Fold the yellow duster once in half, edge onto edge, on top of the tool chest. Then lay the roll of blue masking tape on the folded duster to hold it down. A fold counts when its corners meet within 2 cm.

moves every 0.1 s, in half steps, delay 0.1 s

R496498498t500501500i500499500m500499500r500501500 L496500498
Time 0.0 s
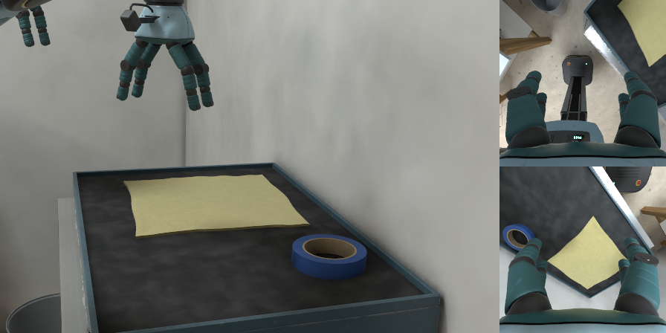C516 R470540484500600500411500546112t519434631i519566631m481566631r481434631e445493412 L393524535500600500589500454111t519566631i519434631m481434631r481566631e317483541

R494502500500490500500t500512500i500488500m500488500r500512500
R496506501500476500500
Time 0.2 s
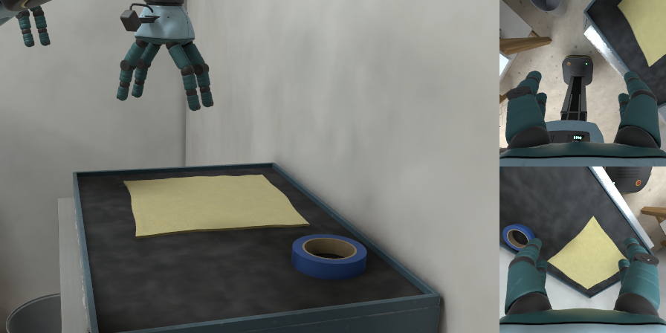C516 R470540484500600500411500546112t519435631i519565631m481565631r481435631e445493412 L393524535500600500589500454111t519566631i519434631m481434631r481566631e317483541

R494512502500464500500t500511500i500489500m500489500r500511500
R494514502500458500500t500510499i500490499m500490499r500510499 L497498500
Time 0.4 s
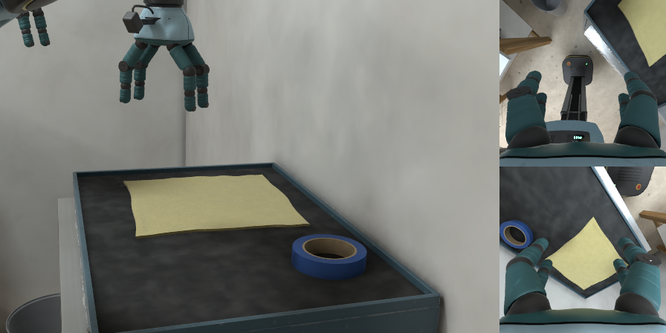C516 R470541484500600500408500539094t519445631i519556632m481556632r481444632e445494412 L393524535500600500589500454111t519566631i519434631m481434631r481566631e318483541

R493516504500456500500t500511500i500490500m500490500r500510500
R493518504500456500500t500511500i500489500m500489500r500511500
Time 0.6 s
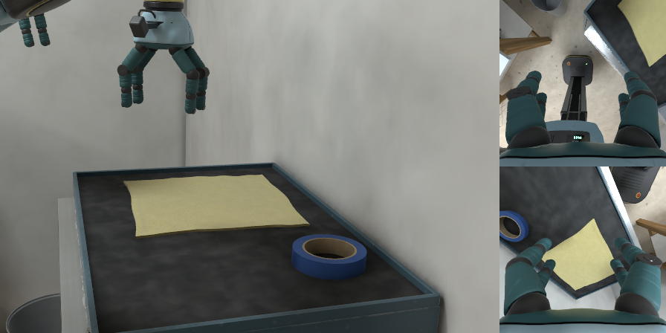C516 R470542484500600500404500526084t519450631i519551631m481551631r481449631e446495412 L393524535500600500589500454111t519566631i519434631m481434631r481566631e318483541

R491518502502456499500t500512500i500489500m500489500r500511500
R491520502502456499500t500512500i500489500m500489500r500511500
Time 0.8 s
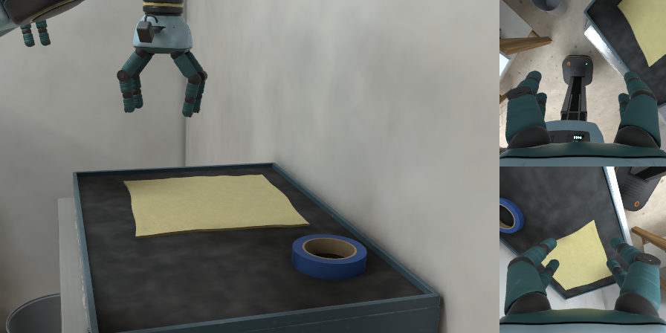C516 R469544485500600500401500513071t519457631i519545631m481545631r481455631e447497412 L393524535500600500589500454111t519566631i519434631m481434631r481566631e318483541

R491520502500456500500t500512500i500489500m500489500r500511500
R494520502500456500500t500512500i500489500m500489500r500511500
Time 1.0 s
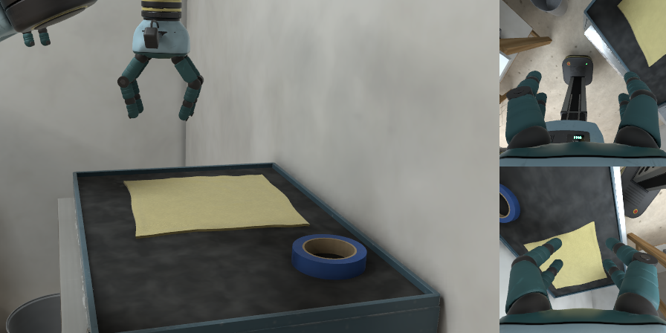C516 R469546485500600500400500500057t519465631i519538631m481538631r481462631e447499412 L393524535500600500589500454111t519566631i519434631m481434631r481566631e318483541

R493522504500456500500t500512500i500488500m500488500r500512500
R493522504500456500500t500505500i500488500m500488500r500512500
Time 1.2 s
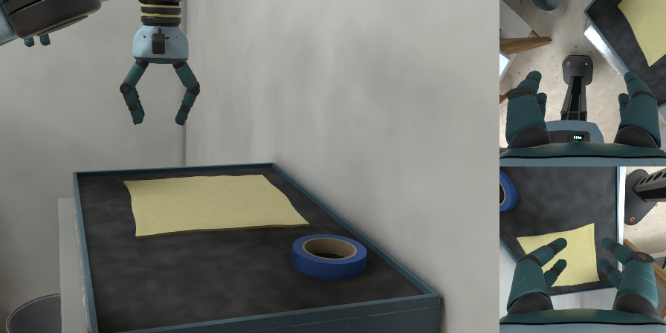C516 R468548486500600500401500486044t519472631i519532632m481532632r481468632e448500412 L393524535500600500589500454111t519566631i519434631m481434631r481566631e318483541

R493522504500456500500t500506500i500493500m500493500r500507500
R493522501500456500500i500494500m500494500r500506500
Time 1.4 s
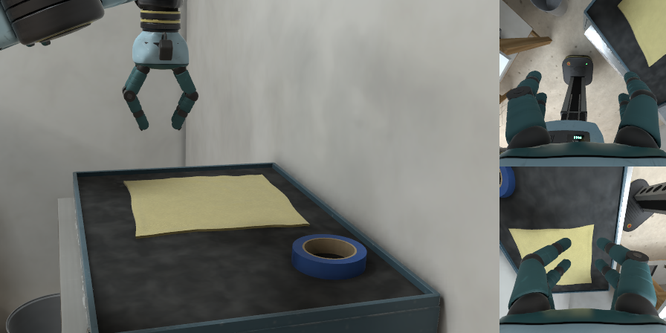C516 R468550486499600500404499473033t519476631i519525632m481525632r481475632e449502412 L393524535500600500589500454111t519566631i519434631m481434631r481566631e318483541

R493524501502456499500t500505499i500494498m500494498r500506498
R493524501502456499500t500512496i500482494m500482494r500518494
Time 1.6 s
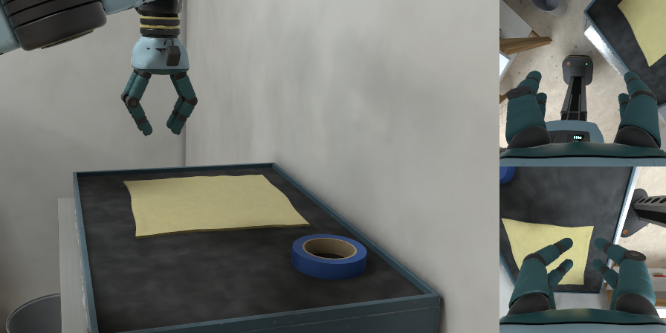C516 R468552486499600500408499460027t519479631i519523632m481523632r481477632e450504412 L393524535500600500589500454111t519566631i519434631m481434631r481566631e318483541

R493524504500456500500t500500499i500498500m500498500r500502500
R493524504499456498500t500497501
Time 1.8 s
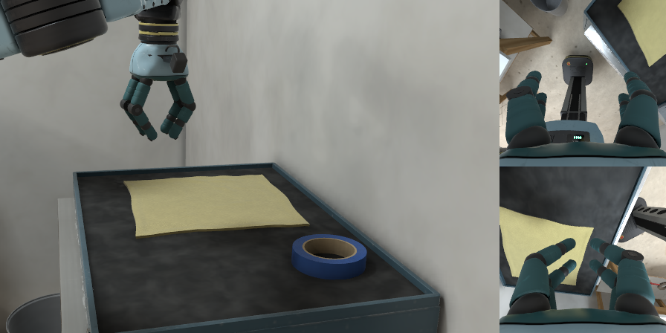C516 R467554487500600500415500448013t519485629i519514629m481514629r481486629e450506412 L393524535500600500589500454111t519566631i519434631m481434631r481566631e318483541

R493526504499456498500
R494526502500456500500
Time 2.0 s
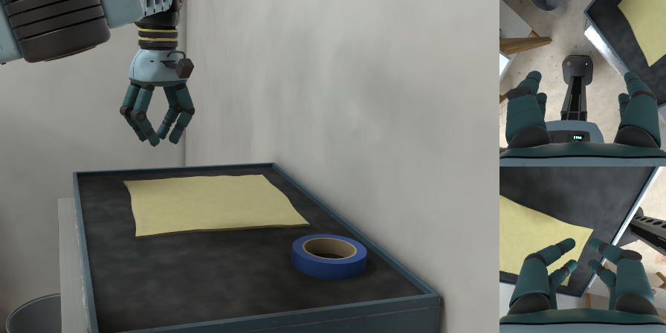C516 R467556487500600500422500437020t519481630i519517631m481517631r481483631e451507412 L393524535500600500589500454111t519566631i519434631m481434631r481566631e318483541

R493526501500456500500
R493526501502456499500
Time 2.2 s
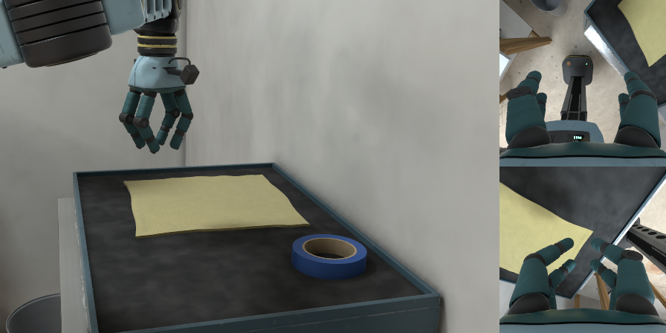C516 R467559487500600499432499427023t519480631i519519631m481519631r481481631e451509413 L393524535500600500589500454111t519566631i519434631m481434631r481566631e318483541

R493528501502456499500
R493528504500454500500
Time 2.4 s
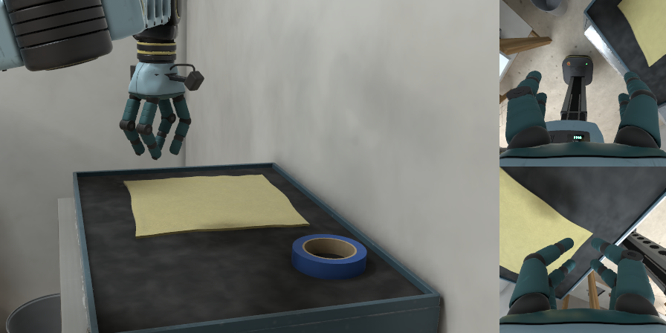C516 R466561488500600500442500419023t519480631i519519631m481519631r481481631e452510413 L393524535500600500589500454111t519566631i519434631m481434631r481566631e318483541

R494528502500454500500
R494530502500456500500
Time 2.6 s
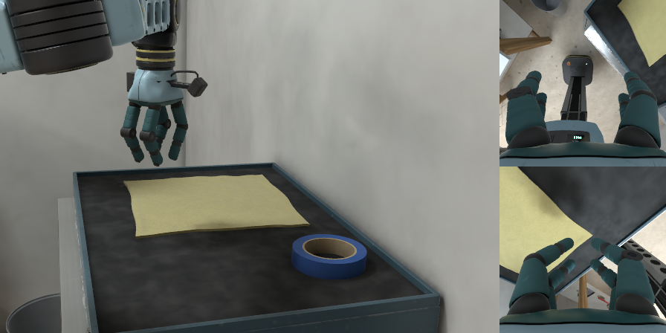C516 R466564488500600500454500411023t519480631i519520631m481519631r481481631e452511413 L393524535500600500589500454111t519566631i519434631m481434631r481566631e318483541

R494530502500456500500
R493532501500456500500
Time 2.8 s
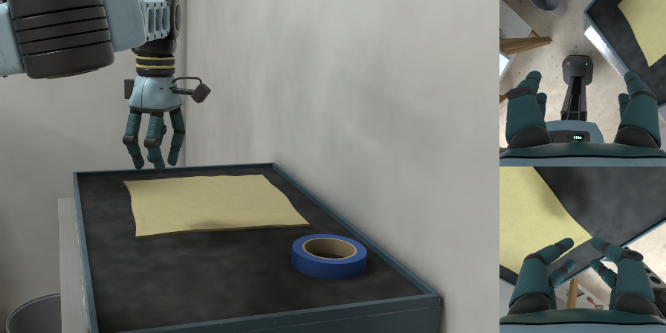C516 R466567488500600500466500406023t519480631i519520631m481519631r481480631e452512413 L393524535500600500589500454111t519566631i519434631m481434631r481566631e318483541

R491534502502456499500
R494534502502456499500
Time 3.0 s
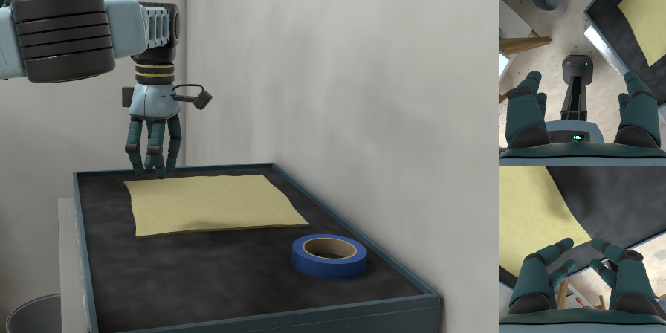C516 R465570489500600499480499402023t519480631i519520631m481520631r481480631e453513413 L393524535500600500589500454111t519566631i519434631m481434631r481566631e318483541

R493536501500456500500
R494536502500456500500
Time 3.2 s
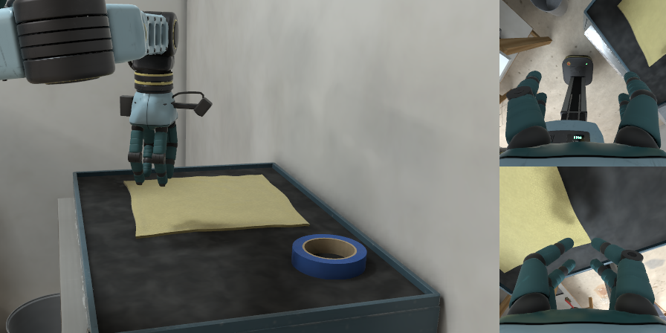C516 R465573489500600500493500400023t519480631i519520631m481520631r481480631e453514413 L393524535500600500589500454111t519566631i519434631m481434631r481566631e318483541

R494538502500456500500
R494538502502456499500
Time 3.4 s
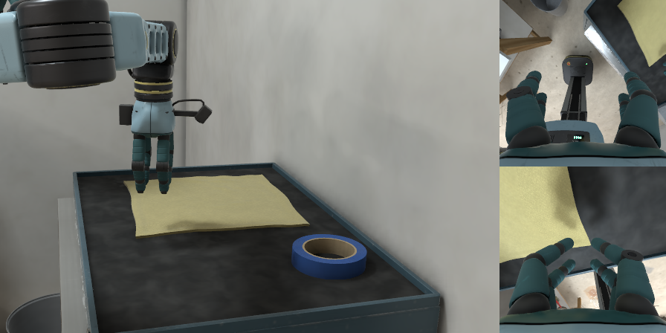C516 R465577489500600500507500400023t519480631i519520631m481520631r481480631e453515414 L393524535500600500589500454111t519566631i519434631m481434631r481566631e318483541

R493530501502466499500
hold
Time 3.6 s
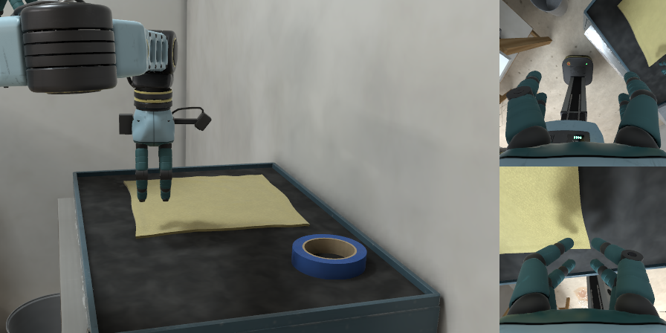C516 R465580489500600500520500402023t519480631i519520631m481520631r481480631e454517414 L393524535500600500589500454111t519566631i519434631m481434631r481566631e318483541

R494504500500492500500
R497498500500498500500
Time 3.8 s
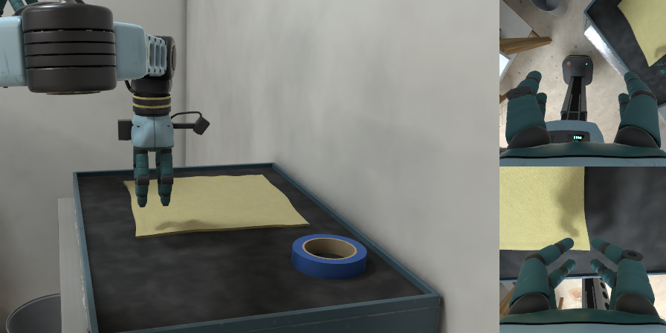C516 R464582490500600500525500403023t519480631i519520631m481520631r481480631e454517414 L393524535500600500589500454111t519566631i519434631m481434631r481566631e318483541

hold
hold
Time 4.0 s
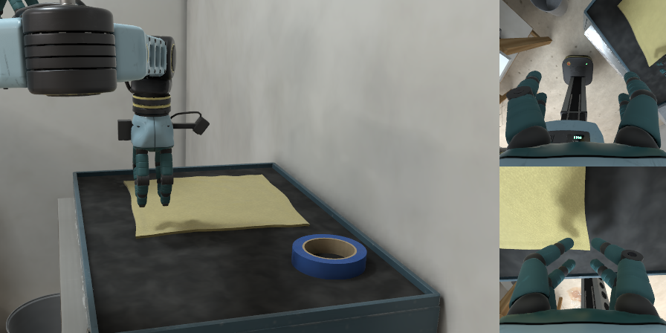C516 R464581490500600500525500403023t519480631i519520631m481520631r481480631e454518414 L393524535500600500589500454111t519566631i519434631m481434631r481566631e318483541

R497516497
R497542497
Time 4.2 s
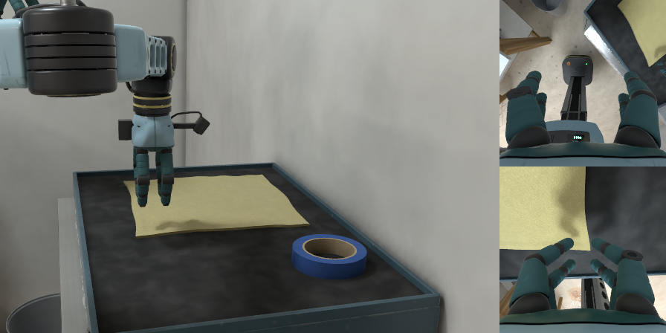C516 R464582490500600500525500403023t519480631i519520631m481520631r481480631e454518414 L393524535500600500589500454111t519566631i519434631m481434631r481566631e318483541

R496558498
R496558498
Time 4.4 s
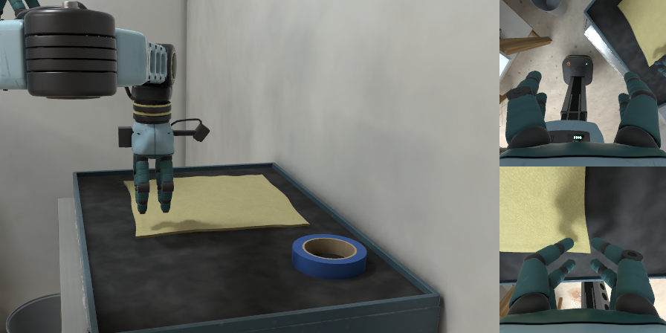C516 R464586489500600500525500403023t519480631i519520631m481520631r481480631e454518414 L393524535500600500589500454111t519566631i519434631m481434631r481566631e318483541

R496548498
R496536498
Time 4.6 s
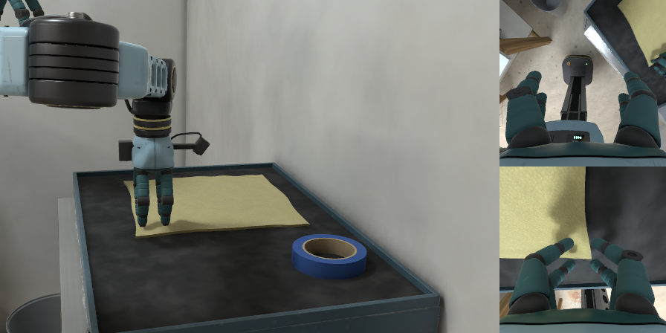C516 R464591489500600500525500403023t519480631i519520631m481520631r481480631e455521415 L393524535500600500589500454111t519566631i519434631m481434631r481566631e318483541

R496524498
hold
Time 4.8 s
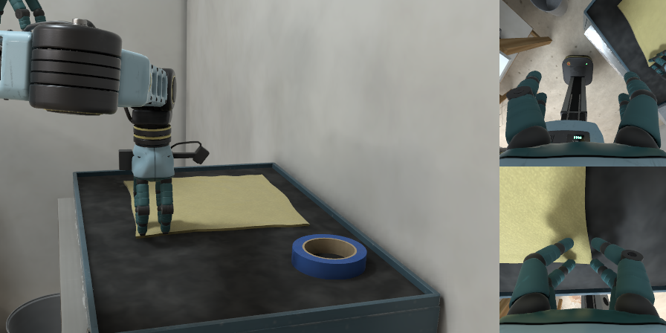C516 R464594489500600500525500403023t519480631i519520631m481520631r481480631e455523415 L393524535500600500589500454111t519566631i519434631m481434631r481566631e318483541

hold
R499500498t500501500i500498500m500499500r500501500
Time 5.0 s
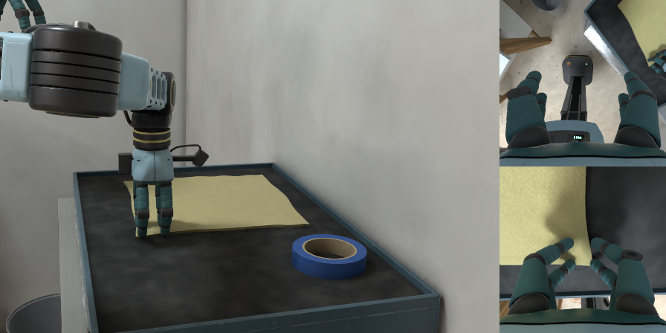C516 R464595490500600500525500403023t519480631i519520631m481520631r481481631e455523415 L393524535500600500589500454111t519566631i519434631m481434631r481566631e318483541

Rt500505500i500495500m500495500r500505500
hold
Rt500505500i500495500m500495500r500505500
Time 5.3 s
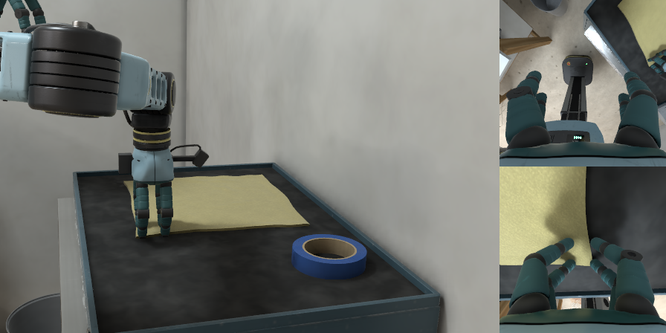C516 R464595490500600500525500403021t519481631i519518631m481518631r481482631e455523415 L393524535500600500589500454111t519566631i519434631m481434631r481566631e318483541

Rt500505500i500495500m500495500r500505500
Rt500505500i500495500m500495500r500505500
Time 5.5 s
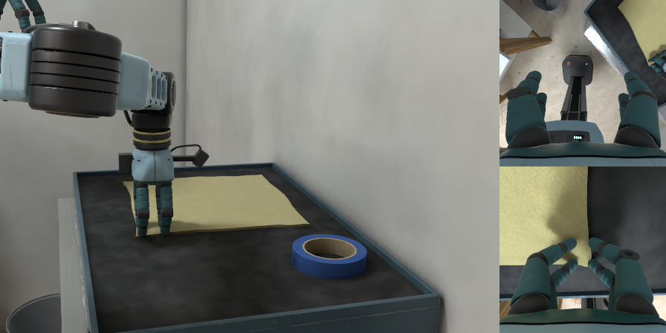C516 R464595490500600500525500403014t519484631i519515631m481515631r481485631e455523415 L393524535500600500589500454111t519566631i519434631m481434631r481566631e318483541

Rt500505500i500495500m500495500r500505500
Rt500505500i500495500m500495500r500505500
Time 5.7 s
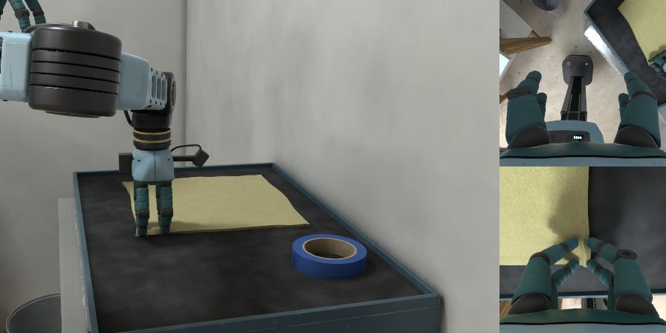C516 R464595490500600500525500403009t519487631i519512631m481513631r481487631e455523415 L393524535500600500589500454111t519566631i519434631m481434631r481566631e318483541

Rt500505500i500495500m500495500r500505500
Rt500505500i500494500m500495500r500505500
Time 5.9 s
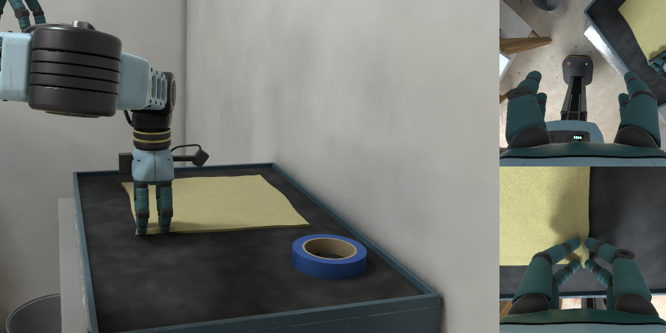C516 R464595490500600500525500403004t519490631i519510631m481510631r481489631e455523415 L393524535500600500589500454111t519566631i519434631m481434631r481566631e318483541

Rt500506500i500493500m500494500r500506500
Rt500502499i500492499m500493499r500507499
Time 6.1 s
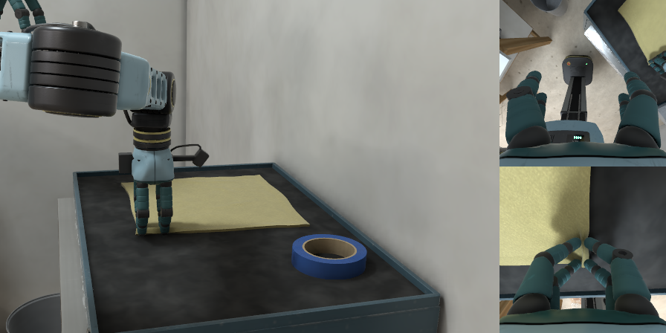C516 R464595490500600500525500403002t519491632i519509632m481509632r481490632e455523415 L393524535500600500589500454111t519566631i519434631m481434631r481566631e318483541

Ri500497499m500492499r500502499
Rt500511495i500486493m500487494r500512494
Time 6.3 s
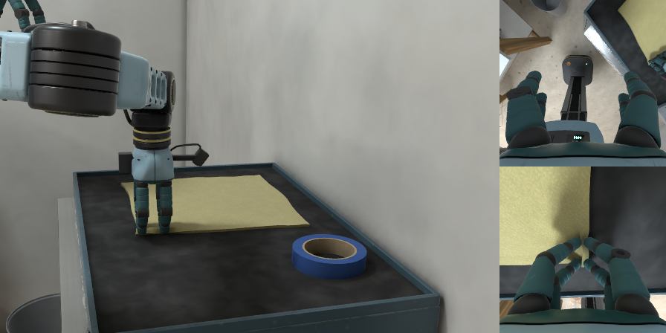C516 R464595490500600500525500403002t519490633i519508633m481508633r481490633e455523415 L393524535500600500589500454111t519566631i519434631m481434631r481566631e318483541

Rt500521490i500472483m500473484r500527484
Rt500529483i500461471m500463471r500539472
Rt500530481i500459468m500461468r500541469
R497484503
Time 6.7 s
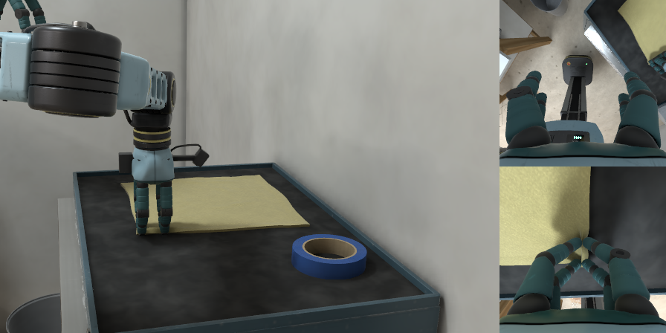C516 R464595490500600500525500403000t519492632i519507632m481506632r481491632e455523415 L393524535500600500589500454111t519566631i519434631m481434631r481566631e318483541

R495456509m500462469r500540470
R489428525
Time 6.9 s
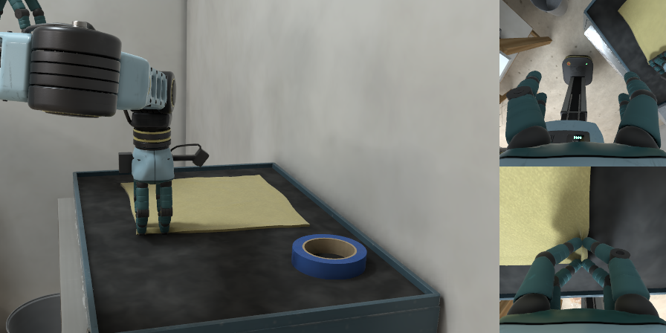C516 R464594490500600500525500403000t519492632i519507632m481506632r481491632e455523415 L393524535500600500589500454111t519566631i519434631m481434631r481566631e318483541

R485408538
R482406554e510608562
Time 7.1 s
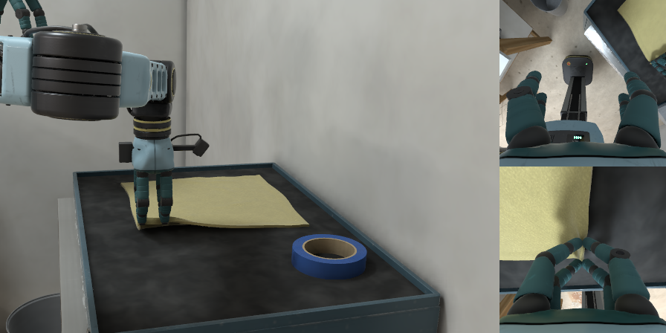C516 R464589491500600500525500403000t518492632i519507632m481506632r481492632e455525416 L393524535500600500589500454111t519566631i519434631m481434631r481566631e318483541

R478410568e513594596
R474422581e514562616
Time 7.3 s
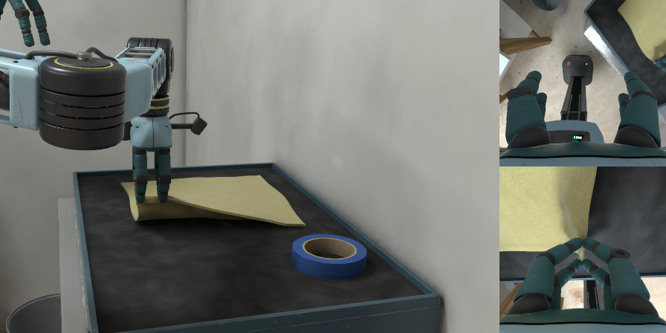C516 R463581496500600500525500403000t518492632i519507632m481506632r481492632e456534420 L393524535500600500589500454111t519566631i519434631m481434631r481566631e318483541

R472432591m500464471r500536472e514524619
R472446588e510498609
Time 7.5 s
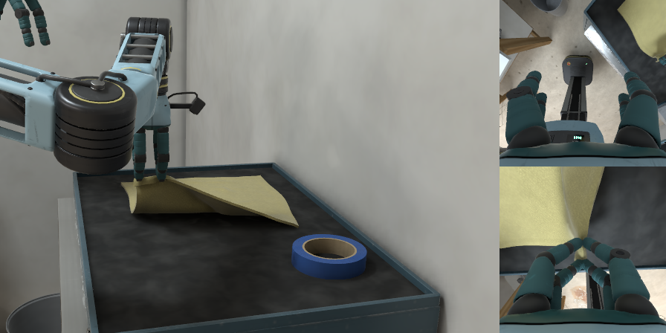C516 R461574502500600500525500403000t518493632i519507632m481504631r481495631e457540429 L393524535500600500589500454111t519566631i519434631m481434631r481566631e318483541

R475460579e505488590
R481474555e502488561
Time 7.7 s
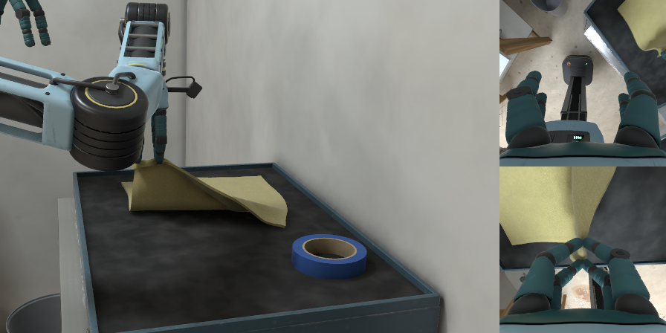C516 R459569510500600500525500403000t518493632i519507632m481504631r481495631e458541439 L393524536500600500589500454111t519566631i519434631m481434631r481566631e318483541

hold
hold
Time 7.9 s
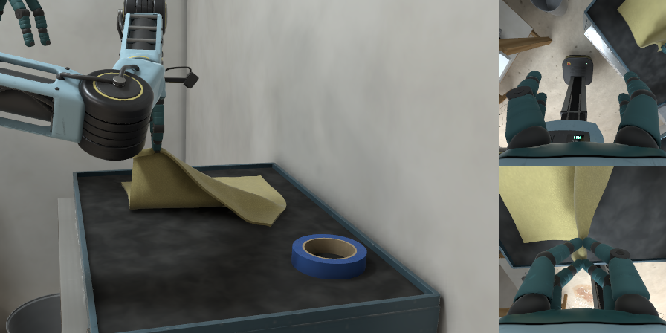C516 R457566516500600499525499403000t518493632i519507632m481504631r481495631e458540446 L393524536500600500589500454111t519566631i519434631m481434631r481566631e318483541

R497498500
hold
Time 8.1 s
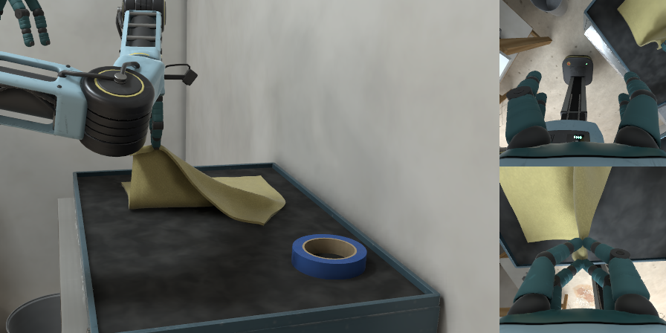C516 R457566518500600499525500403000t518493632i519507632m481504631r481495631e458539447 L393524535500600500589500454111t519566631i519434631m481434631r481566631e318483541

hold
hold
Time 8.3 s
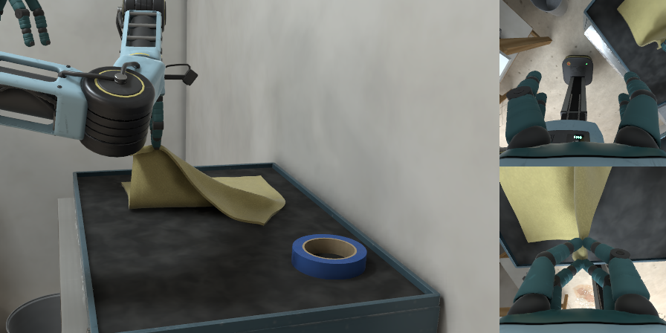C516 R457566517500600500525500403000t518493632i519507632m481504631r481495631e458539447 L393524535500600500589500454111t519566631i519434631m481434631r481566631e318483541

hold
R494498500
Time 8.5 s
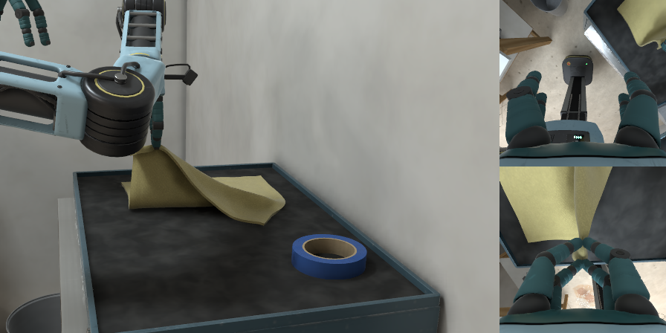C516 R457566518500600500525500403000t518493632i519507632m481504631r481495631e458539447 L393524535500600500589500454111t519566631i519434631m481434631r481566631e318483541

hold
hold
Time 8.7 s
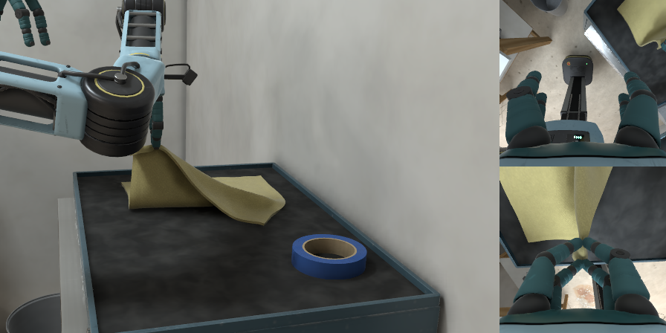C516 R457566518500600500525500403000t518493632i519507632m481504631r481495631e458539447 L393524535500600500589500454111t519566631i519434631m481434631r481566631e318483541

hold
R485498526e498496525
R473502552500498500500e497484549
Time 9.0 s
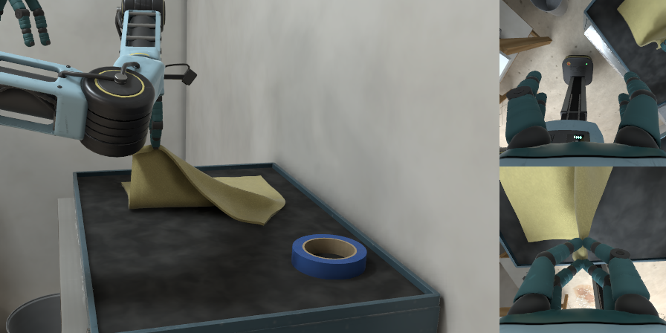C516 R457566518500600500525500403000t518493632i519507632m481504631r481495631e458539447 L393524535500600500589500454111t519566631i519434631m481434631r481566631e318483541

R467510572500496500500e494478565
R468522577e491480565
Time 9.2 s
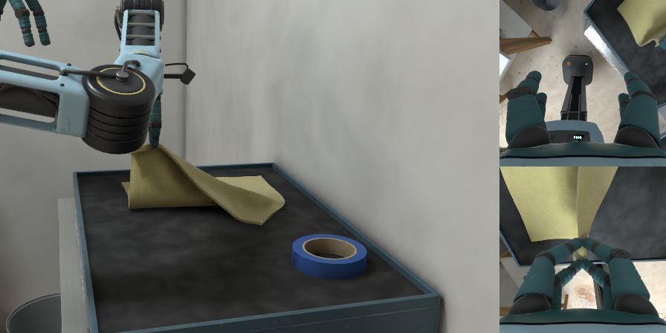C516 R455566521500600500525500403000t518493632i519507632m481504631r481495631e458539450 L393524535500600500589500454111t519566631i519434631m481434631r481566631e318483541

R472540573502498499500e489486556
R477556566e487496550
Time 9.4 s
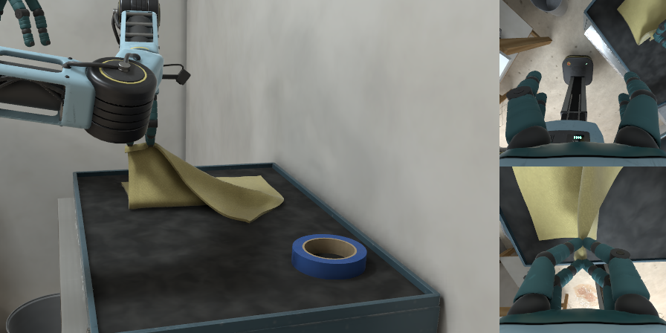C516 R452568528500600499527499404000t518493632i519507632m481504631r481495631e457537456 L393524535500600500589500454111t519566631i519434631m481434631r481566631e318483541

R480564561e484506547
R479566559
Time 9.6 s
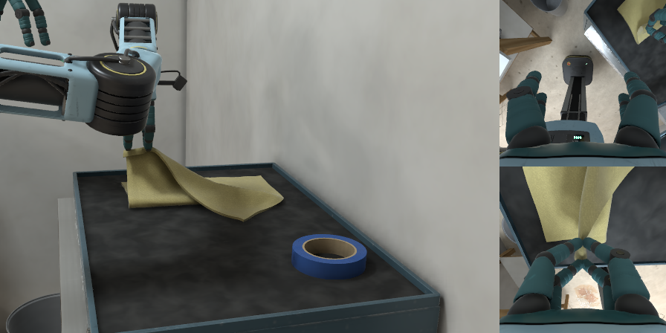C516 R450572534500600499527499404000t518493631i519507632m481504631r481495631e456536461 L393524536500600500589500454111t519566631i519434631m481434631r481566631e318483541

R479560556
R483554551
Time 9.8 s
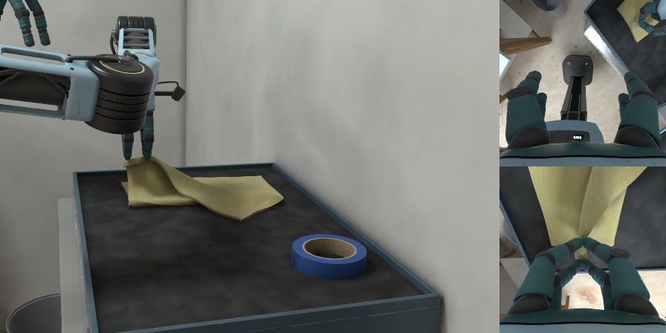C516 R449578540500600499527499404000t518493631i519507632m481504631r481495631e455537465 L393524535500600500589500454111t519566631i519434631m481434631r481566631e318483541

R485542541
R487534532t500528482i500460469m500465471
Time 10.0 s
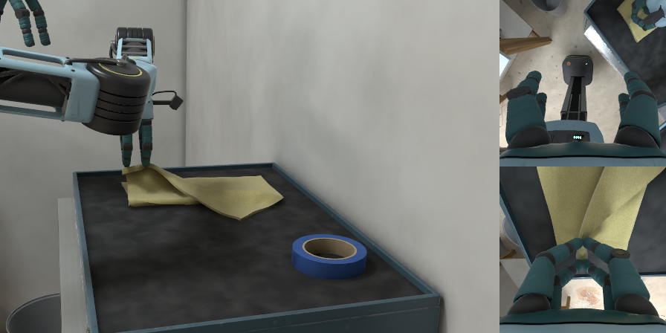C516 R448583545500600499527499404000t518493631i519507632m481504631r481495631e453538469 L393524535500600500589500454111t519566631i519434631m481434631r481566631e318483541

R490520519t500520488i500470479m500474481r500526482
Rt500503496i500492493m500495495r500506495
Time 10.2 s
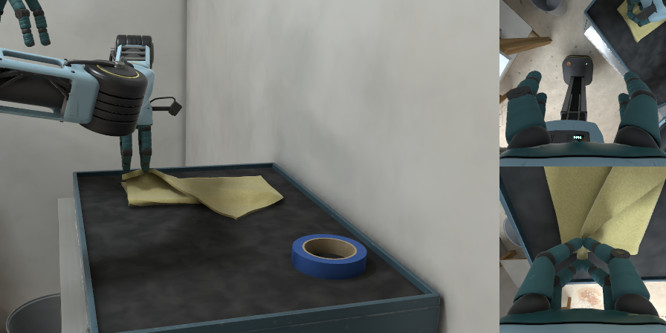C516 R447586548500600499527499404000t518493631i519507632m481504631r481495631e451540472 L393524536500600500589500454111t519566631i519434631m481434631r481566631e318483541

Rt500491500i500509499m500512500r500490500
Rt500489500i500511499m500513500r500488500
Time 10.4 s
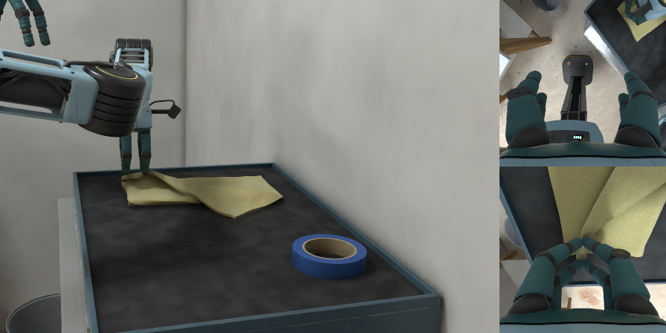C516 R446588549500600500527500404000t518492631i519508632m481505631r481494631e450540473 L393524535500600500589500454111t519566631i519434631m481434631r481566631e318483541

Rt500488501i500511500r500489501
Rt500495500i500507500
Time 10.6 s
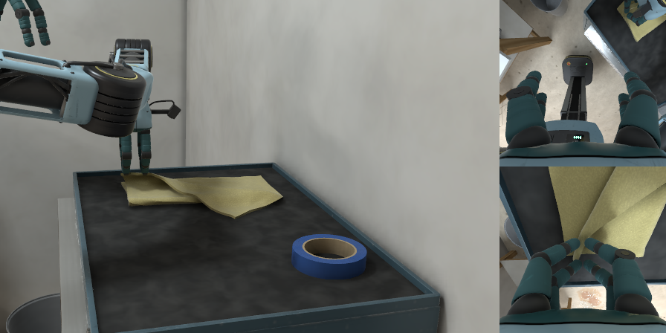C516 R446588549500600500527500404010t518486631i519513631m481511630r481489630e451540473 L393524535500600500589500454111t519566631i519434631m481434631r481566631e318483541

Ri500502500
Rt500501500
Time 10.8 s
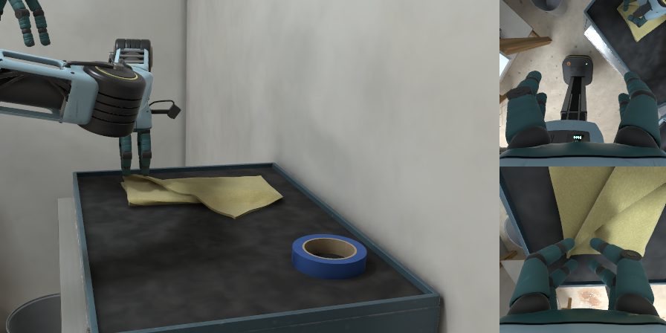C516 R446588549500600500527500404021t518481631i519519631m481517631r481483631e451540473 L393524535500600500589500454111t519566631i519434631m481434631r481566631e318483541

Ri500499500
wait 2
R498468494t500496500i500504500m500505500r500496500
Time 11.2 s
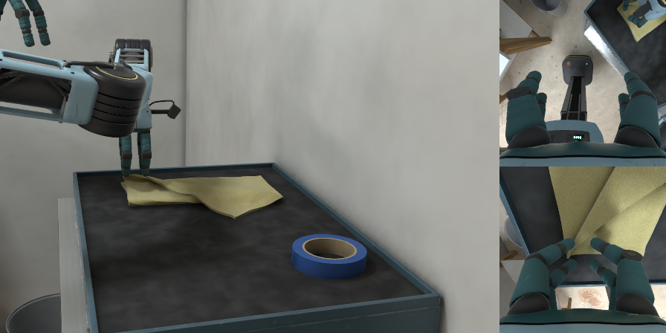C516 R446588549500600500527500404020t518482631i519518631m481517631r481482631e451540473 L393524535500600500589500454111t519566631i519434631m481434631r481566631e318483541

R498440488500502500500t500498500i500502500m500503500r500498500
R506430482500508500500m500502500
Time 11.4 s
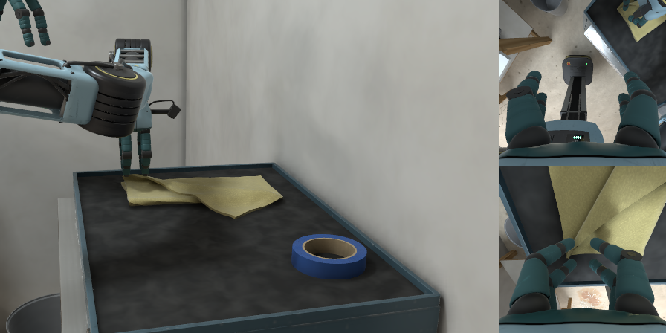C516 R446587549500600500527500404021t518481631i519519631m481518631r481482631e451540473 L393524535500600500589500454111t519566631i519434631m481434631r481566631e318483541

R517440473500518500500
R536464465500528500500
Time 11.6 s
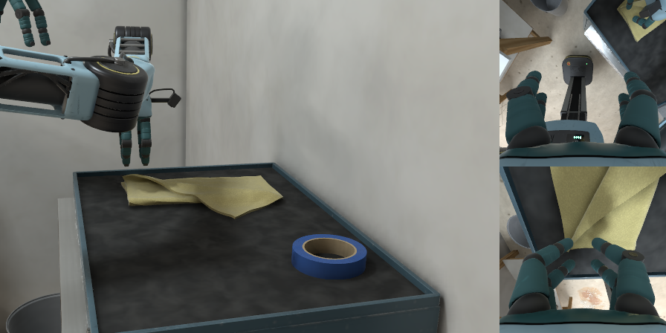C516 R447580548500600500525500403025t518479631i519520631m481520631r481480631e452537472 L393524535500600500589500454111t519566631i519434631m481434631r481566631e318483541

R555482459500536500500
R574496451497540500500
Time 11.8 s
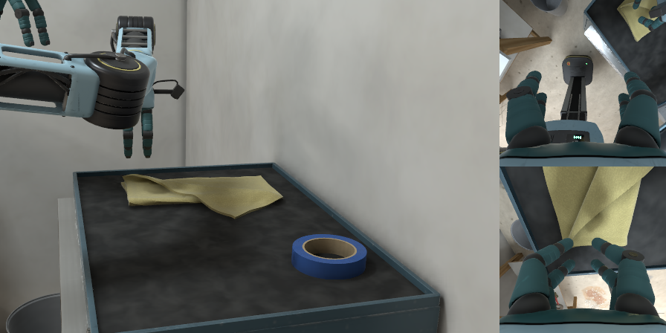C516 R449576545500600501518501402025t518479631i519520631m481520631r481480631e453536469 L393524535500600500589500454111t519566631i519434631m481434631r481566631e318483541

R586498444497542500500
R593500440500542500500
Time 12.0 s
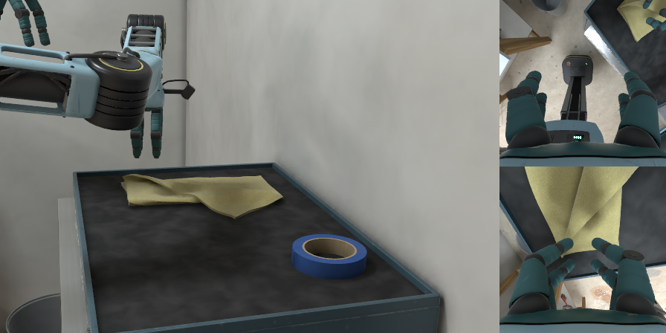C516 R456576541500600500506500400025t518479631i519520631m481520631r481480631e455536466 L393524535500600500589500454111t519566631i519434631m481434631r481566631e318483541

R599500438500540500500
R599500438499540498500
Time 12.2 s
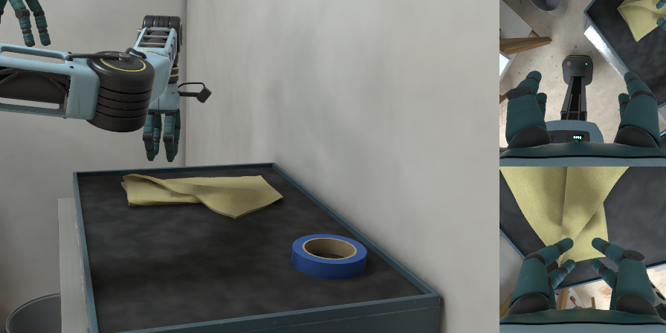C516 R464576536500600500493500400025t518479631i519520631m481520631r481480631e456535461 L393524535500600500589500454111t519566631i519434631m481434631r481566631e318483541

R598500439499542498500
R589504441500542497500
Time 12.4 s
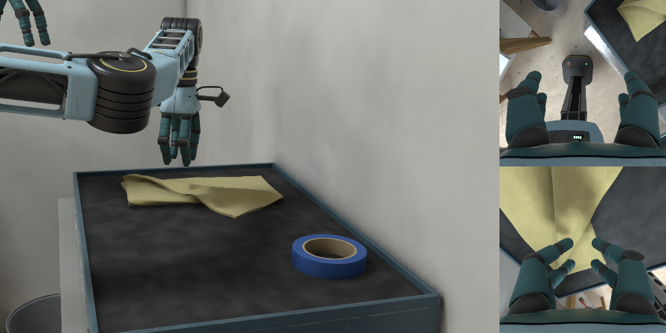C516 R473576531499600500481500402025t518479631i519520631m481520631r481480631e458535457 L393524535500600500589500454111t519566631i519434631m481434631r481566631e318483541

R583508443500542497500
R576514447499540498500
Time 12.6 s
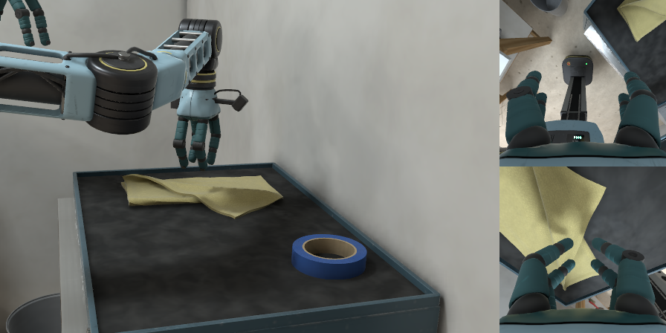C516 R482577526500600500469500405025t518479631i519520631m481520631r481480631e458534453 L393524535500600500589500454111t519566631i519434631m481434631r481566631e318483541

R568518451500538500500
R556518458500532500500
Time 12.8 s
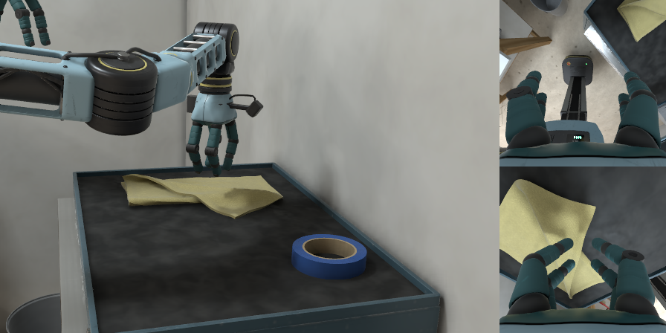C516 R489578521500600500457500410025t518479631i519520631m481520631r481480631e459534451 L393524535500600500589500454111t519566631i519434631m481434631r481566631e317483541

R543516467500524497500
R526510478500514497500
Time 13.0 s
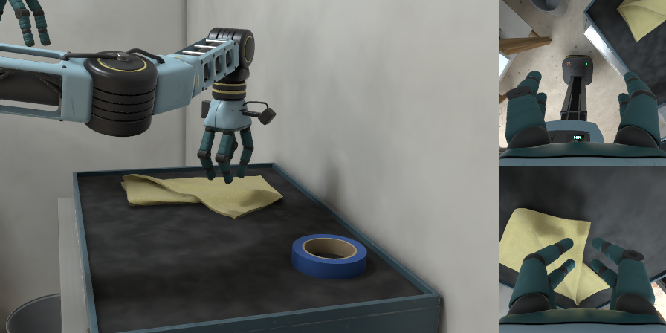C516 R495580517499600500448500415025t518479631i519520631m481520631r481480631e459534450 L393524535500600500589500454111t519566631i519434631m481434631r481566631e317483541

hold
hold
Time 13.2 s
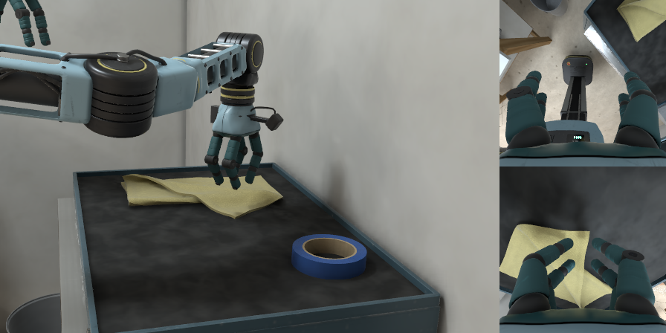C516 R498581515500600500443500418025t518479631i519520631m481520631r481480631e459534449 L393524535500600500589500454111t519566631i519434631m481434631r481566631e317483541

hold
hold
R492524506500508500500
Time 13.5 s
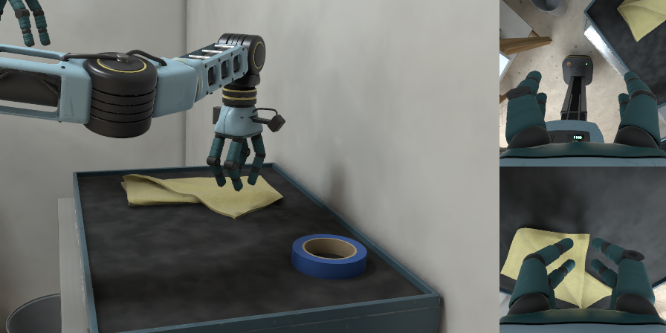C516 R498581514500600500443500418025t518479631i519520631m481520631r481480631e459534449 L393524535500600500589500454111t519566631i519434631m481434631r481566631e317483541

R489550512500514500500
R486562514500516500500
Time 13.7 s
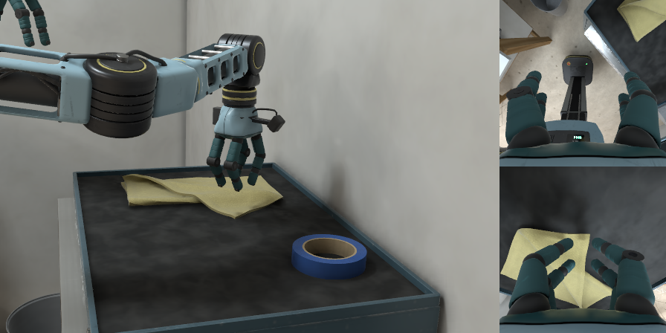C516 R498582515500600500442500419025t518479631i519520631m481520631r481480631e459534449 L393524535500600500589500454111t519566631i519434631m481434631r481566631e317483541

R487558513500514500500
R489544509500510500500
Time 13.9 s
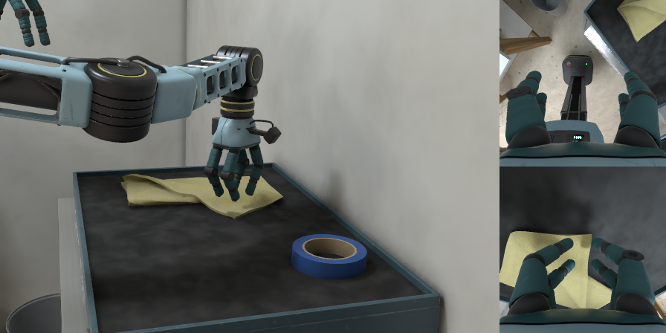C516 R497588516500600500438500422025t518479631i519520631m481520631r481480631e458536450 L393524535500600500589500454111t519566631i519434631m481434631r481566631e317483541

R490532506500508500500
R493518504
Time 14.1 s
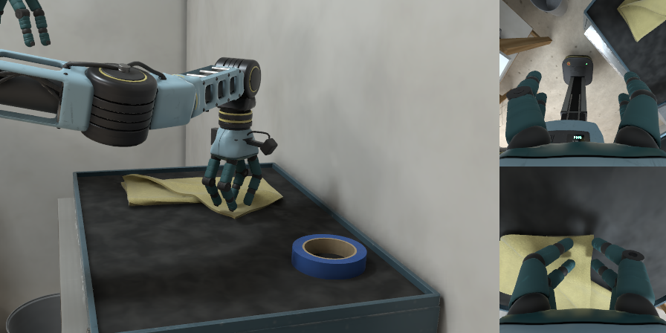C516 R497593517500600500435500424025t518479631i519520631m481520631r481480631e458538451 L393524535500600500589500454111t519566631i519434631m481434631r481566631e317483541

hold
hold
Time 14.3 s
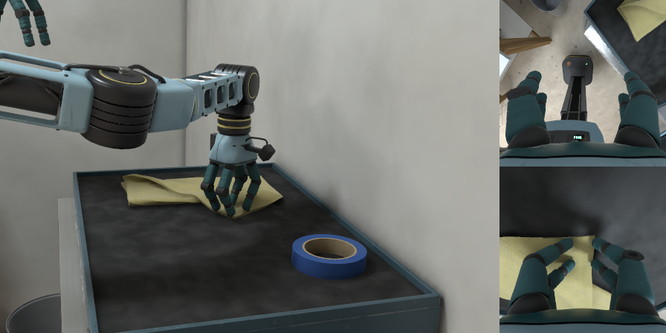C516 R496595518500600500433500425025t518479631i519520631m481520631r481480631e458539451 L393524535500600500589500454111t519566631i519434631m481434631r481566631e317483541

Rt500505500i500495500m500496500r500505500
hold
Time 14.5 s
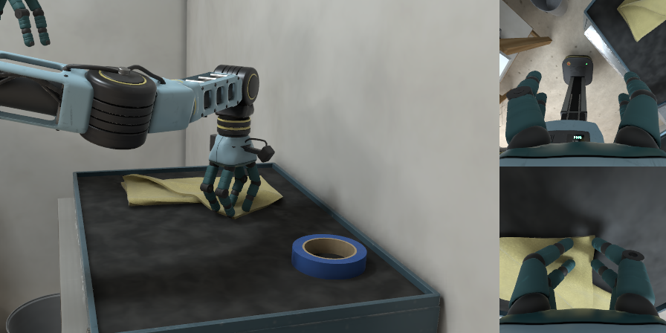C516 R496595518500600500433500426024t518480631i519520631m481520631r481480631e458539451 L393524535500600500589500454111t519566631i519434631m481434631r481566631e317483541

Ri500495500m500496500
Rt500505500i500495500m500496500r500505500
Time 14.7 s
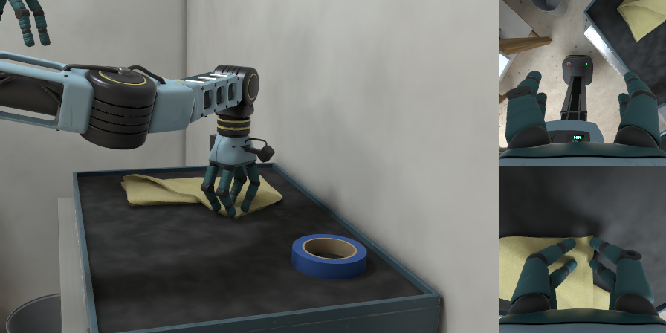C516 R496595518500600500433500426017t518484631i519517631m481518631r481484631e458539451 L393524535500600500589500454111t519566631i519434631m481434631r481566631e318483541

Rt500505500i500495500m500496500
Ri500495500m500496500r500505500
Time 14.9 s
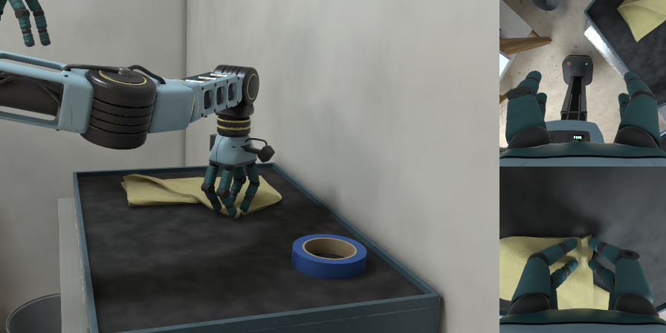C516 R496595518500600500433500425012t518486631i519514631m481516631r481486631e458539451 L393524535500600500589500454111t519566631i519434631m481434631r481566631e318483541

Rt500505500i500495500m500496500r500505500
Rt500505500i500495500m500496500r500505500
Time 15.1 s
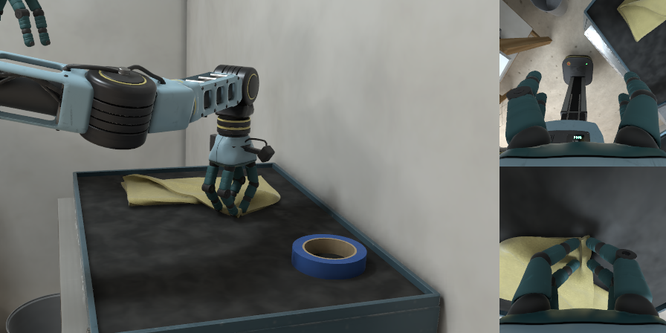C516 R496595518500600500433500425007t518488631i519512631m481513631r481488631e458539451 L393524535500600500589500454111t519566631i519434631m481434631r481566631e318483541

Rt500505500i500495500m500495500r500505500
Rt500505500i500494500m500495500r500505500
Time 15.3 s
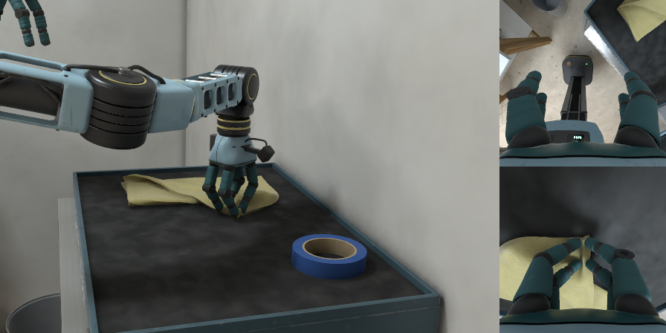C516 R496595518500600500433500426003t518491632i519510632m481511631r481491631e458539451 L393524535500600500589500454111t519566631i519434631m481434631r481566631e318483541

Rt500506499i500493499m500495500r500505500
Rt500502499i500494499m500494500r500506500
Ri500497498m500493499r500507499
Rm500492499r500504499
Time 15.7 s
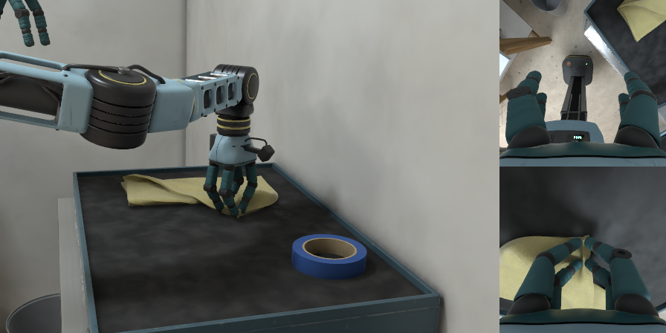C516 R496595518500600500433500426002t518491632i519510633m481510633r481492633e458539451 L393524535500600500589500454111t519566631i519434631m481434631r481566631e318483541

Rt500508497i500488495m500489495r500511495
Rt500518492i500473486m500474485r500526485
Rt500526484i500462473m500463472r500538472
Rt500528482i500459469m500460469r500540468
R497496500
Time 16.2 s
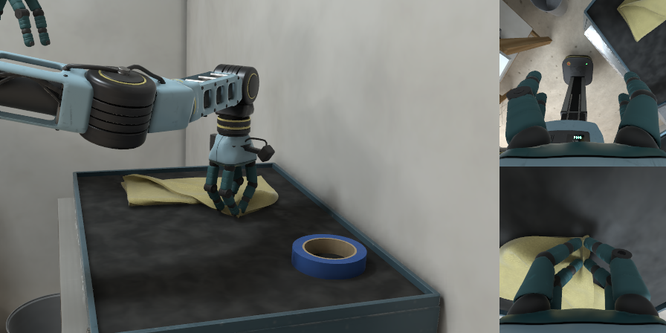C516 R496595518500600500433500426000t518492632i519508632m481509632r481493632e458539451 L393524535500600500589500454111t519566631i519434631m481434631r481566631e318483541

R498472507500492500500
R500446518500482500500
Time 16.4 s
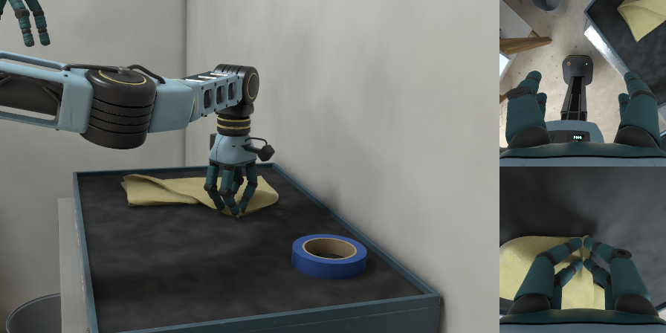C516 R496594518500600500433500425000t518492632i519508632m481509632r481493632e458539451 L393524535500600500589500454111t519566631i519434631m481434631r481566631e318483541

R500422534499470498500
R501412548500462497500
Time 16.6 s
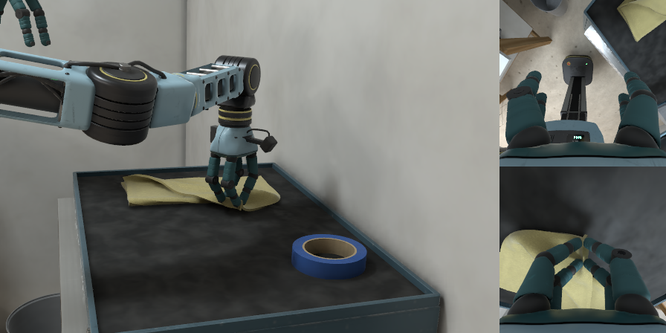C516 R496589520499600500438500421000t518492632i519508632m481509632r481493632e458538453 L393524535500600500589500454111t519566631i519434631m481434631r481566631e318483541

R503418560500458497500
R505430569502456496500
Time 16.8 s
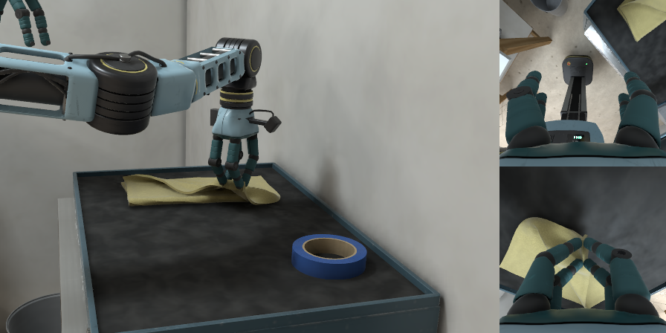C516 R497582524500600500448500415000t519492632i519508632m481508632r481493632e457535457 L393524535500600500589500454111t519566631i519434631m481434631r481566631e317483541

R505444574505456491500
R505454574510458484500
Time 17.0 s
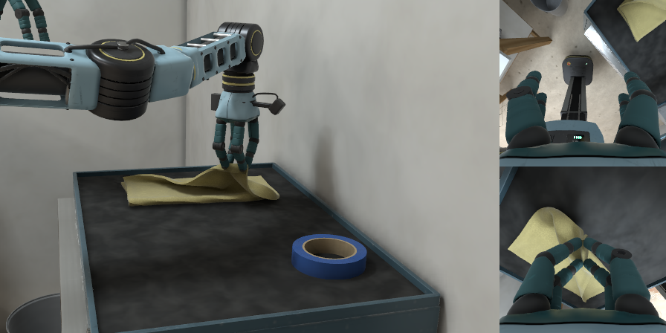C516 R498576531501600501460501408000t519492631i519508632m481508632r481493632e455532465 L393524535500600500589500454111t519566631i519434631m481434631r481566631e317483541

R504466570511460483500
R503476563511466483500
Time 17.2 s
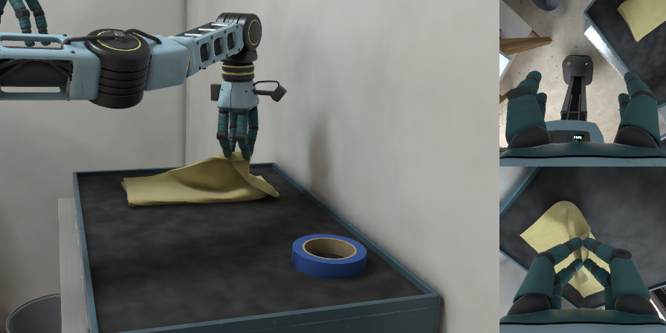C516 R499572538505600504472505404000t519492631i519508632m481508632r481493632e453529471 L393524536500600500589500454111t519566631i519434631m481434631r481566631e318483541

R502486543508476488500
hold
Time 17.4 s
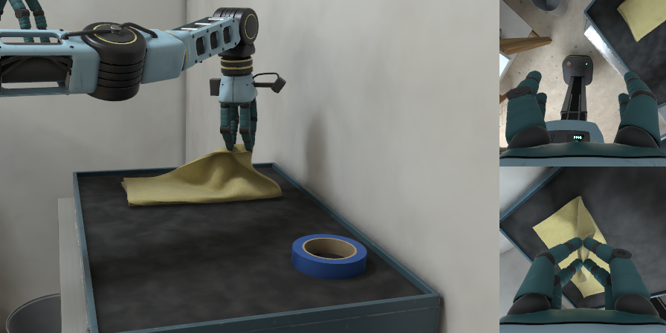C516 R499571543508599507482509402000t519492631i519508632m481508632r481493632e451527476 L393524535500600500589500454111t519566631i519434631m481434631r481566631e318483541

hold
hold
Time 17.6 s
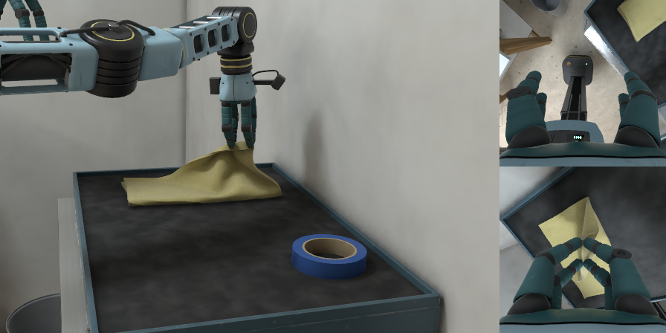C516 R499570545509599509485510402000t519492631i519508632m481508632r481493632e450526478 L393524535500600500589500454111t519566631i519434631m481434631r481566631e318483541

hold
R496498498502500499500
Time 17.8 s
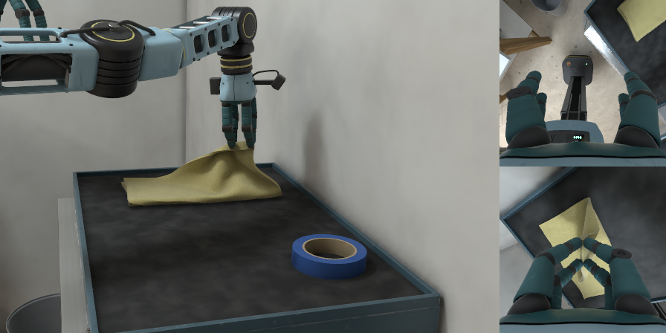C516 R500570545510599509485510402000t519492631i519508632m481508632r481493632e450526478 L393524535500600500589500454111t519566631i519434631m481434631r481566631e318483541

hold
R495500512503494495500
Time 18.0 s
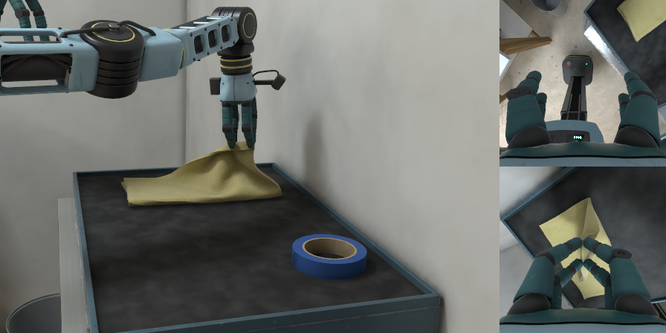C516 R500570545510599509485511402000t519492631i519508632m481508632r481493632e450526478 L393524535500600500589500454111t519566631i519434631m481434631r481566631e318483541

R495504535508484488500
R497510555513476481500
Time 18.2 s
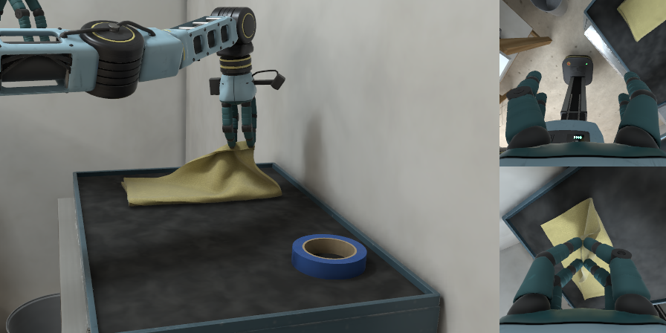C516 R500570546511599510487512402000t519492631i519508632m481508632r481493632e450526478 L393524535500600500589500454111t519566631i519434631m481434631r481566631e318483541

R500516562515472477500
R503526560516470476500
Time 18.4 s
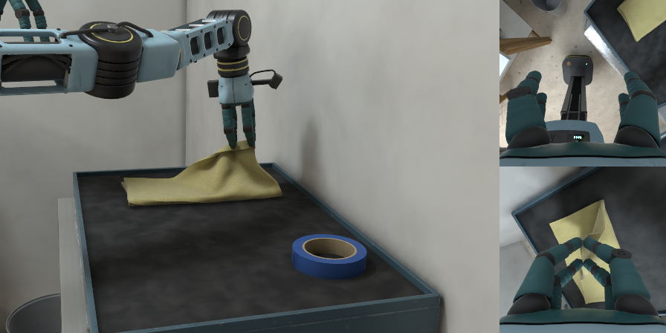C516 R500572552516598515496516401000t519492631i519508632m481508632r481493632e449527479 L393524535500600500589500454111t519566631i519434631m481434631r481566631e318483541

R505538556515468474500
R510548546515470474500
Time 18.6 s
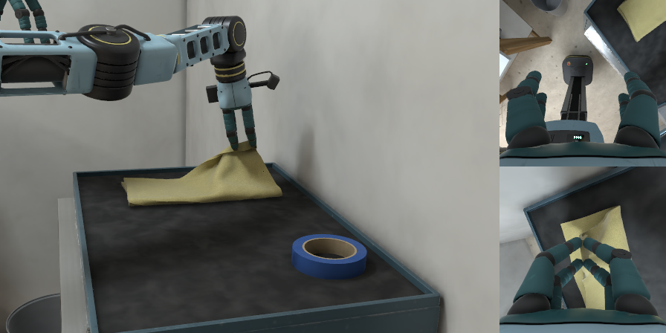C516 R501574557521595521506520402000t519492632i519508632m481508632r481493632e448528481 L393524536500600500589500454111t519566631i519434631m481434631r481566631e318483541

R517552536514472473500
R521552522514476476500
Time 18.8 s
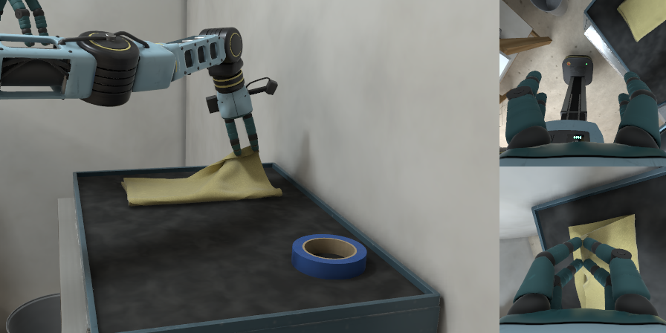C516 R502579562526593527516523404000t519492632i519508632m481508632r481493632e447530481 L393524535500600500589500454111t519566631i519434631m481434631r481566631e318483541

R523544509510482478500
R517532501507488486500t499525485i500464474m500465474r500536473
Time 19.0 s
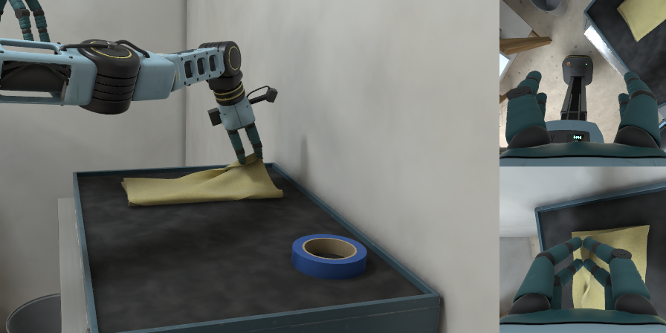C516 R504583564530590532525525406000t519492632i519508632m481508632r481493632e447533480 L393524535500600500589500454111t519566631i519434631m481434631r481566631e318483541

R509516498504494492500t499512492i500480487m500480487r500520486
Rt499496498i500502497m500502497r500498497
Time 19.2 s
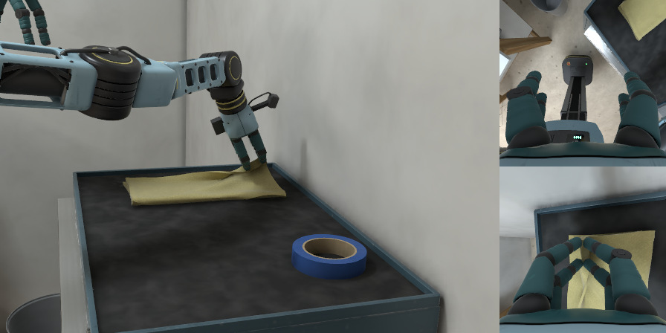C516 R506586564533588534528526408000t519492632i519508632m481508632r481493632e448535479 L393524535500600500589500454111t519566631i519434631m481434631r481566631e318483541

Rt499490500i500510500m500510499r500490499
Rt499489501i500512500m500511500r500488500
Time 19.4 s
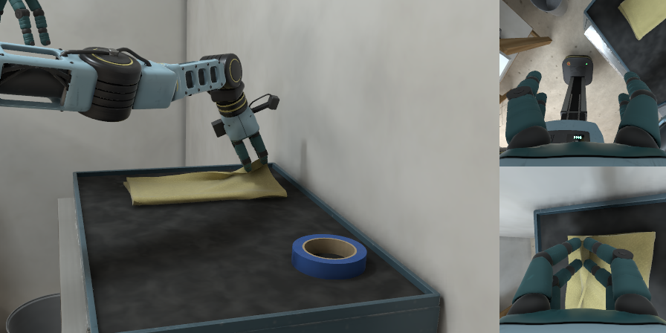C516 R506586564533588535529526408002t519490630i519509630m481509630r481491631e448536479 L393524535500600500589500454111t519566631i519434631m481434631r481566631e318483541

Ri500511501m500510501
Rt500497500i500504500m500504500r500496500
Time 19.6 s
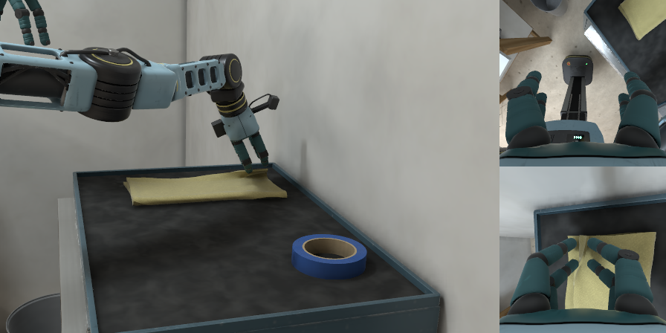C516 R506586564533588535529526408017t518482631i519516631m481516631r481484631e448536479 L393524535500600500589500454111t519566631i519434631m481434631r481566631e318483541

Rt500501500
Ri500499500m500499500
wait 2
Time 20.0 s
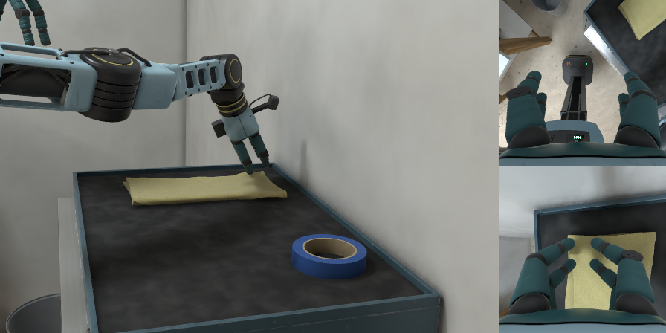C516 R506586564533588535529526408020t518482631i519518631m481518631r481481631e448536479 L393524535500600500589500454111t519566631i519434631m481434631r481566631e318483541

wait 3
R493498495
hold
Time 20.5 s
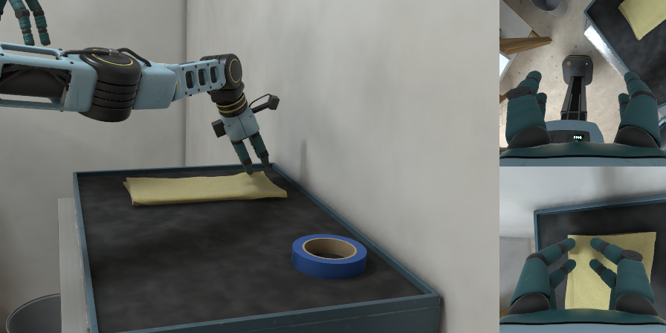C516 R506586564533587535529526408020t518482631i519518631m481518631r481481631e448536479 L393524535500600500589500454111t519566631i519434631m481434631r481566631e318483541

hold
R496496495
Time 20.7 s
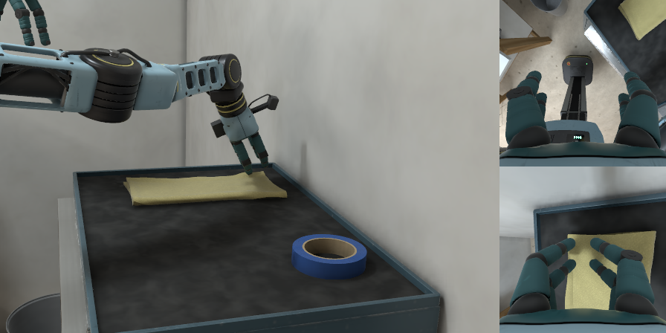C516 R506586564533587535529526408020t518482631i519518631m481518631r481481631e448536478 L393524535500600500589500454111t519566631i519434631m481434631r481566631e318483541

R497496497
hold
R496492498t500494500i500506500m500506500r500495500
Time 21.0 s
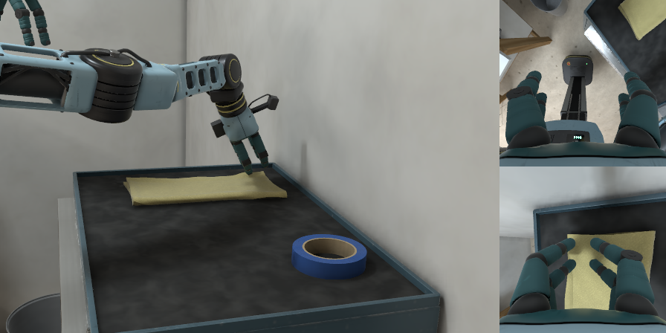C516 R506586564533588535529526408020t518482631i519518631m481518631r481481631e448536478 L393524535500600500589500454111t519566631i519434631m481434631r481566631e318483541

R496464493t500488500i500512500m500512500r500489500
R499436483r500489500
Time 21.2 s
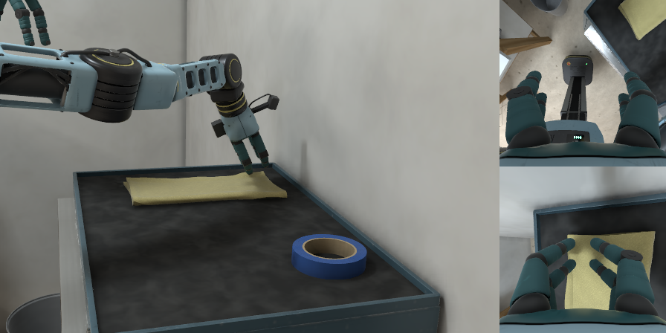C516 R506586564533588535529526408021t518481631i519519631m481519631r481481631e448536478 L393524535500600500589500454111t519566631i519434631m481434631r481566631e318483541

R507424455494498505500
R516430426488494510500
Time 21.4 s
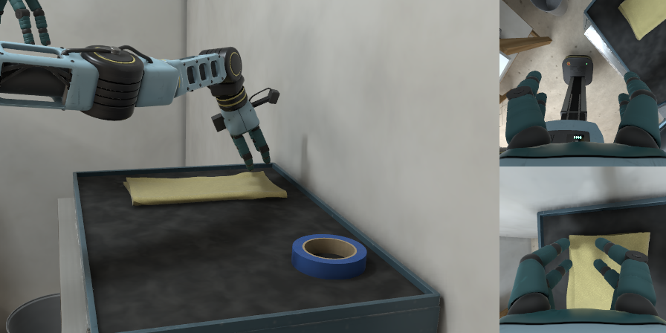C516 R507582563533587535529526408038t518473631i519527631m481527631r481474631e450534477 L393524536500600500589500454111t519566631i519434631m481434631r481566631e318483541

R523450400485492513500
R527466386483492514500
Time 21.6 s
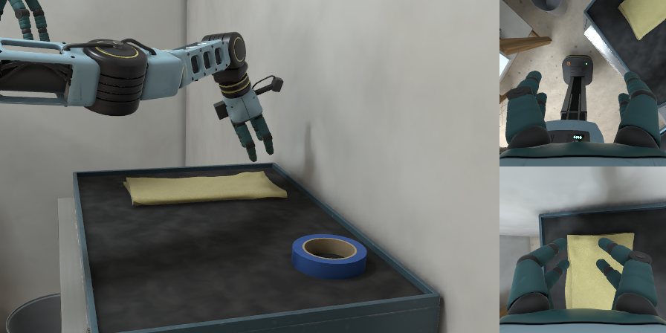C516 R508575558531589533530524408043t518471631i519530631m481530631r481470631e452532473 L393524535500600500589500454111t519566631i519434631m481434631r481566631e318483541

R529480376485492513500
R531486375485492513500
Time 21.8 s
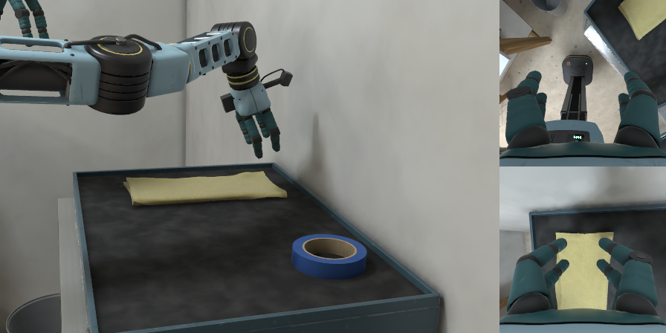C516 R511572548527592529531521407043t518470631i519530631m481530631r481470631e455530467 L393524535500600500589500454111t519566631i519434631m481434631r481566631e318483541

R530490373485492513500
R528492375485494513500
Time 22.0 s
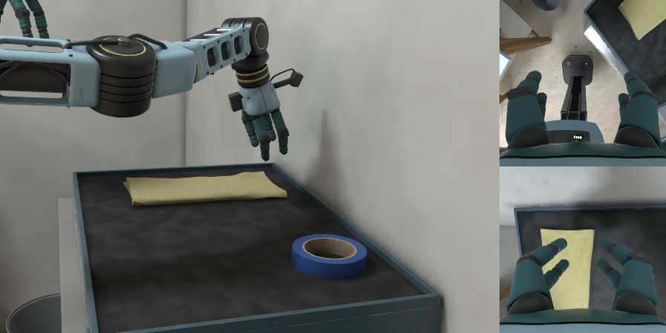C516 R513571537523594526533518407043t518470631i519530631m481530631r481470631e457530460 L393524535500600500589500454111t519566631i519434631m481434631r481566631e318483541

R528494375483494511500
R531498375483492511500
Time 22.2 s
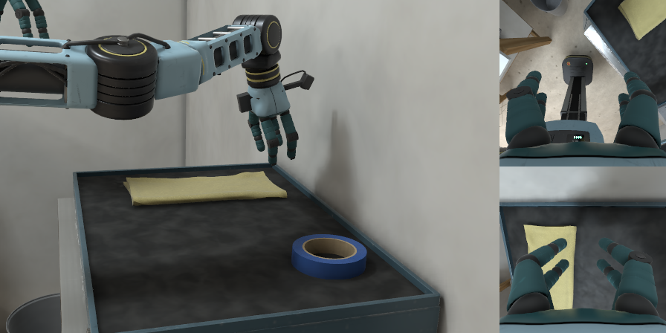C516 R516570526519596522534515407044t518470631i519530631m481530631r481470631e459529454 L393524535500600500589500454111t519566631i519434631m481434631r481566631e317483541

R531504375482492513500
R531510375483492514500
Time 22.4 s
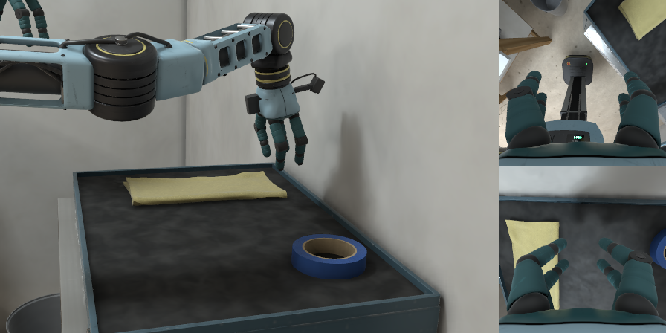C516 R519570516516597518536511407044t518470631i519530631m481530631r481470631e459529449 L393524535500600500589500454111t519566631i519434631m481434631r481566631e317483541

R529516376483492514500
R529520376483492514500
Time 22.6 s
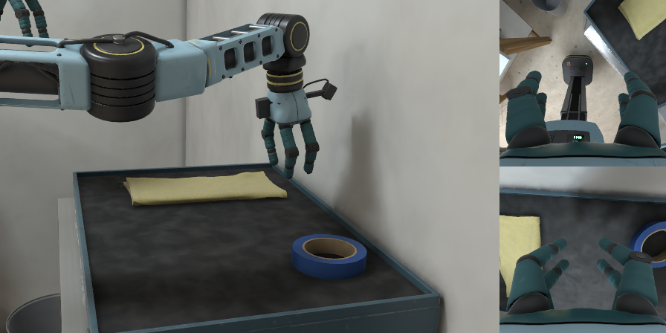C516 R522571505511598514538508408044t518470631i519530631m481530631r481470631e460528446 L393524535500600500589500454111t519566631i519434631m481434631r481566631e317483541

R526522384483492511500
R523522397485494510500
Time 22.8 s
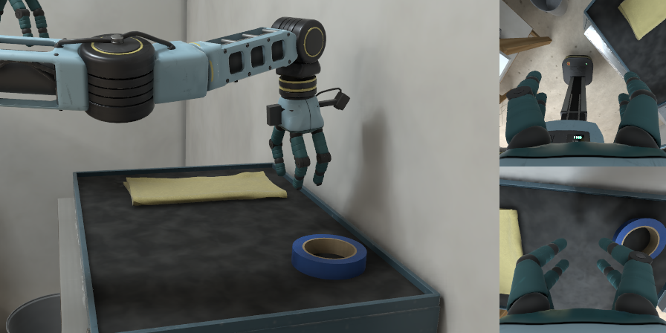C516 R525573494507599509540506408044t518470631i519530631m481530631r481470631e460528443 L393524535500600500589500454111t519566631i519434631m481434631r481566631e317483541

R517520415486496509500
R513518434490496506500
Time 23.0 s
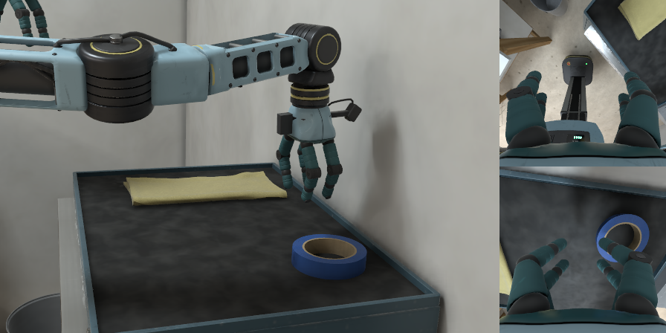C516 R528575484503600505542503409044t518470631i519530631m481530631r481470631e460528442 L393524535500600500589500454111t519566631i519434631m481434631r481566631e317483541

R505510459493498504500
hold
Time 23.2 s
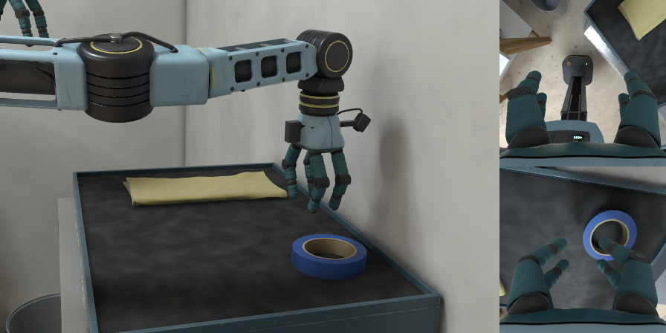C516 R529577478501600502543501410044t518470631i519530631m481530631r481470631e460528443 L393524535500600500589500454111t519566631i519434631m481434631r481566631e317483541

hold
hold
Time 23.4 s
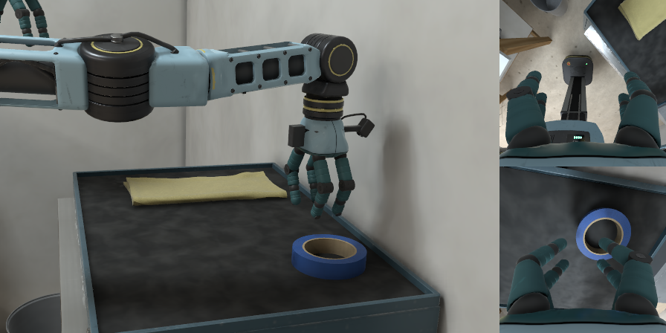C516 R530578476500600500543500410044t518470631i519530631m481530631r481470631e460528443 L393524535500600500589500454111t519566631i519434631m481434631r481566631e317483541

hold
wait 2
R496498501
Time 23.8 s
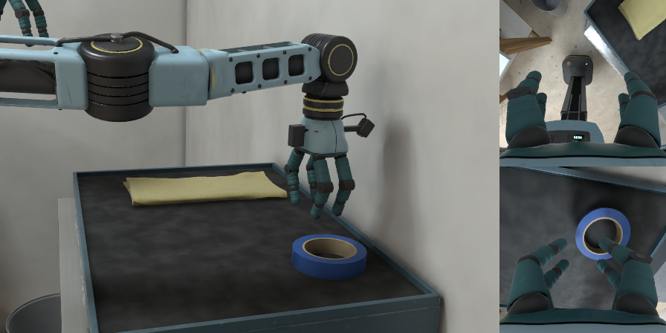C516 R530578476500600500543500410044t518470631i519530631m481530631r481470631e460528443 L393524535500600500589500454111t519566631i519434631m481434631r481566631e317483541

hold
hold
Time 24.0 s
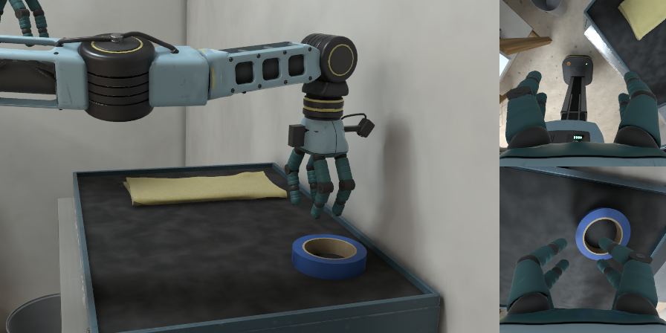C516 R530578476500600500543500410044t518470631i519530631m481530631r481470631e460528443 L393524535500600500589500454111t519566631i519434631m481434631r481566631e317483541

hold
R496528498
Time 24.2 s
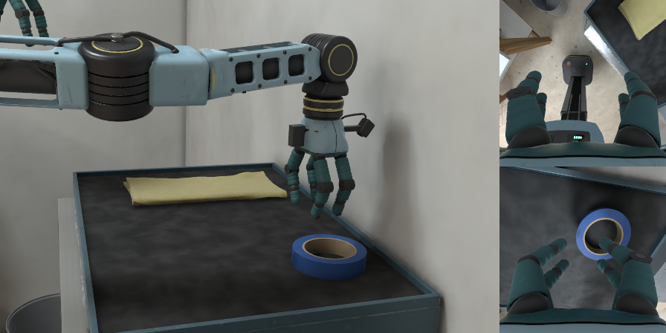C516 R530578476500600500543500410044t518470631i519530631m481530631r481470631e460528444 L393524535500600500589500454111t519566631i519434631m481434631r481566631e317483541

R496556498
R496568498
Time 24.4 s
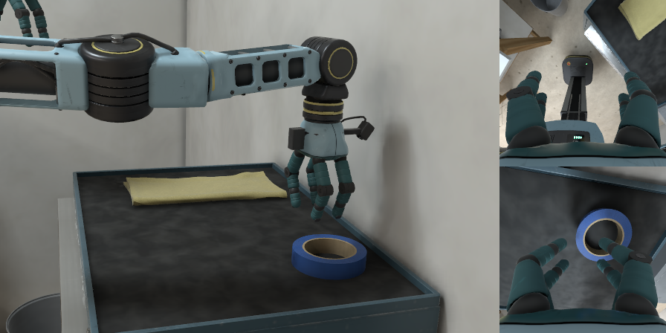C516 R530580476500600500543500410044t518470631i519530631m481530631r481470631e460528444 L393524535500600500589500454111t519566631i519434631m481434631r481566631e317483541

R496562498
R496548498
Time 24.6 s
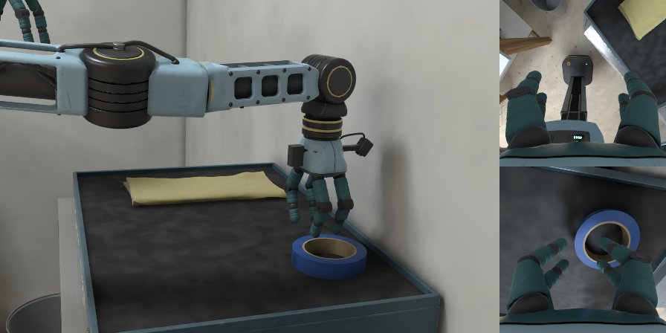C516 R530587476500600500543500410044t518470631i519530631m481530631r481470631e460530444 L393524535500600500589500454111t519566631i519434631m481434631r481566631e317483541

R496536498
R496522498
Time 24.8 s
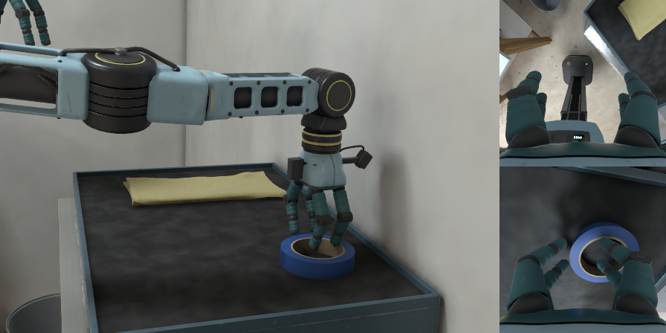C516 R530591476500600500543500410043t518470631i519530631m481530631r481470631e459532445 L393524535500600500589500454111t519566631i519434631m481434631r481566631e317483541

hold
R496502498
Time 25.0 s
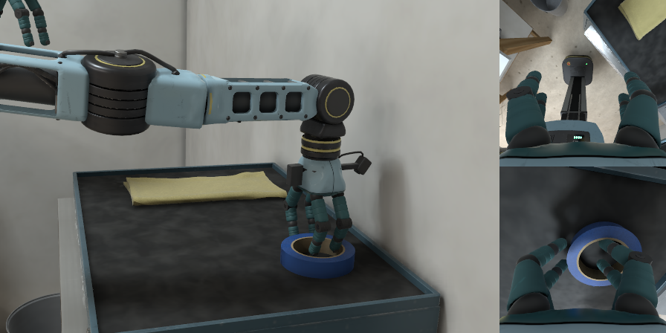C516 R530593476500600500543500410043t518470631i519530631m481530631r481470631e459533446 L393524535500600500589500454111t519566631i519434631m481434631r481566631e317483541

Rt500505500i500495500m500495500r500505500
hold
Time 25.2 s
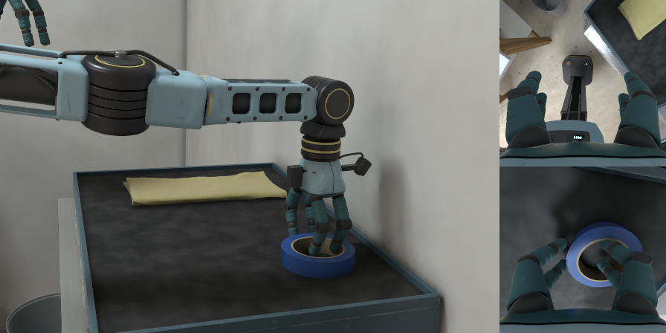C516 R530593476500600500543500410043t518470631i519530631m481530631r481470631e459533446 L393524535500600500589500454111t519566631i519434631m481434631r481566631e317483541

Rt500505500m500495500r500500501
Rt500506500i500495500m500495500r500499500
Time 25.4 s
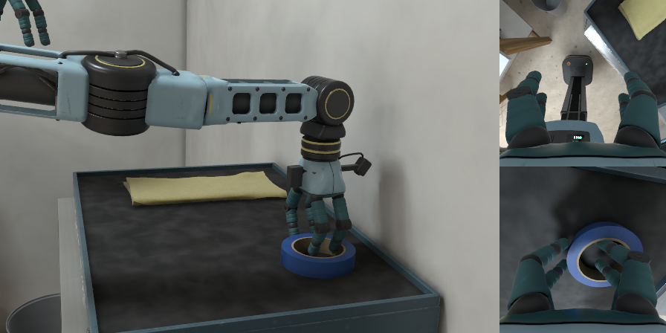C516 R530593476500600500543500410037t518474631i519527631m481527631r481472631e459533446 L393524535500600500589500454111t519566631i519434631m481434631r481566631e317483541

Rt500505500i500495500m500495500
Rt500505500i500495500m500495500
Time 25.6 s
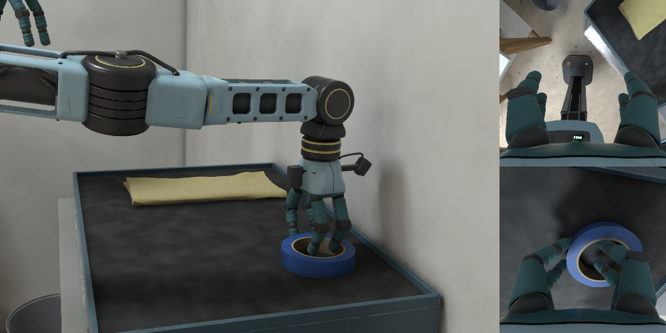C516 R530593476500600500543500410032t518477631i519526631m481524631r481470632e459533446 L393524535500600500589500454111t519566631i519434631m481434631r481566631e317483541

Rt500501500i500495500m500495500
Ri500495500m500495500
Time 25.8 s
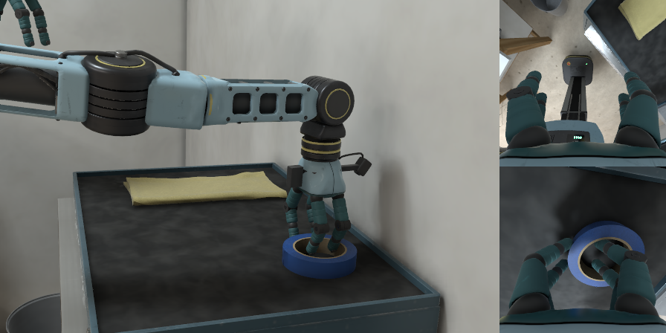C516 R530593476500600500543500410027t518480631i519523631m481521631r481470631e459533445 L393524535500600500589500454111t519566631i519434631m481434631r481566631e317483541

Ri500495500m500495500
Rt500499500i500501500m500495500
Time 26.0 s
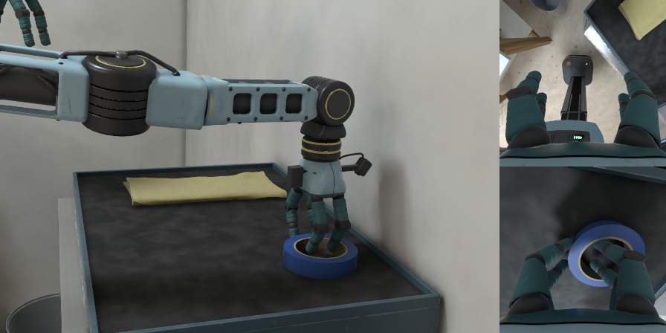C516 R530593476500600500543500410026t518479631i519521631m481519631r481470631e459533446 L393524535500600500589500454111t519566631i519434631m481434631r481566631e317483541

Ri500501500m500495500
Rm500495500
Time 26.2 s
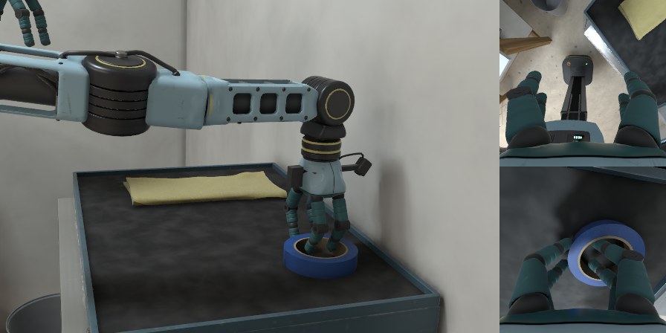C516 R530593476500600500543500410026t518478631i519521631m481516631r481470631e459533445 L393524535500600500589500454111t519566631i519434631m481434631r481566631e317483541

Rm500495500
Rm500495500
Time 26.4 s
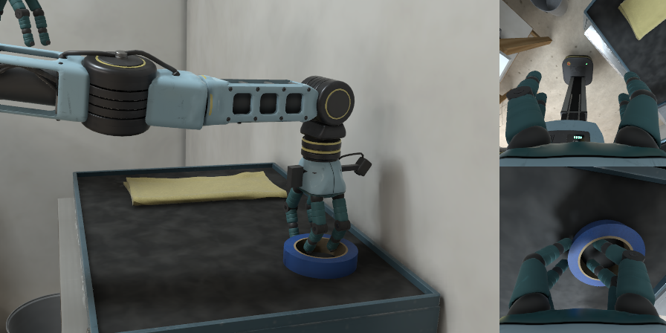C516 R530593476500600500543500410027t518478631i519521631m481513631r481470631e459533445 L393524535500600500589500454111t519566631i519434631m481434631r481566631e317483541

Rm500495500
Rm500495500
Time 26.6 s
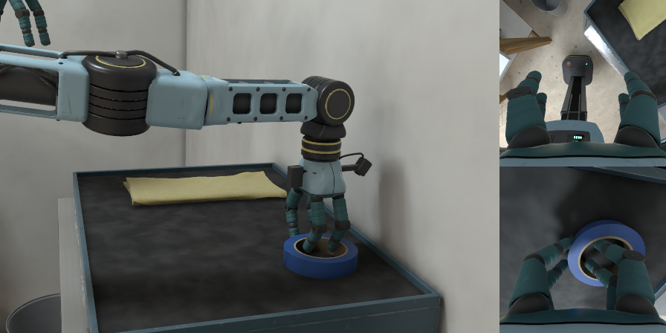C516 R530593476500600500543500410027t518478631i519521631m481510631r481470631e459533445 L393524535500600500589500454111t519566631i519434631m481434631r481566631e317483541

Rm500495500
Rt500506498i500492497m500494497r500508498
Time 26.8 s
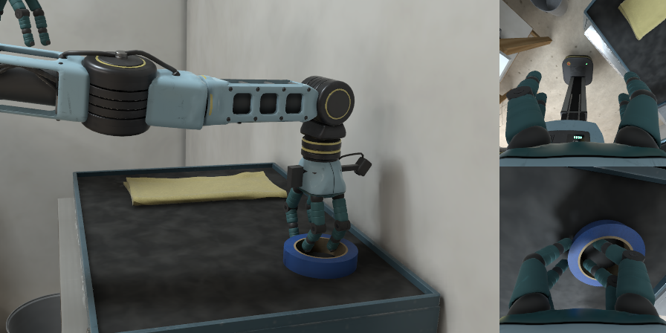C516 R530593476500600500543500410027t518478631i519521631m481507631r481470631e459533445 L393524535500600500589500454111t519566631i519434631m481434631r481566631e317483541

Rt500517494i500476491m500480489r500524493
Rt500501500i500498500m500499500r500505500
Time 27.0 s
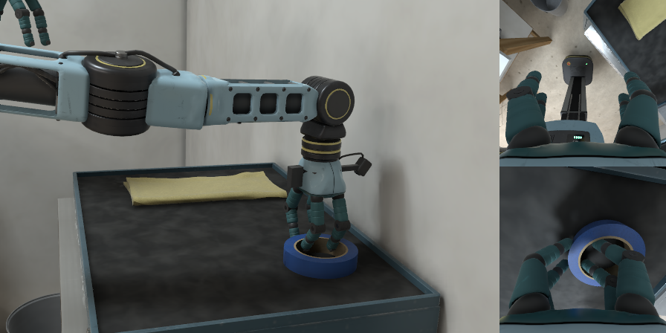C516 R530593476500600500543500410022t518480631i519519630m481504630r481473631e459533445 L393524535500600500589500454111t519566631i519434631m481434631r481566631e317483541

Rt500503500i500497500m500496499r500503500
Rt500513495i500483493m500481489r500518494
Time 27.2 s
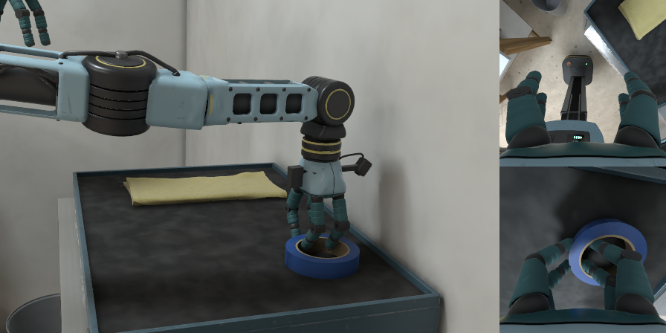C516 R530593476500600500543500410020t518480631i519517630m481505630r481476631e459533445 L393524535500600500589500454111t519566631i519434631m481434631r481566631e317483541

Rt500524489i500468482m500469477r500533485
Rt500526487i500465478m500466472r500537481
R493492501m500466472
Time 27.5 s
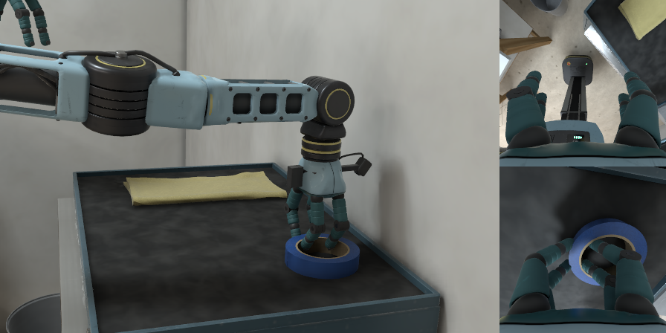C516 R530593476500600500543500410017t519482630i519515630m481504630r481477630e459533445 L393524535500600500589500454111t519566631i519434631m481434631r481566631e317483541

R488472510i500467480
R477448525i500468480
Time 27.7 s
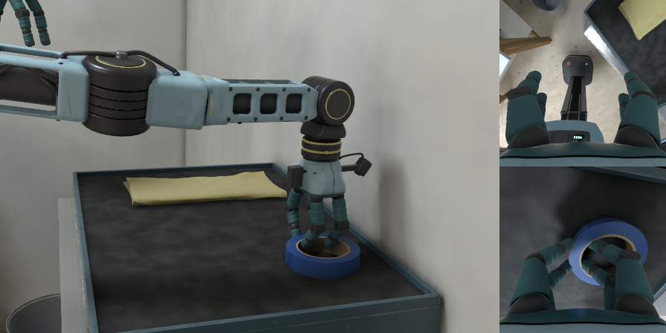C516 R530593476500600500543500410016t519482630i519514630m481504630r481478630e459533445 L393524535500600500589500454111t519566631i519434631m481434631r481566631e317483541

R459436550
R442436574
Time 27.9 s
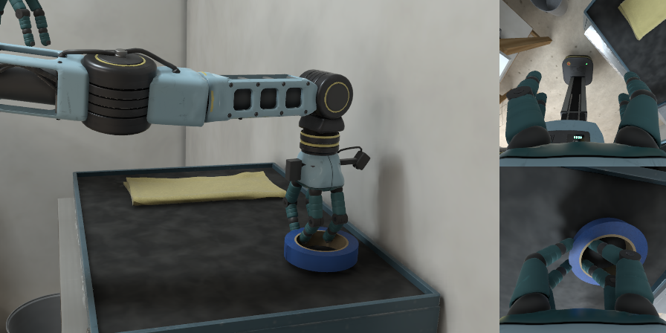C516 R529590478500600500543500410016t519483630i519514630m481504630r481478630e460532444 L393524535500600500589500454111t519566631i519434631m481434631r481566631e317483541

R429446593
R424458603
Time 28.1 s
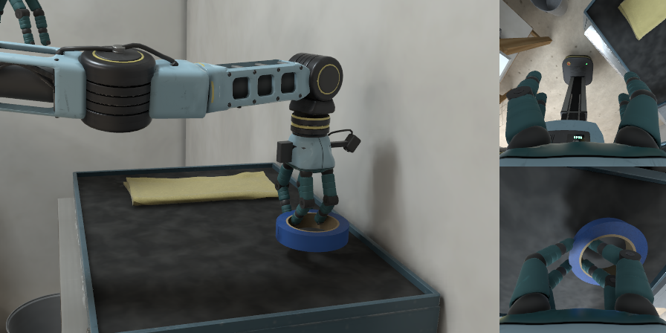C516 R525584484500600500543500410016t519483630i519514630m481504630r481478630e460531442 L393524535500600500589500454111t519566631i519434631m481434631r481566631e317483541

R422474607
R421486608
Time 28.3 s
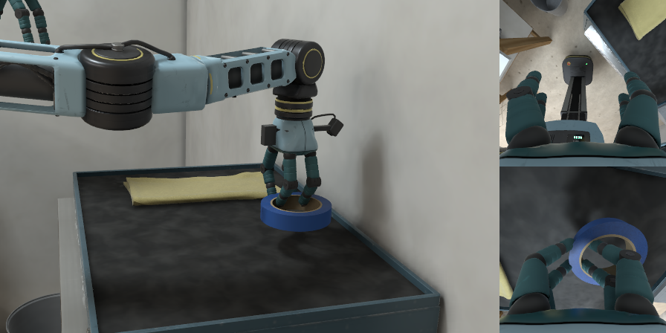C516 R519580492501600500543500410016t519483630i519514630m481504630r481478630e460530443 L393524535500600500589500454111t519566631i519434631m481434631r481566631e317483541

R421492608
R421494608
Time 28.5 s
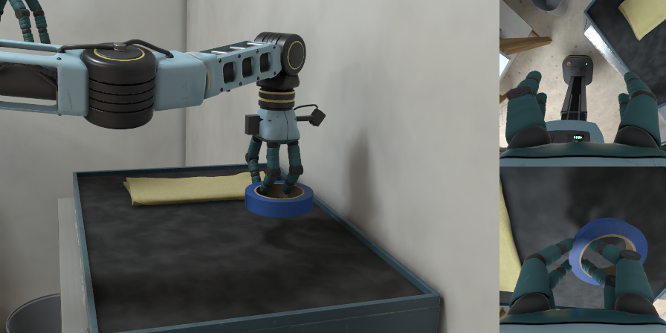C516 R512579502501600500543499410016t519483630i519514630m481504630r481478630e460531446 L393524535500600500589500454111t519566631i519434631m481434631r481566631e317483541

R421494608
R421494608
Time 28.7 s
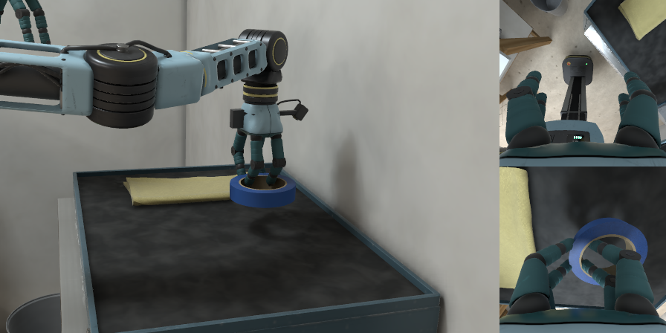C516 R506579512500600500543500410016t519483630i519514630m481504630r481478630e459531451 L393524535500600500589500454111t519566631i519434631m481434631r481566631e317483541

R421496608
R421498608
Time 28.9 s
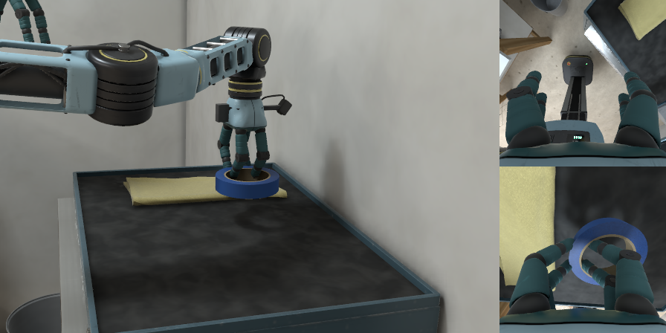C516 R499578521500600500543500410016t519483630i519514630m481504630r481478630e458532457 L393524535500600500589500454111t519566631i519434631m481434631r481566631e317483541

R421502608
R422506607
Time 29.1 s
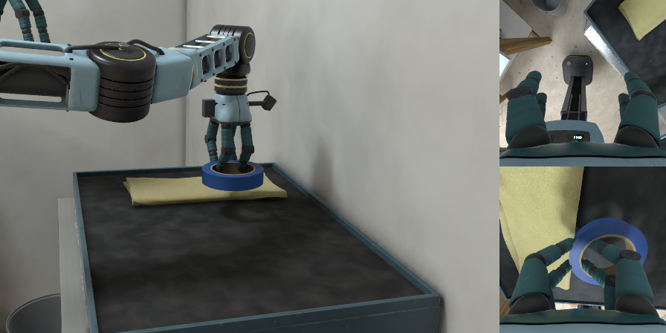C516 R492579531500600500543500410016t519483630i519514630m481504630r481478630e456532464 L393524535500600500589500454111t519566631i519434631m481434631r481566631e317483541

R426516601
R431524595
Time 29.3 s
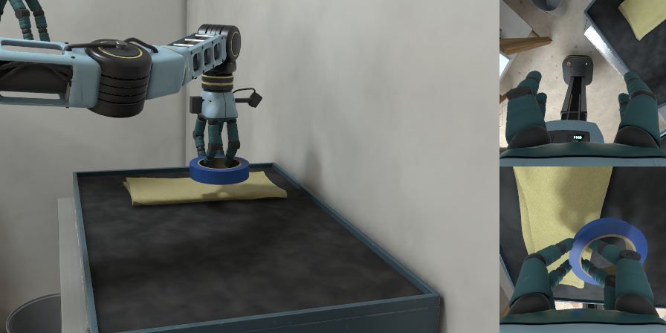C516 R486579540500600499543500410016t519483630i519514630m481504630r481478630e453532472 L393524535500600500589500454111t519566631i519434631m481434631r481566631e318483541

R442530577
R454534557
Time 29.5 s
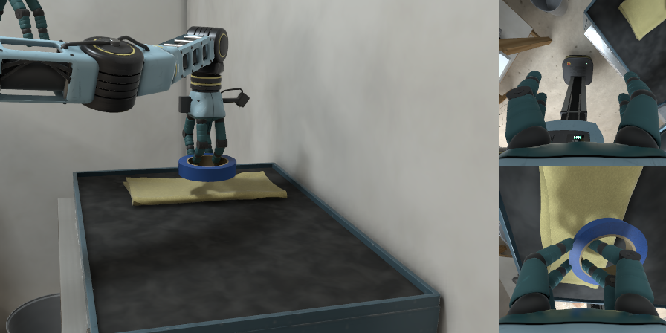C516 R480581549500600500543500410016t519483630i519514630m481504630r481478630e448532480 L393524535500600500589500454111t519566631i519434631m481434631r481566631e318483541

R468534537
R480534522
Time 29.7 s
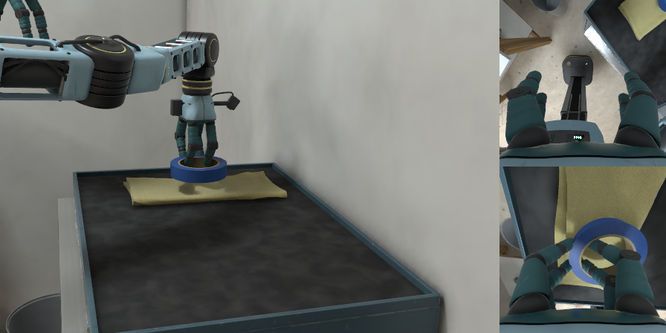C516 R476584555500600499543500410016t519483630i519514630m481504630r481478630e443532486 L393524536500600500589500454111t519566631i519434631m481434631r481566631e318483541

R486528512
R491522505
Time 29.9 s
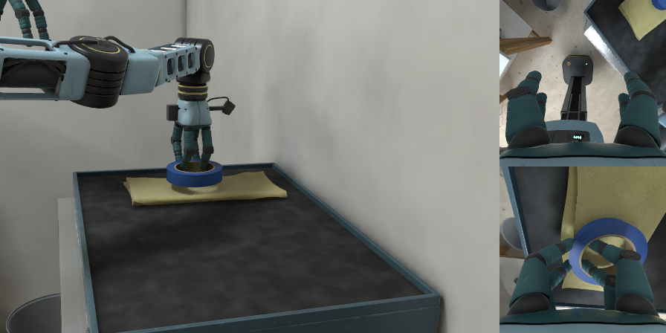C516 R474588558500600500543500410016t519483630i519514630m481504630r481478630e441533488 L393524535500600500589500454111t519566631i519434631m481434631r481566631e318483541

R493512501
hold
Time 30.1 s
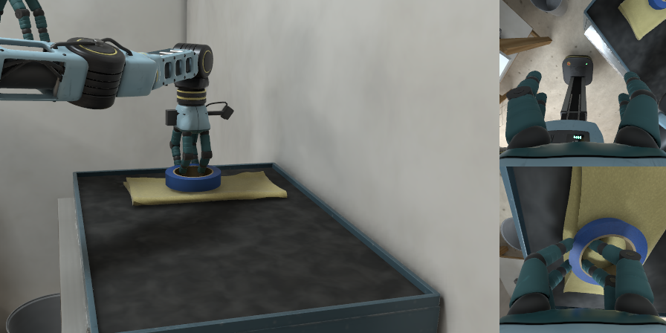C516 R473590559500600500543500410016t519483630i519514630m481504630r481478630e439533490 L393524535500600500589500454111t519566631i519434631m481434631r481566631e318483541

hold
hold
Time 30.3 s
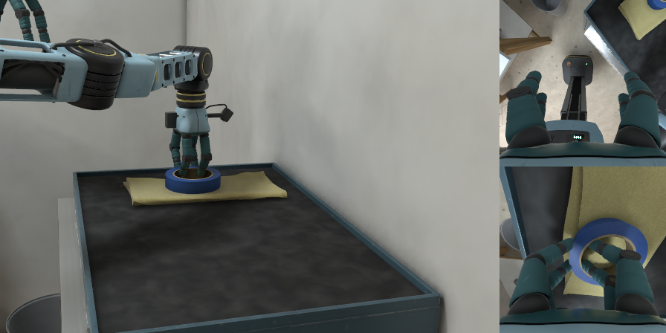C516 R473591559500600500543500410016t519483630i519514630m481504630r481478630e439534490 L393524535500600500589500454111t519566631i519434631m481434631r481566631e318483541

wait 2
R496498495
hold
R495498494
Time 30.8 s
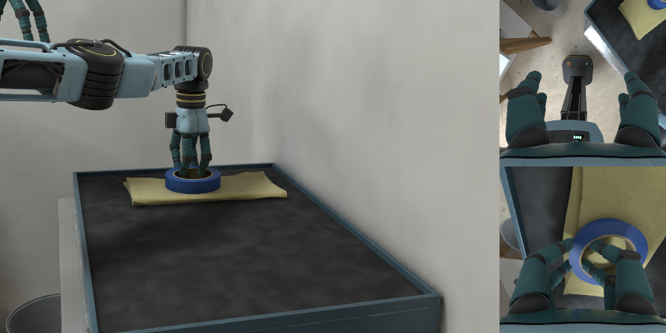C516 R473591559500600500543500410016t519483630i519514630m481504630r481478630e439534490 L393524535500600500589500454111t519566631i519434631m481434631r481566631e318483541

Ri501468481m501466471r501535481
hold
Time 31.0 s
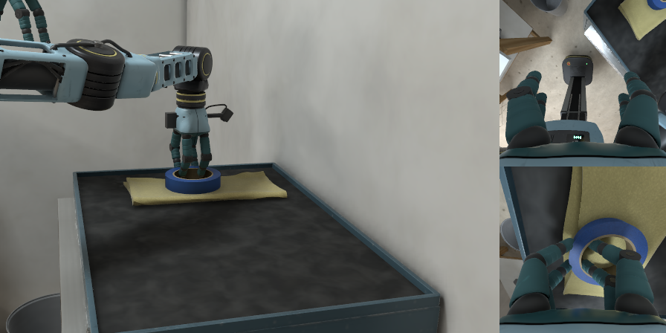C516 R473591559500600500543500410016t519483630i519514630m481504630r481478630e439534490 L393524535500600500589500454111t519566631i519434631m481434631r481566631e318483541

hold
Rt500518492i501475487m501472480r501528488
Rt500506498i500491497m500490495r500510497
Rt500499500i500501500m500501500r500499500
Rt500497500i500503500m500503500r500497500
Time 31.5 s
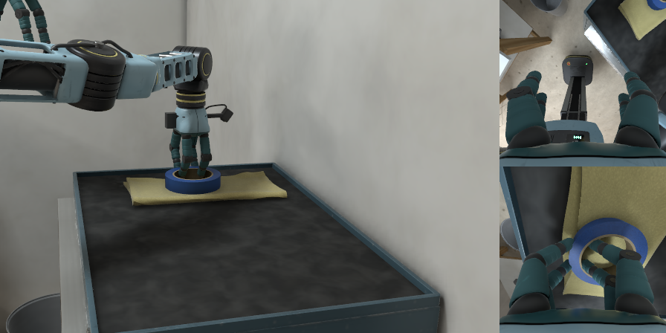C516 R473591559500600500543500410017t519482630i519515630m481505630r481477630e440534489 L393524535500600500589500454111t519566631i519434631m481434631r481566631e318483541

Rt500496500i500505500m500505500r500495500
Rt500491500i500510500m500522500r500491500
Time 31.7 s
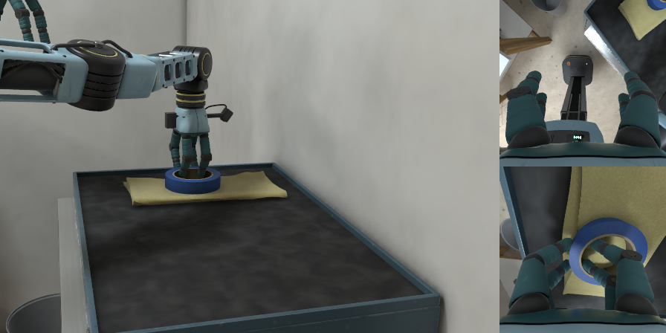C516 R473591559500600500543500410021t519479630i519517630m481507630r481475630e440534489 L393524535500600500589500454111t519566631i519434631m481434631r481566631e318483541

Rt500491500i500510500m500522500
Rt500496501i500507501m500516501r500498501
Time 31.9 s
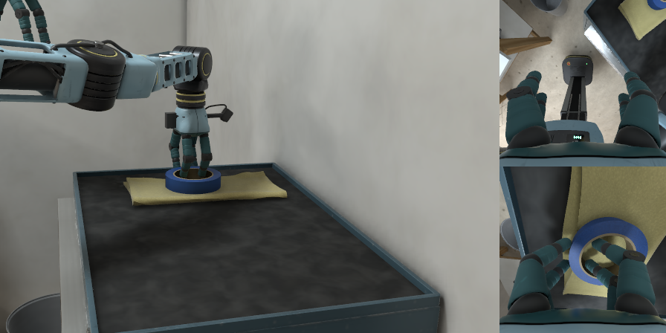C516 R473591559500600500543500410031t519475630i519522630m481516631r481471630e440534489 L393524535500600500589500454111t519566631i519434631m481434631r481566631e318483541

R496492498t500499501i500504501m500508500r500503501
R496468498
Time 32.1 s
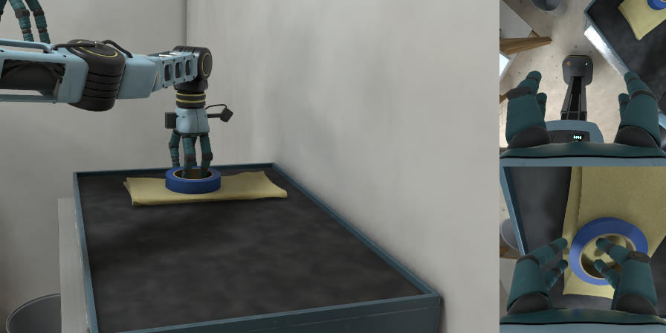C516 R473591559500600500543500410039t519472631i519526630m481526631r481469631e440534489 L393524535500600500589500454111t519566631i519434631m481434631r481566631e318483541

R495438497
R492410491r500501500
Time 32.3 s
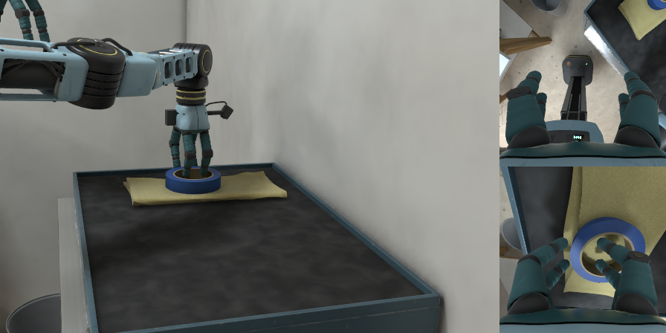C516 R473588559500600500543500410039t519472631i519528631m481528631r481472631e440533489 L393524535500600500589500454111t519566631i519434631m481434631r481566631e318483541

R486396483
R476394468
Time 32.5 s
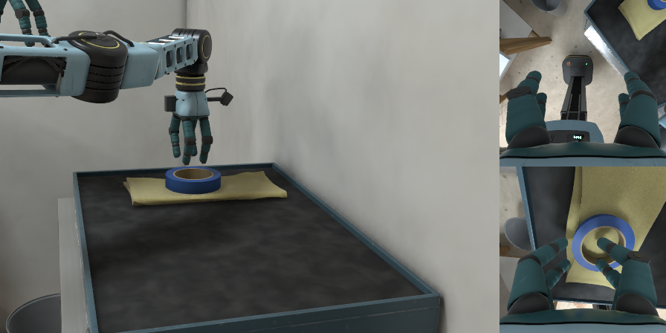C516 R473580559500600500543500410040t519472631i519528631m481528631r481472631e441530488 L393524535500600500589500454111t519566631i519434631m481434631r481566631e318483541

R465400451
R456414438
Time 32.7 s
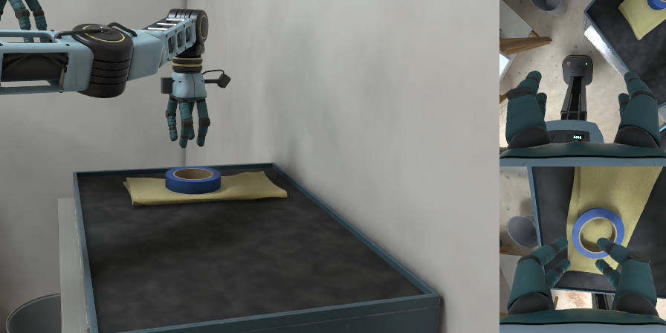C516 R471571556501600500543500410040t519472631i519528631m481528631r481472631e444528485 L393524535500600500589500454111t519566631i519434631m481434631r481566631e318483541

R452428433
R455444436e533486443
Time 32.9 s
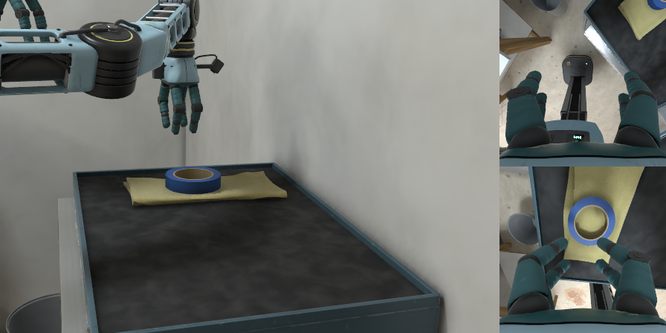C516 R467564551501600501543500410040t519472631i519528631m481528631r481472631e449527479 L393524535500600500589500454111t519566631i519434631m481434631r481566631e318483541

R461460447e525480453
R473478465e514482470 Le501496502
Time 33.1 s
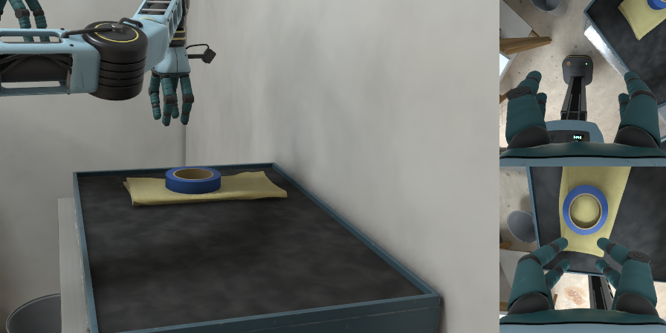C516 R464559545501600501543500410040t519472631i519528631m481528631r481472631e452526473 L393524535500600500589500454111t519566631i519434631m481434631r481566631e318483541

R485490482
hold
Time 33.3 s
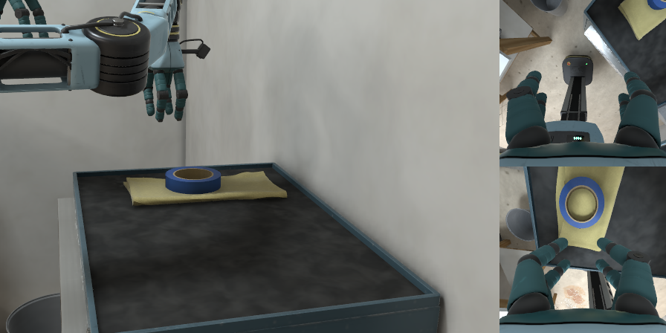C516 R462557542501600501543500410040t519472631i519528631m481528631r481472631e454524469 L393524535500600500589500454111t519566631i519434631m481434631r481566631e318482541

hold
hold
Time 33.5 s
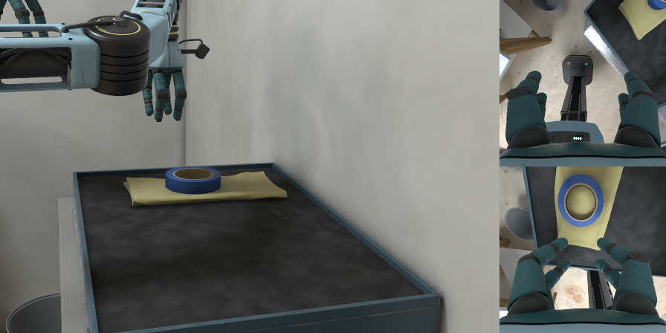C516 R462557542500600500543500410040t519472631i519528631m481528631r481472631e454524469 L393524535500600500589500454111t519566631i519434631m481434631r481566631e317482541

hold
hold
R497498500
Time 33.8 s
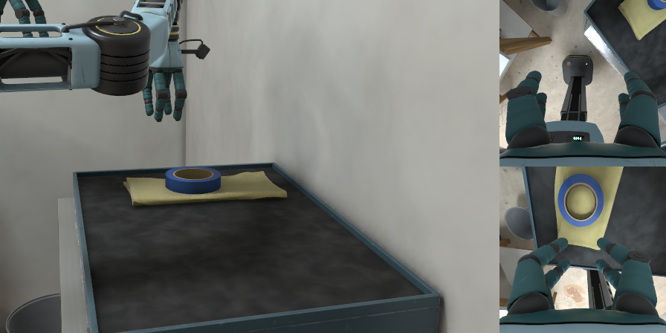C516 R462557542500600500543500410040t519472631i519528631m481528631r481472631e454524469 L393524535500600500589500454111t519566631i519434631m481434631r481566631e317482541

hold
hold
hold
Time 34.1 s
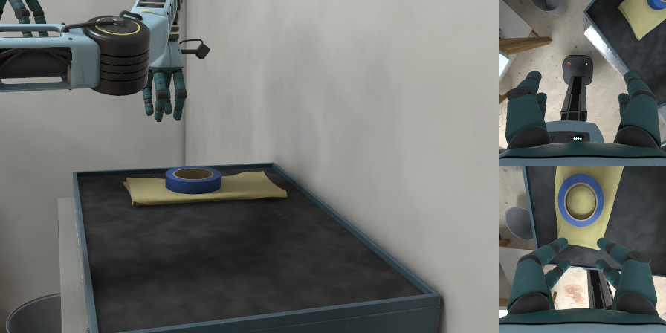C516 R462557542500600500543500410040t519472631i519528631m481528631r481472631e454524469 L393524535500600500589500454111t519566631i519434631m481434631r481566631e317482541

hold
hold
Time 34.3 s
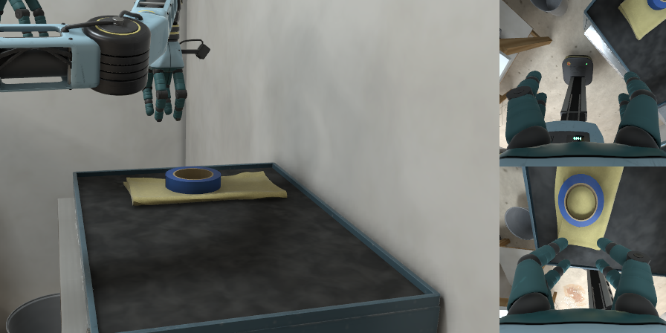C516 R462557542500600500543500410040t519472631i519528631m481528631r481472631e454524469 L393524535500600500589500454111t519566631i519434631m481434631r481566631e317482541

hold
hold
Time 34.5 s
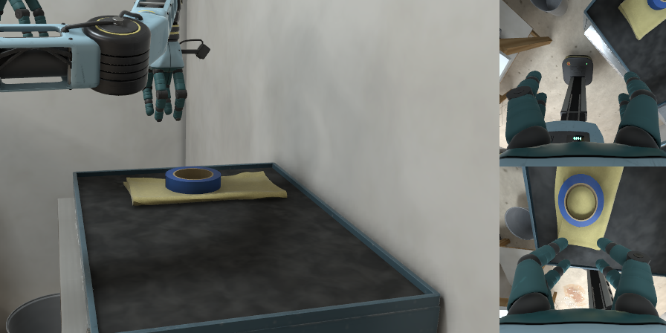C516 R462557542500600500543500410040t519472631i519528631m481528631r481472631e454524469 L393524535500600500589500454111t519566631i519434631m481434631r481566631e317482541

hold
hold
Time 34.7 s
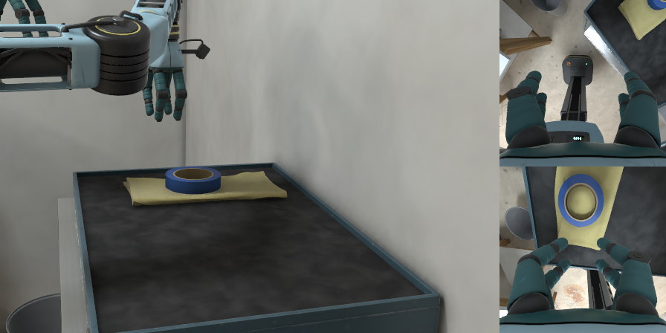C516 R462557542500600500543500410040t519472631i519528631m481528631r481472631e454524469 L393524535500600500589500454111t519566631i519434631m481434631r481566631e317482541

hold
hold
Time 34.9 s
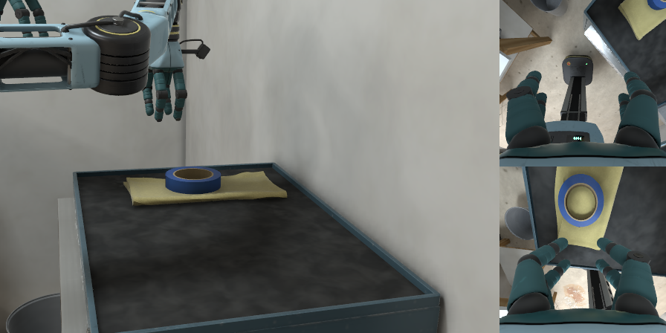C516 R462557542500600500543500410040t519472631i519528631m481528631r481472631e454524469 L393524535500600500589500454111t519566631i519434631m481434631r481566631e317482541

done
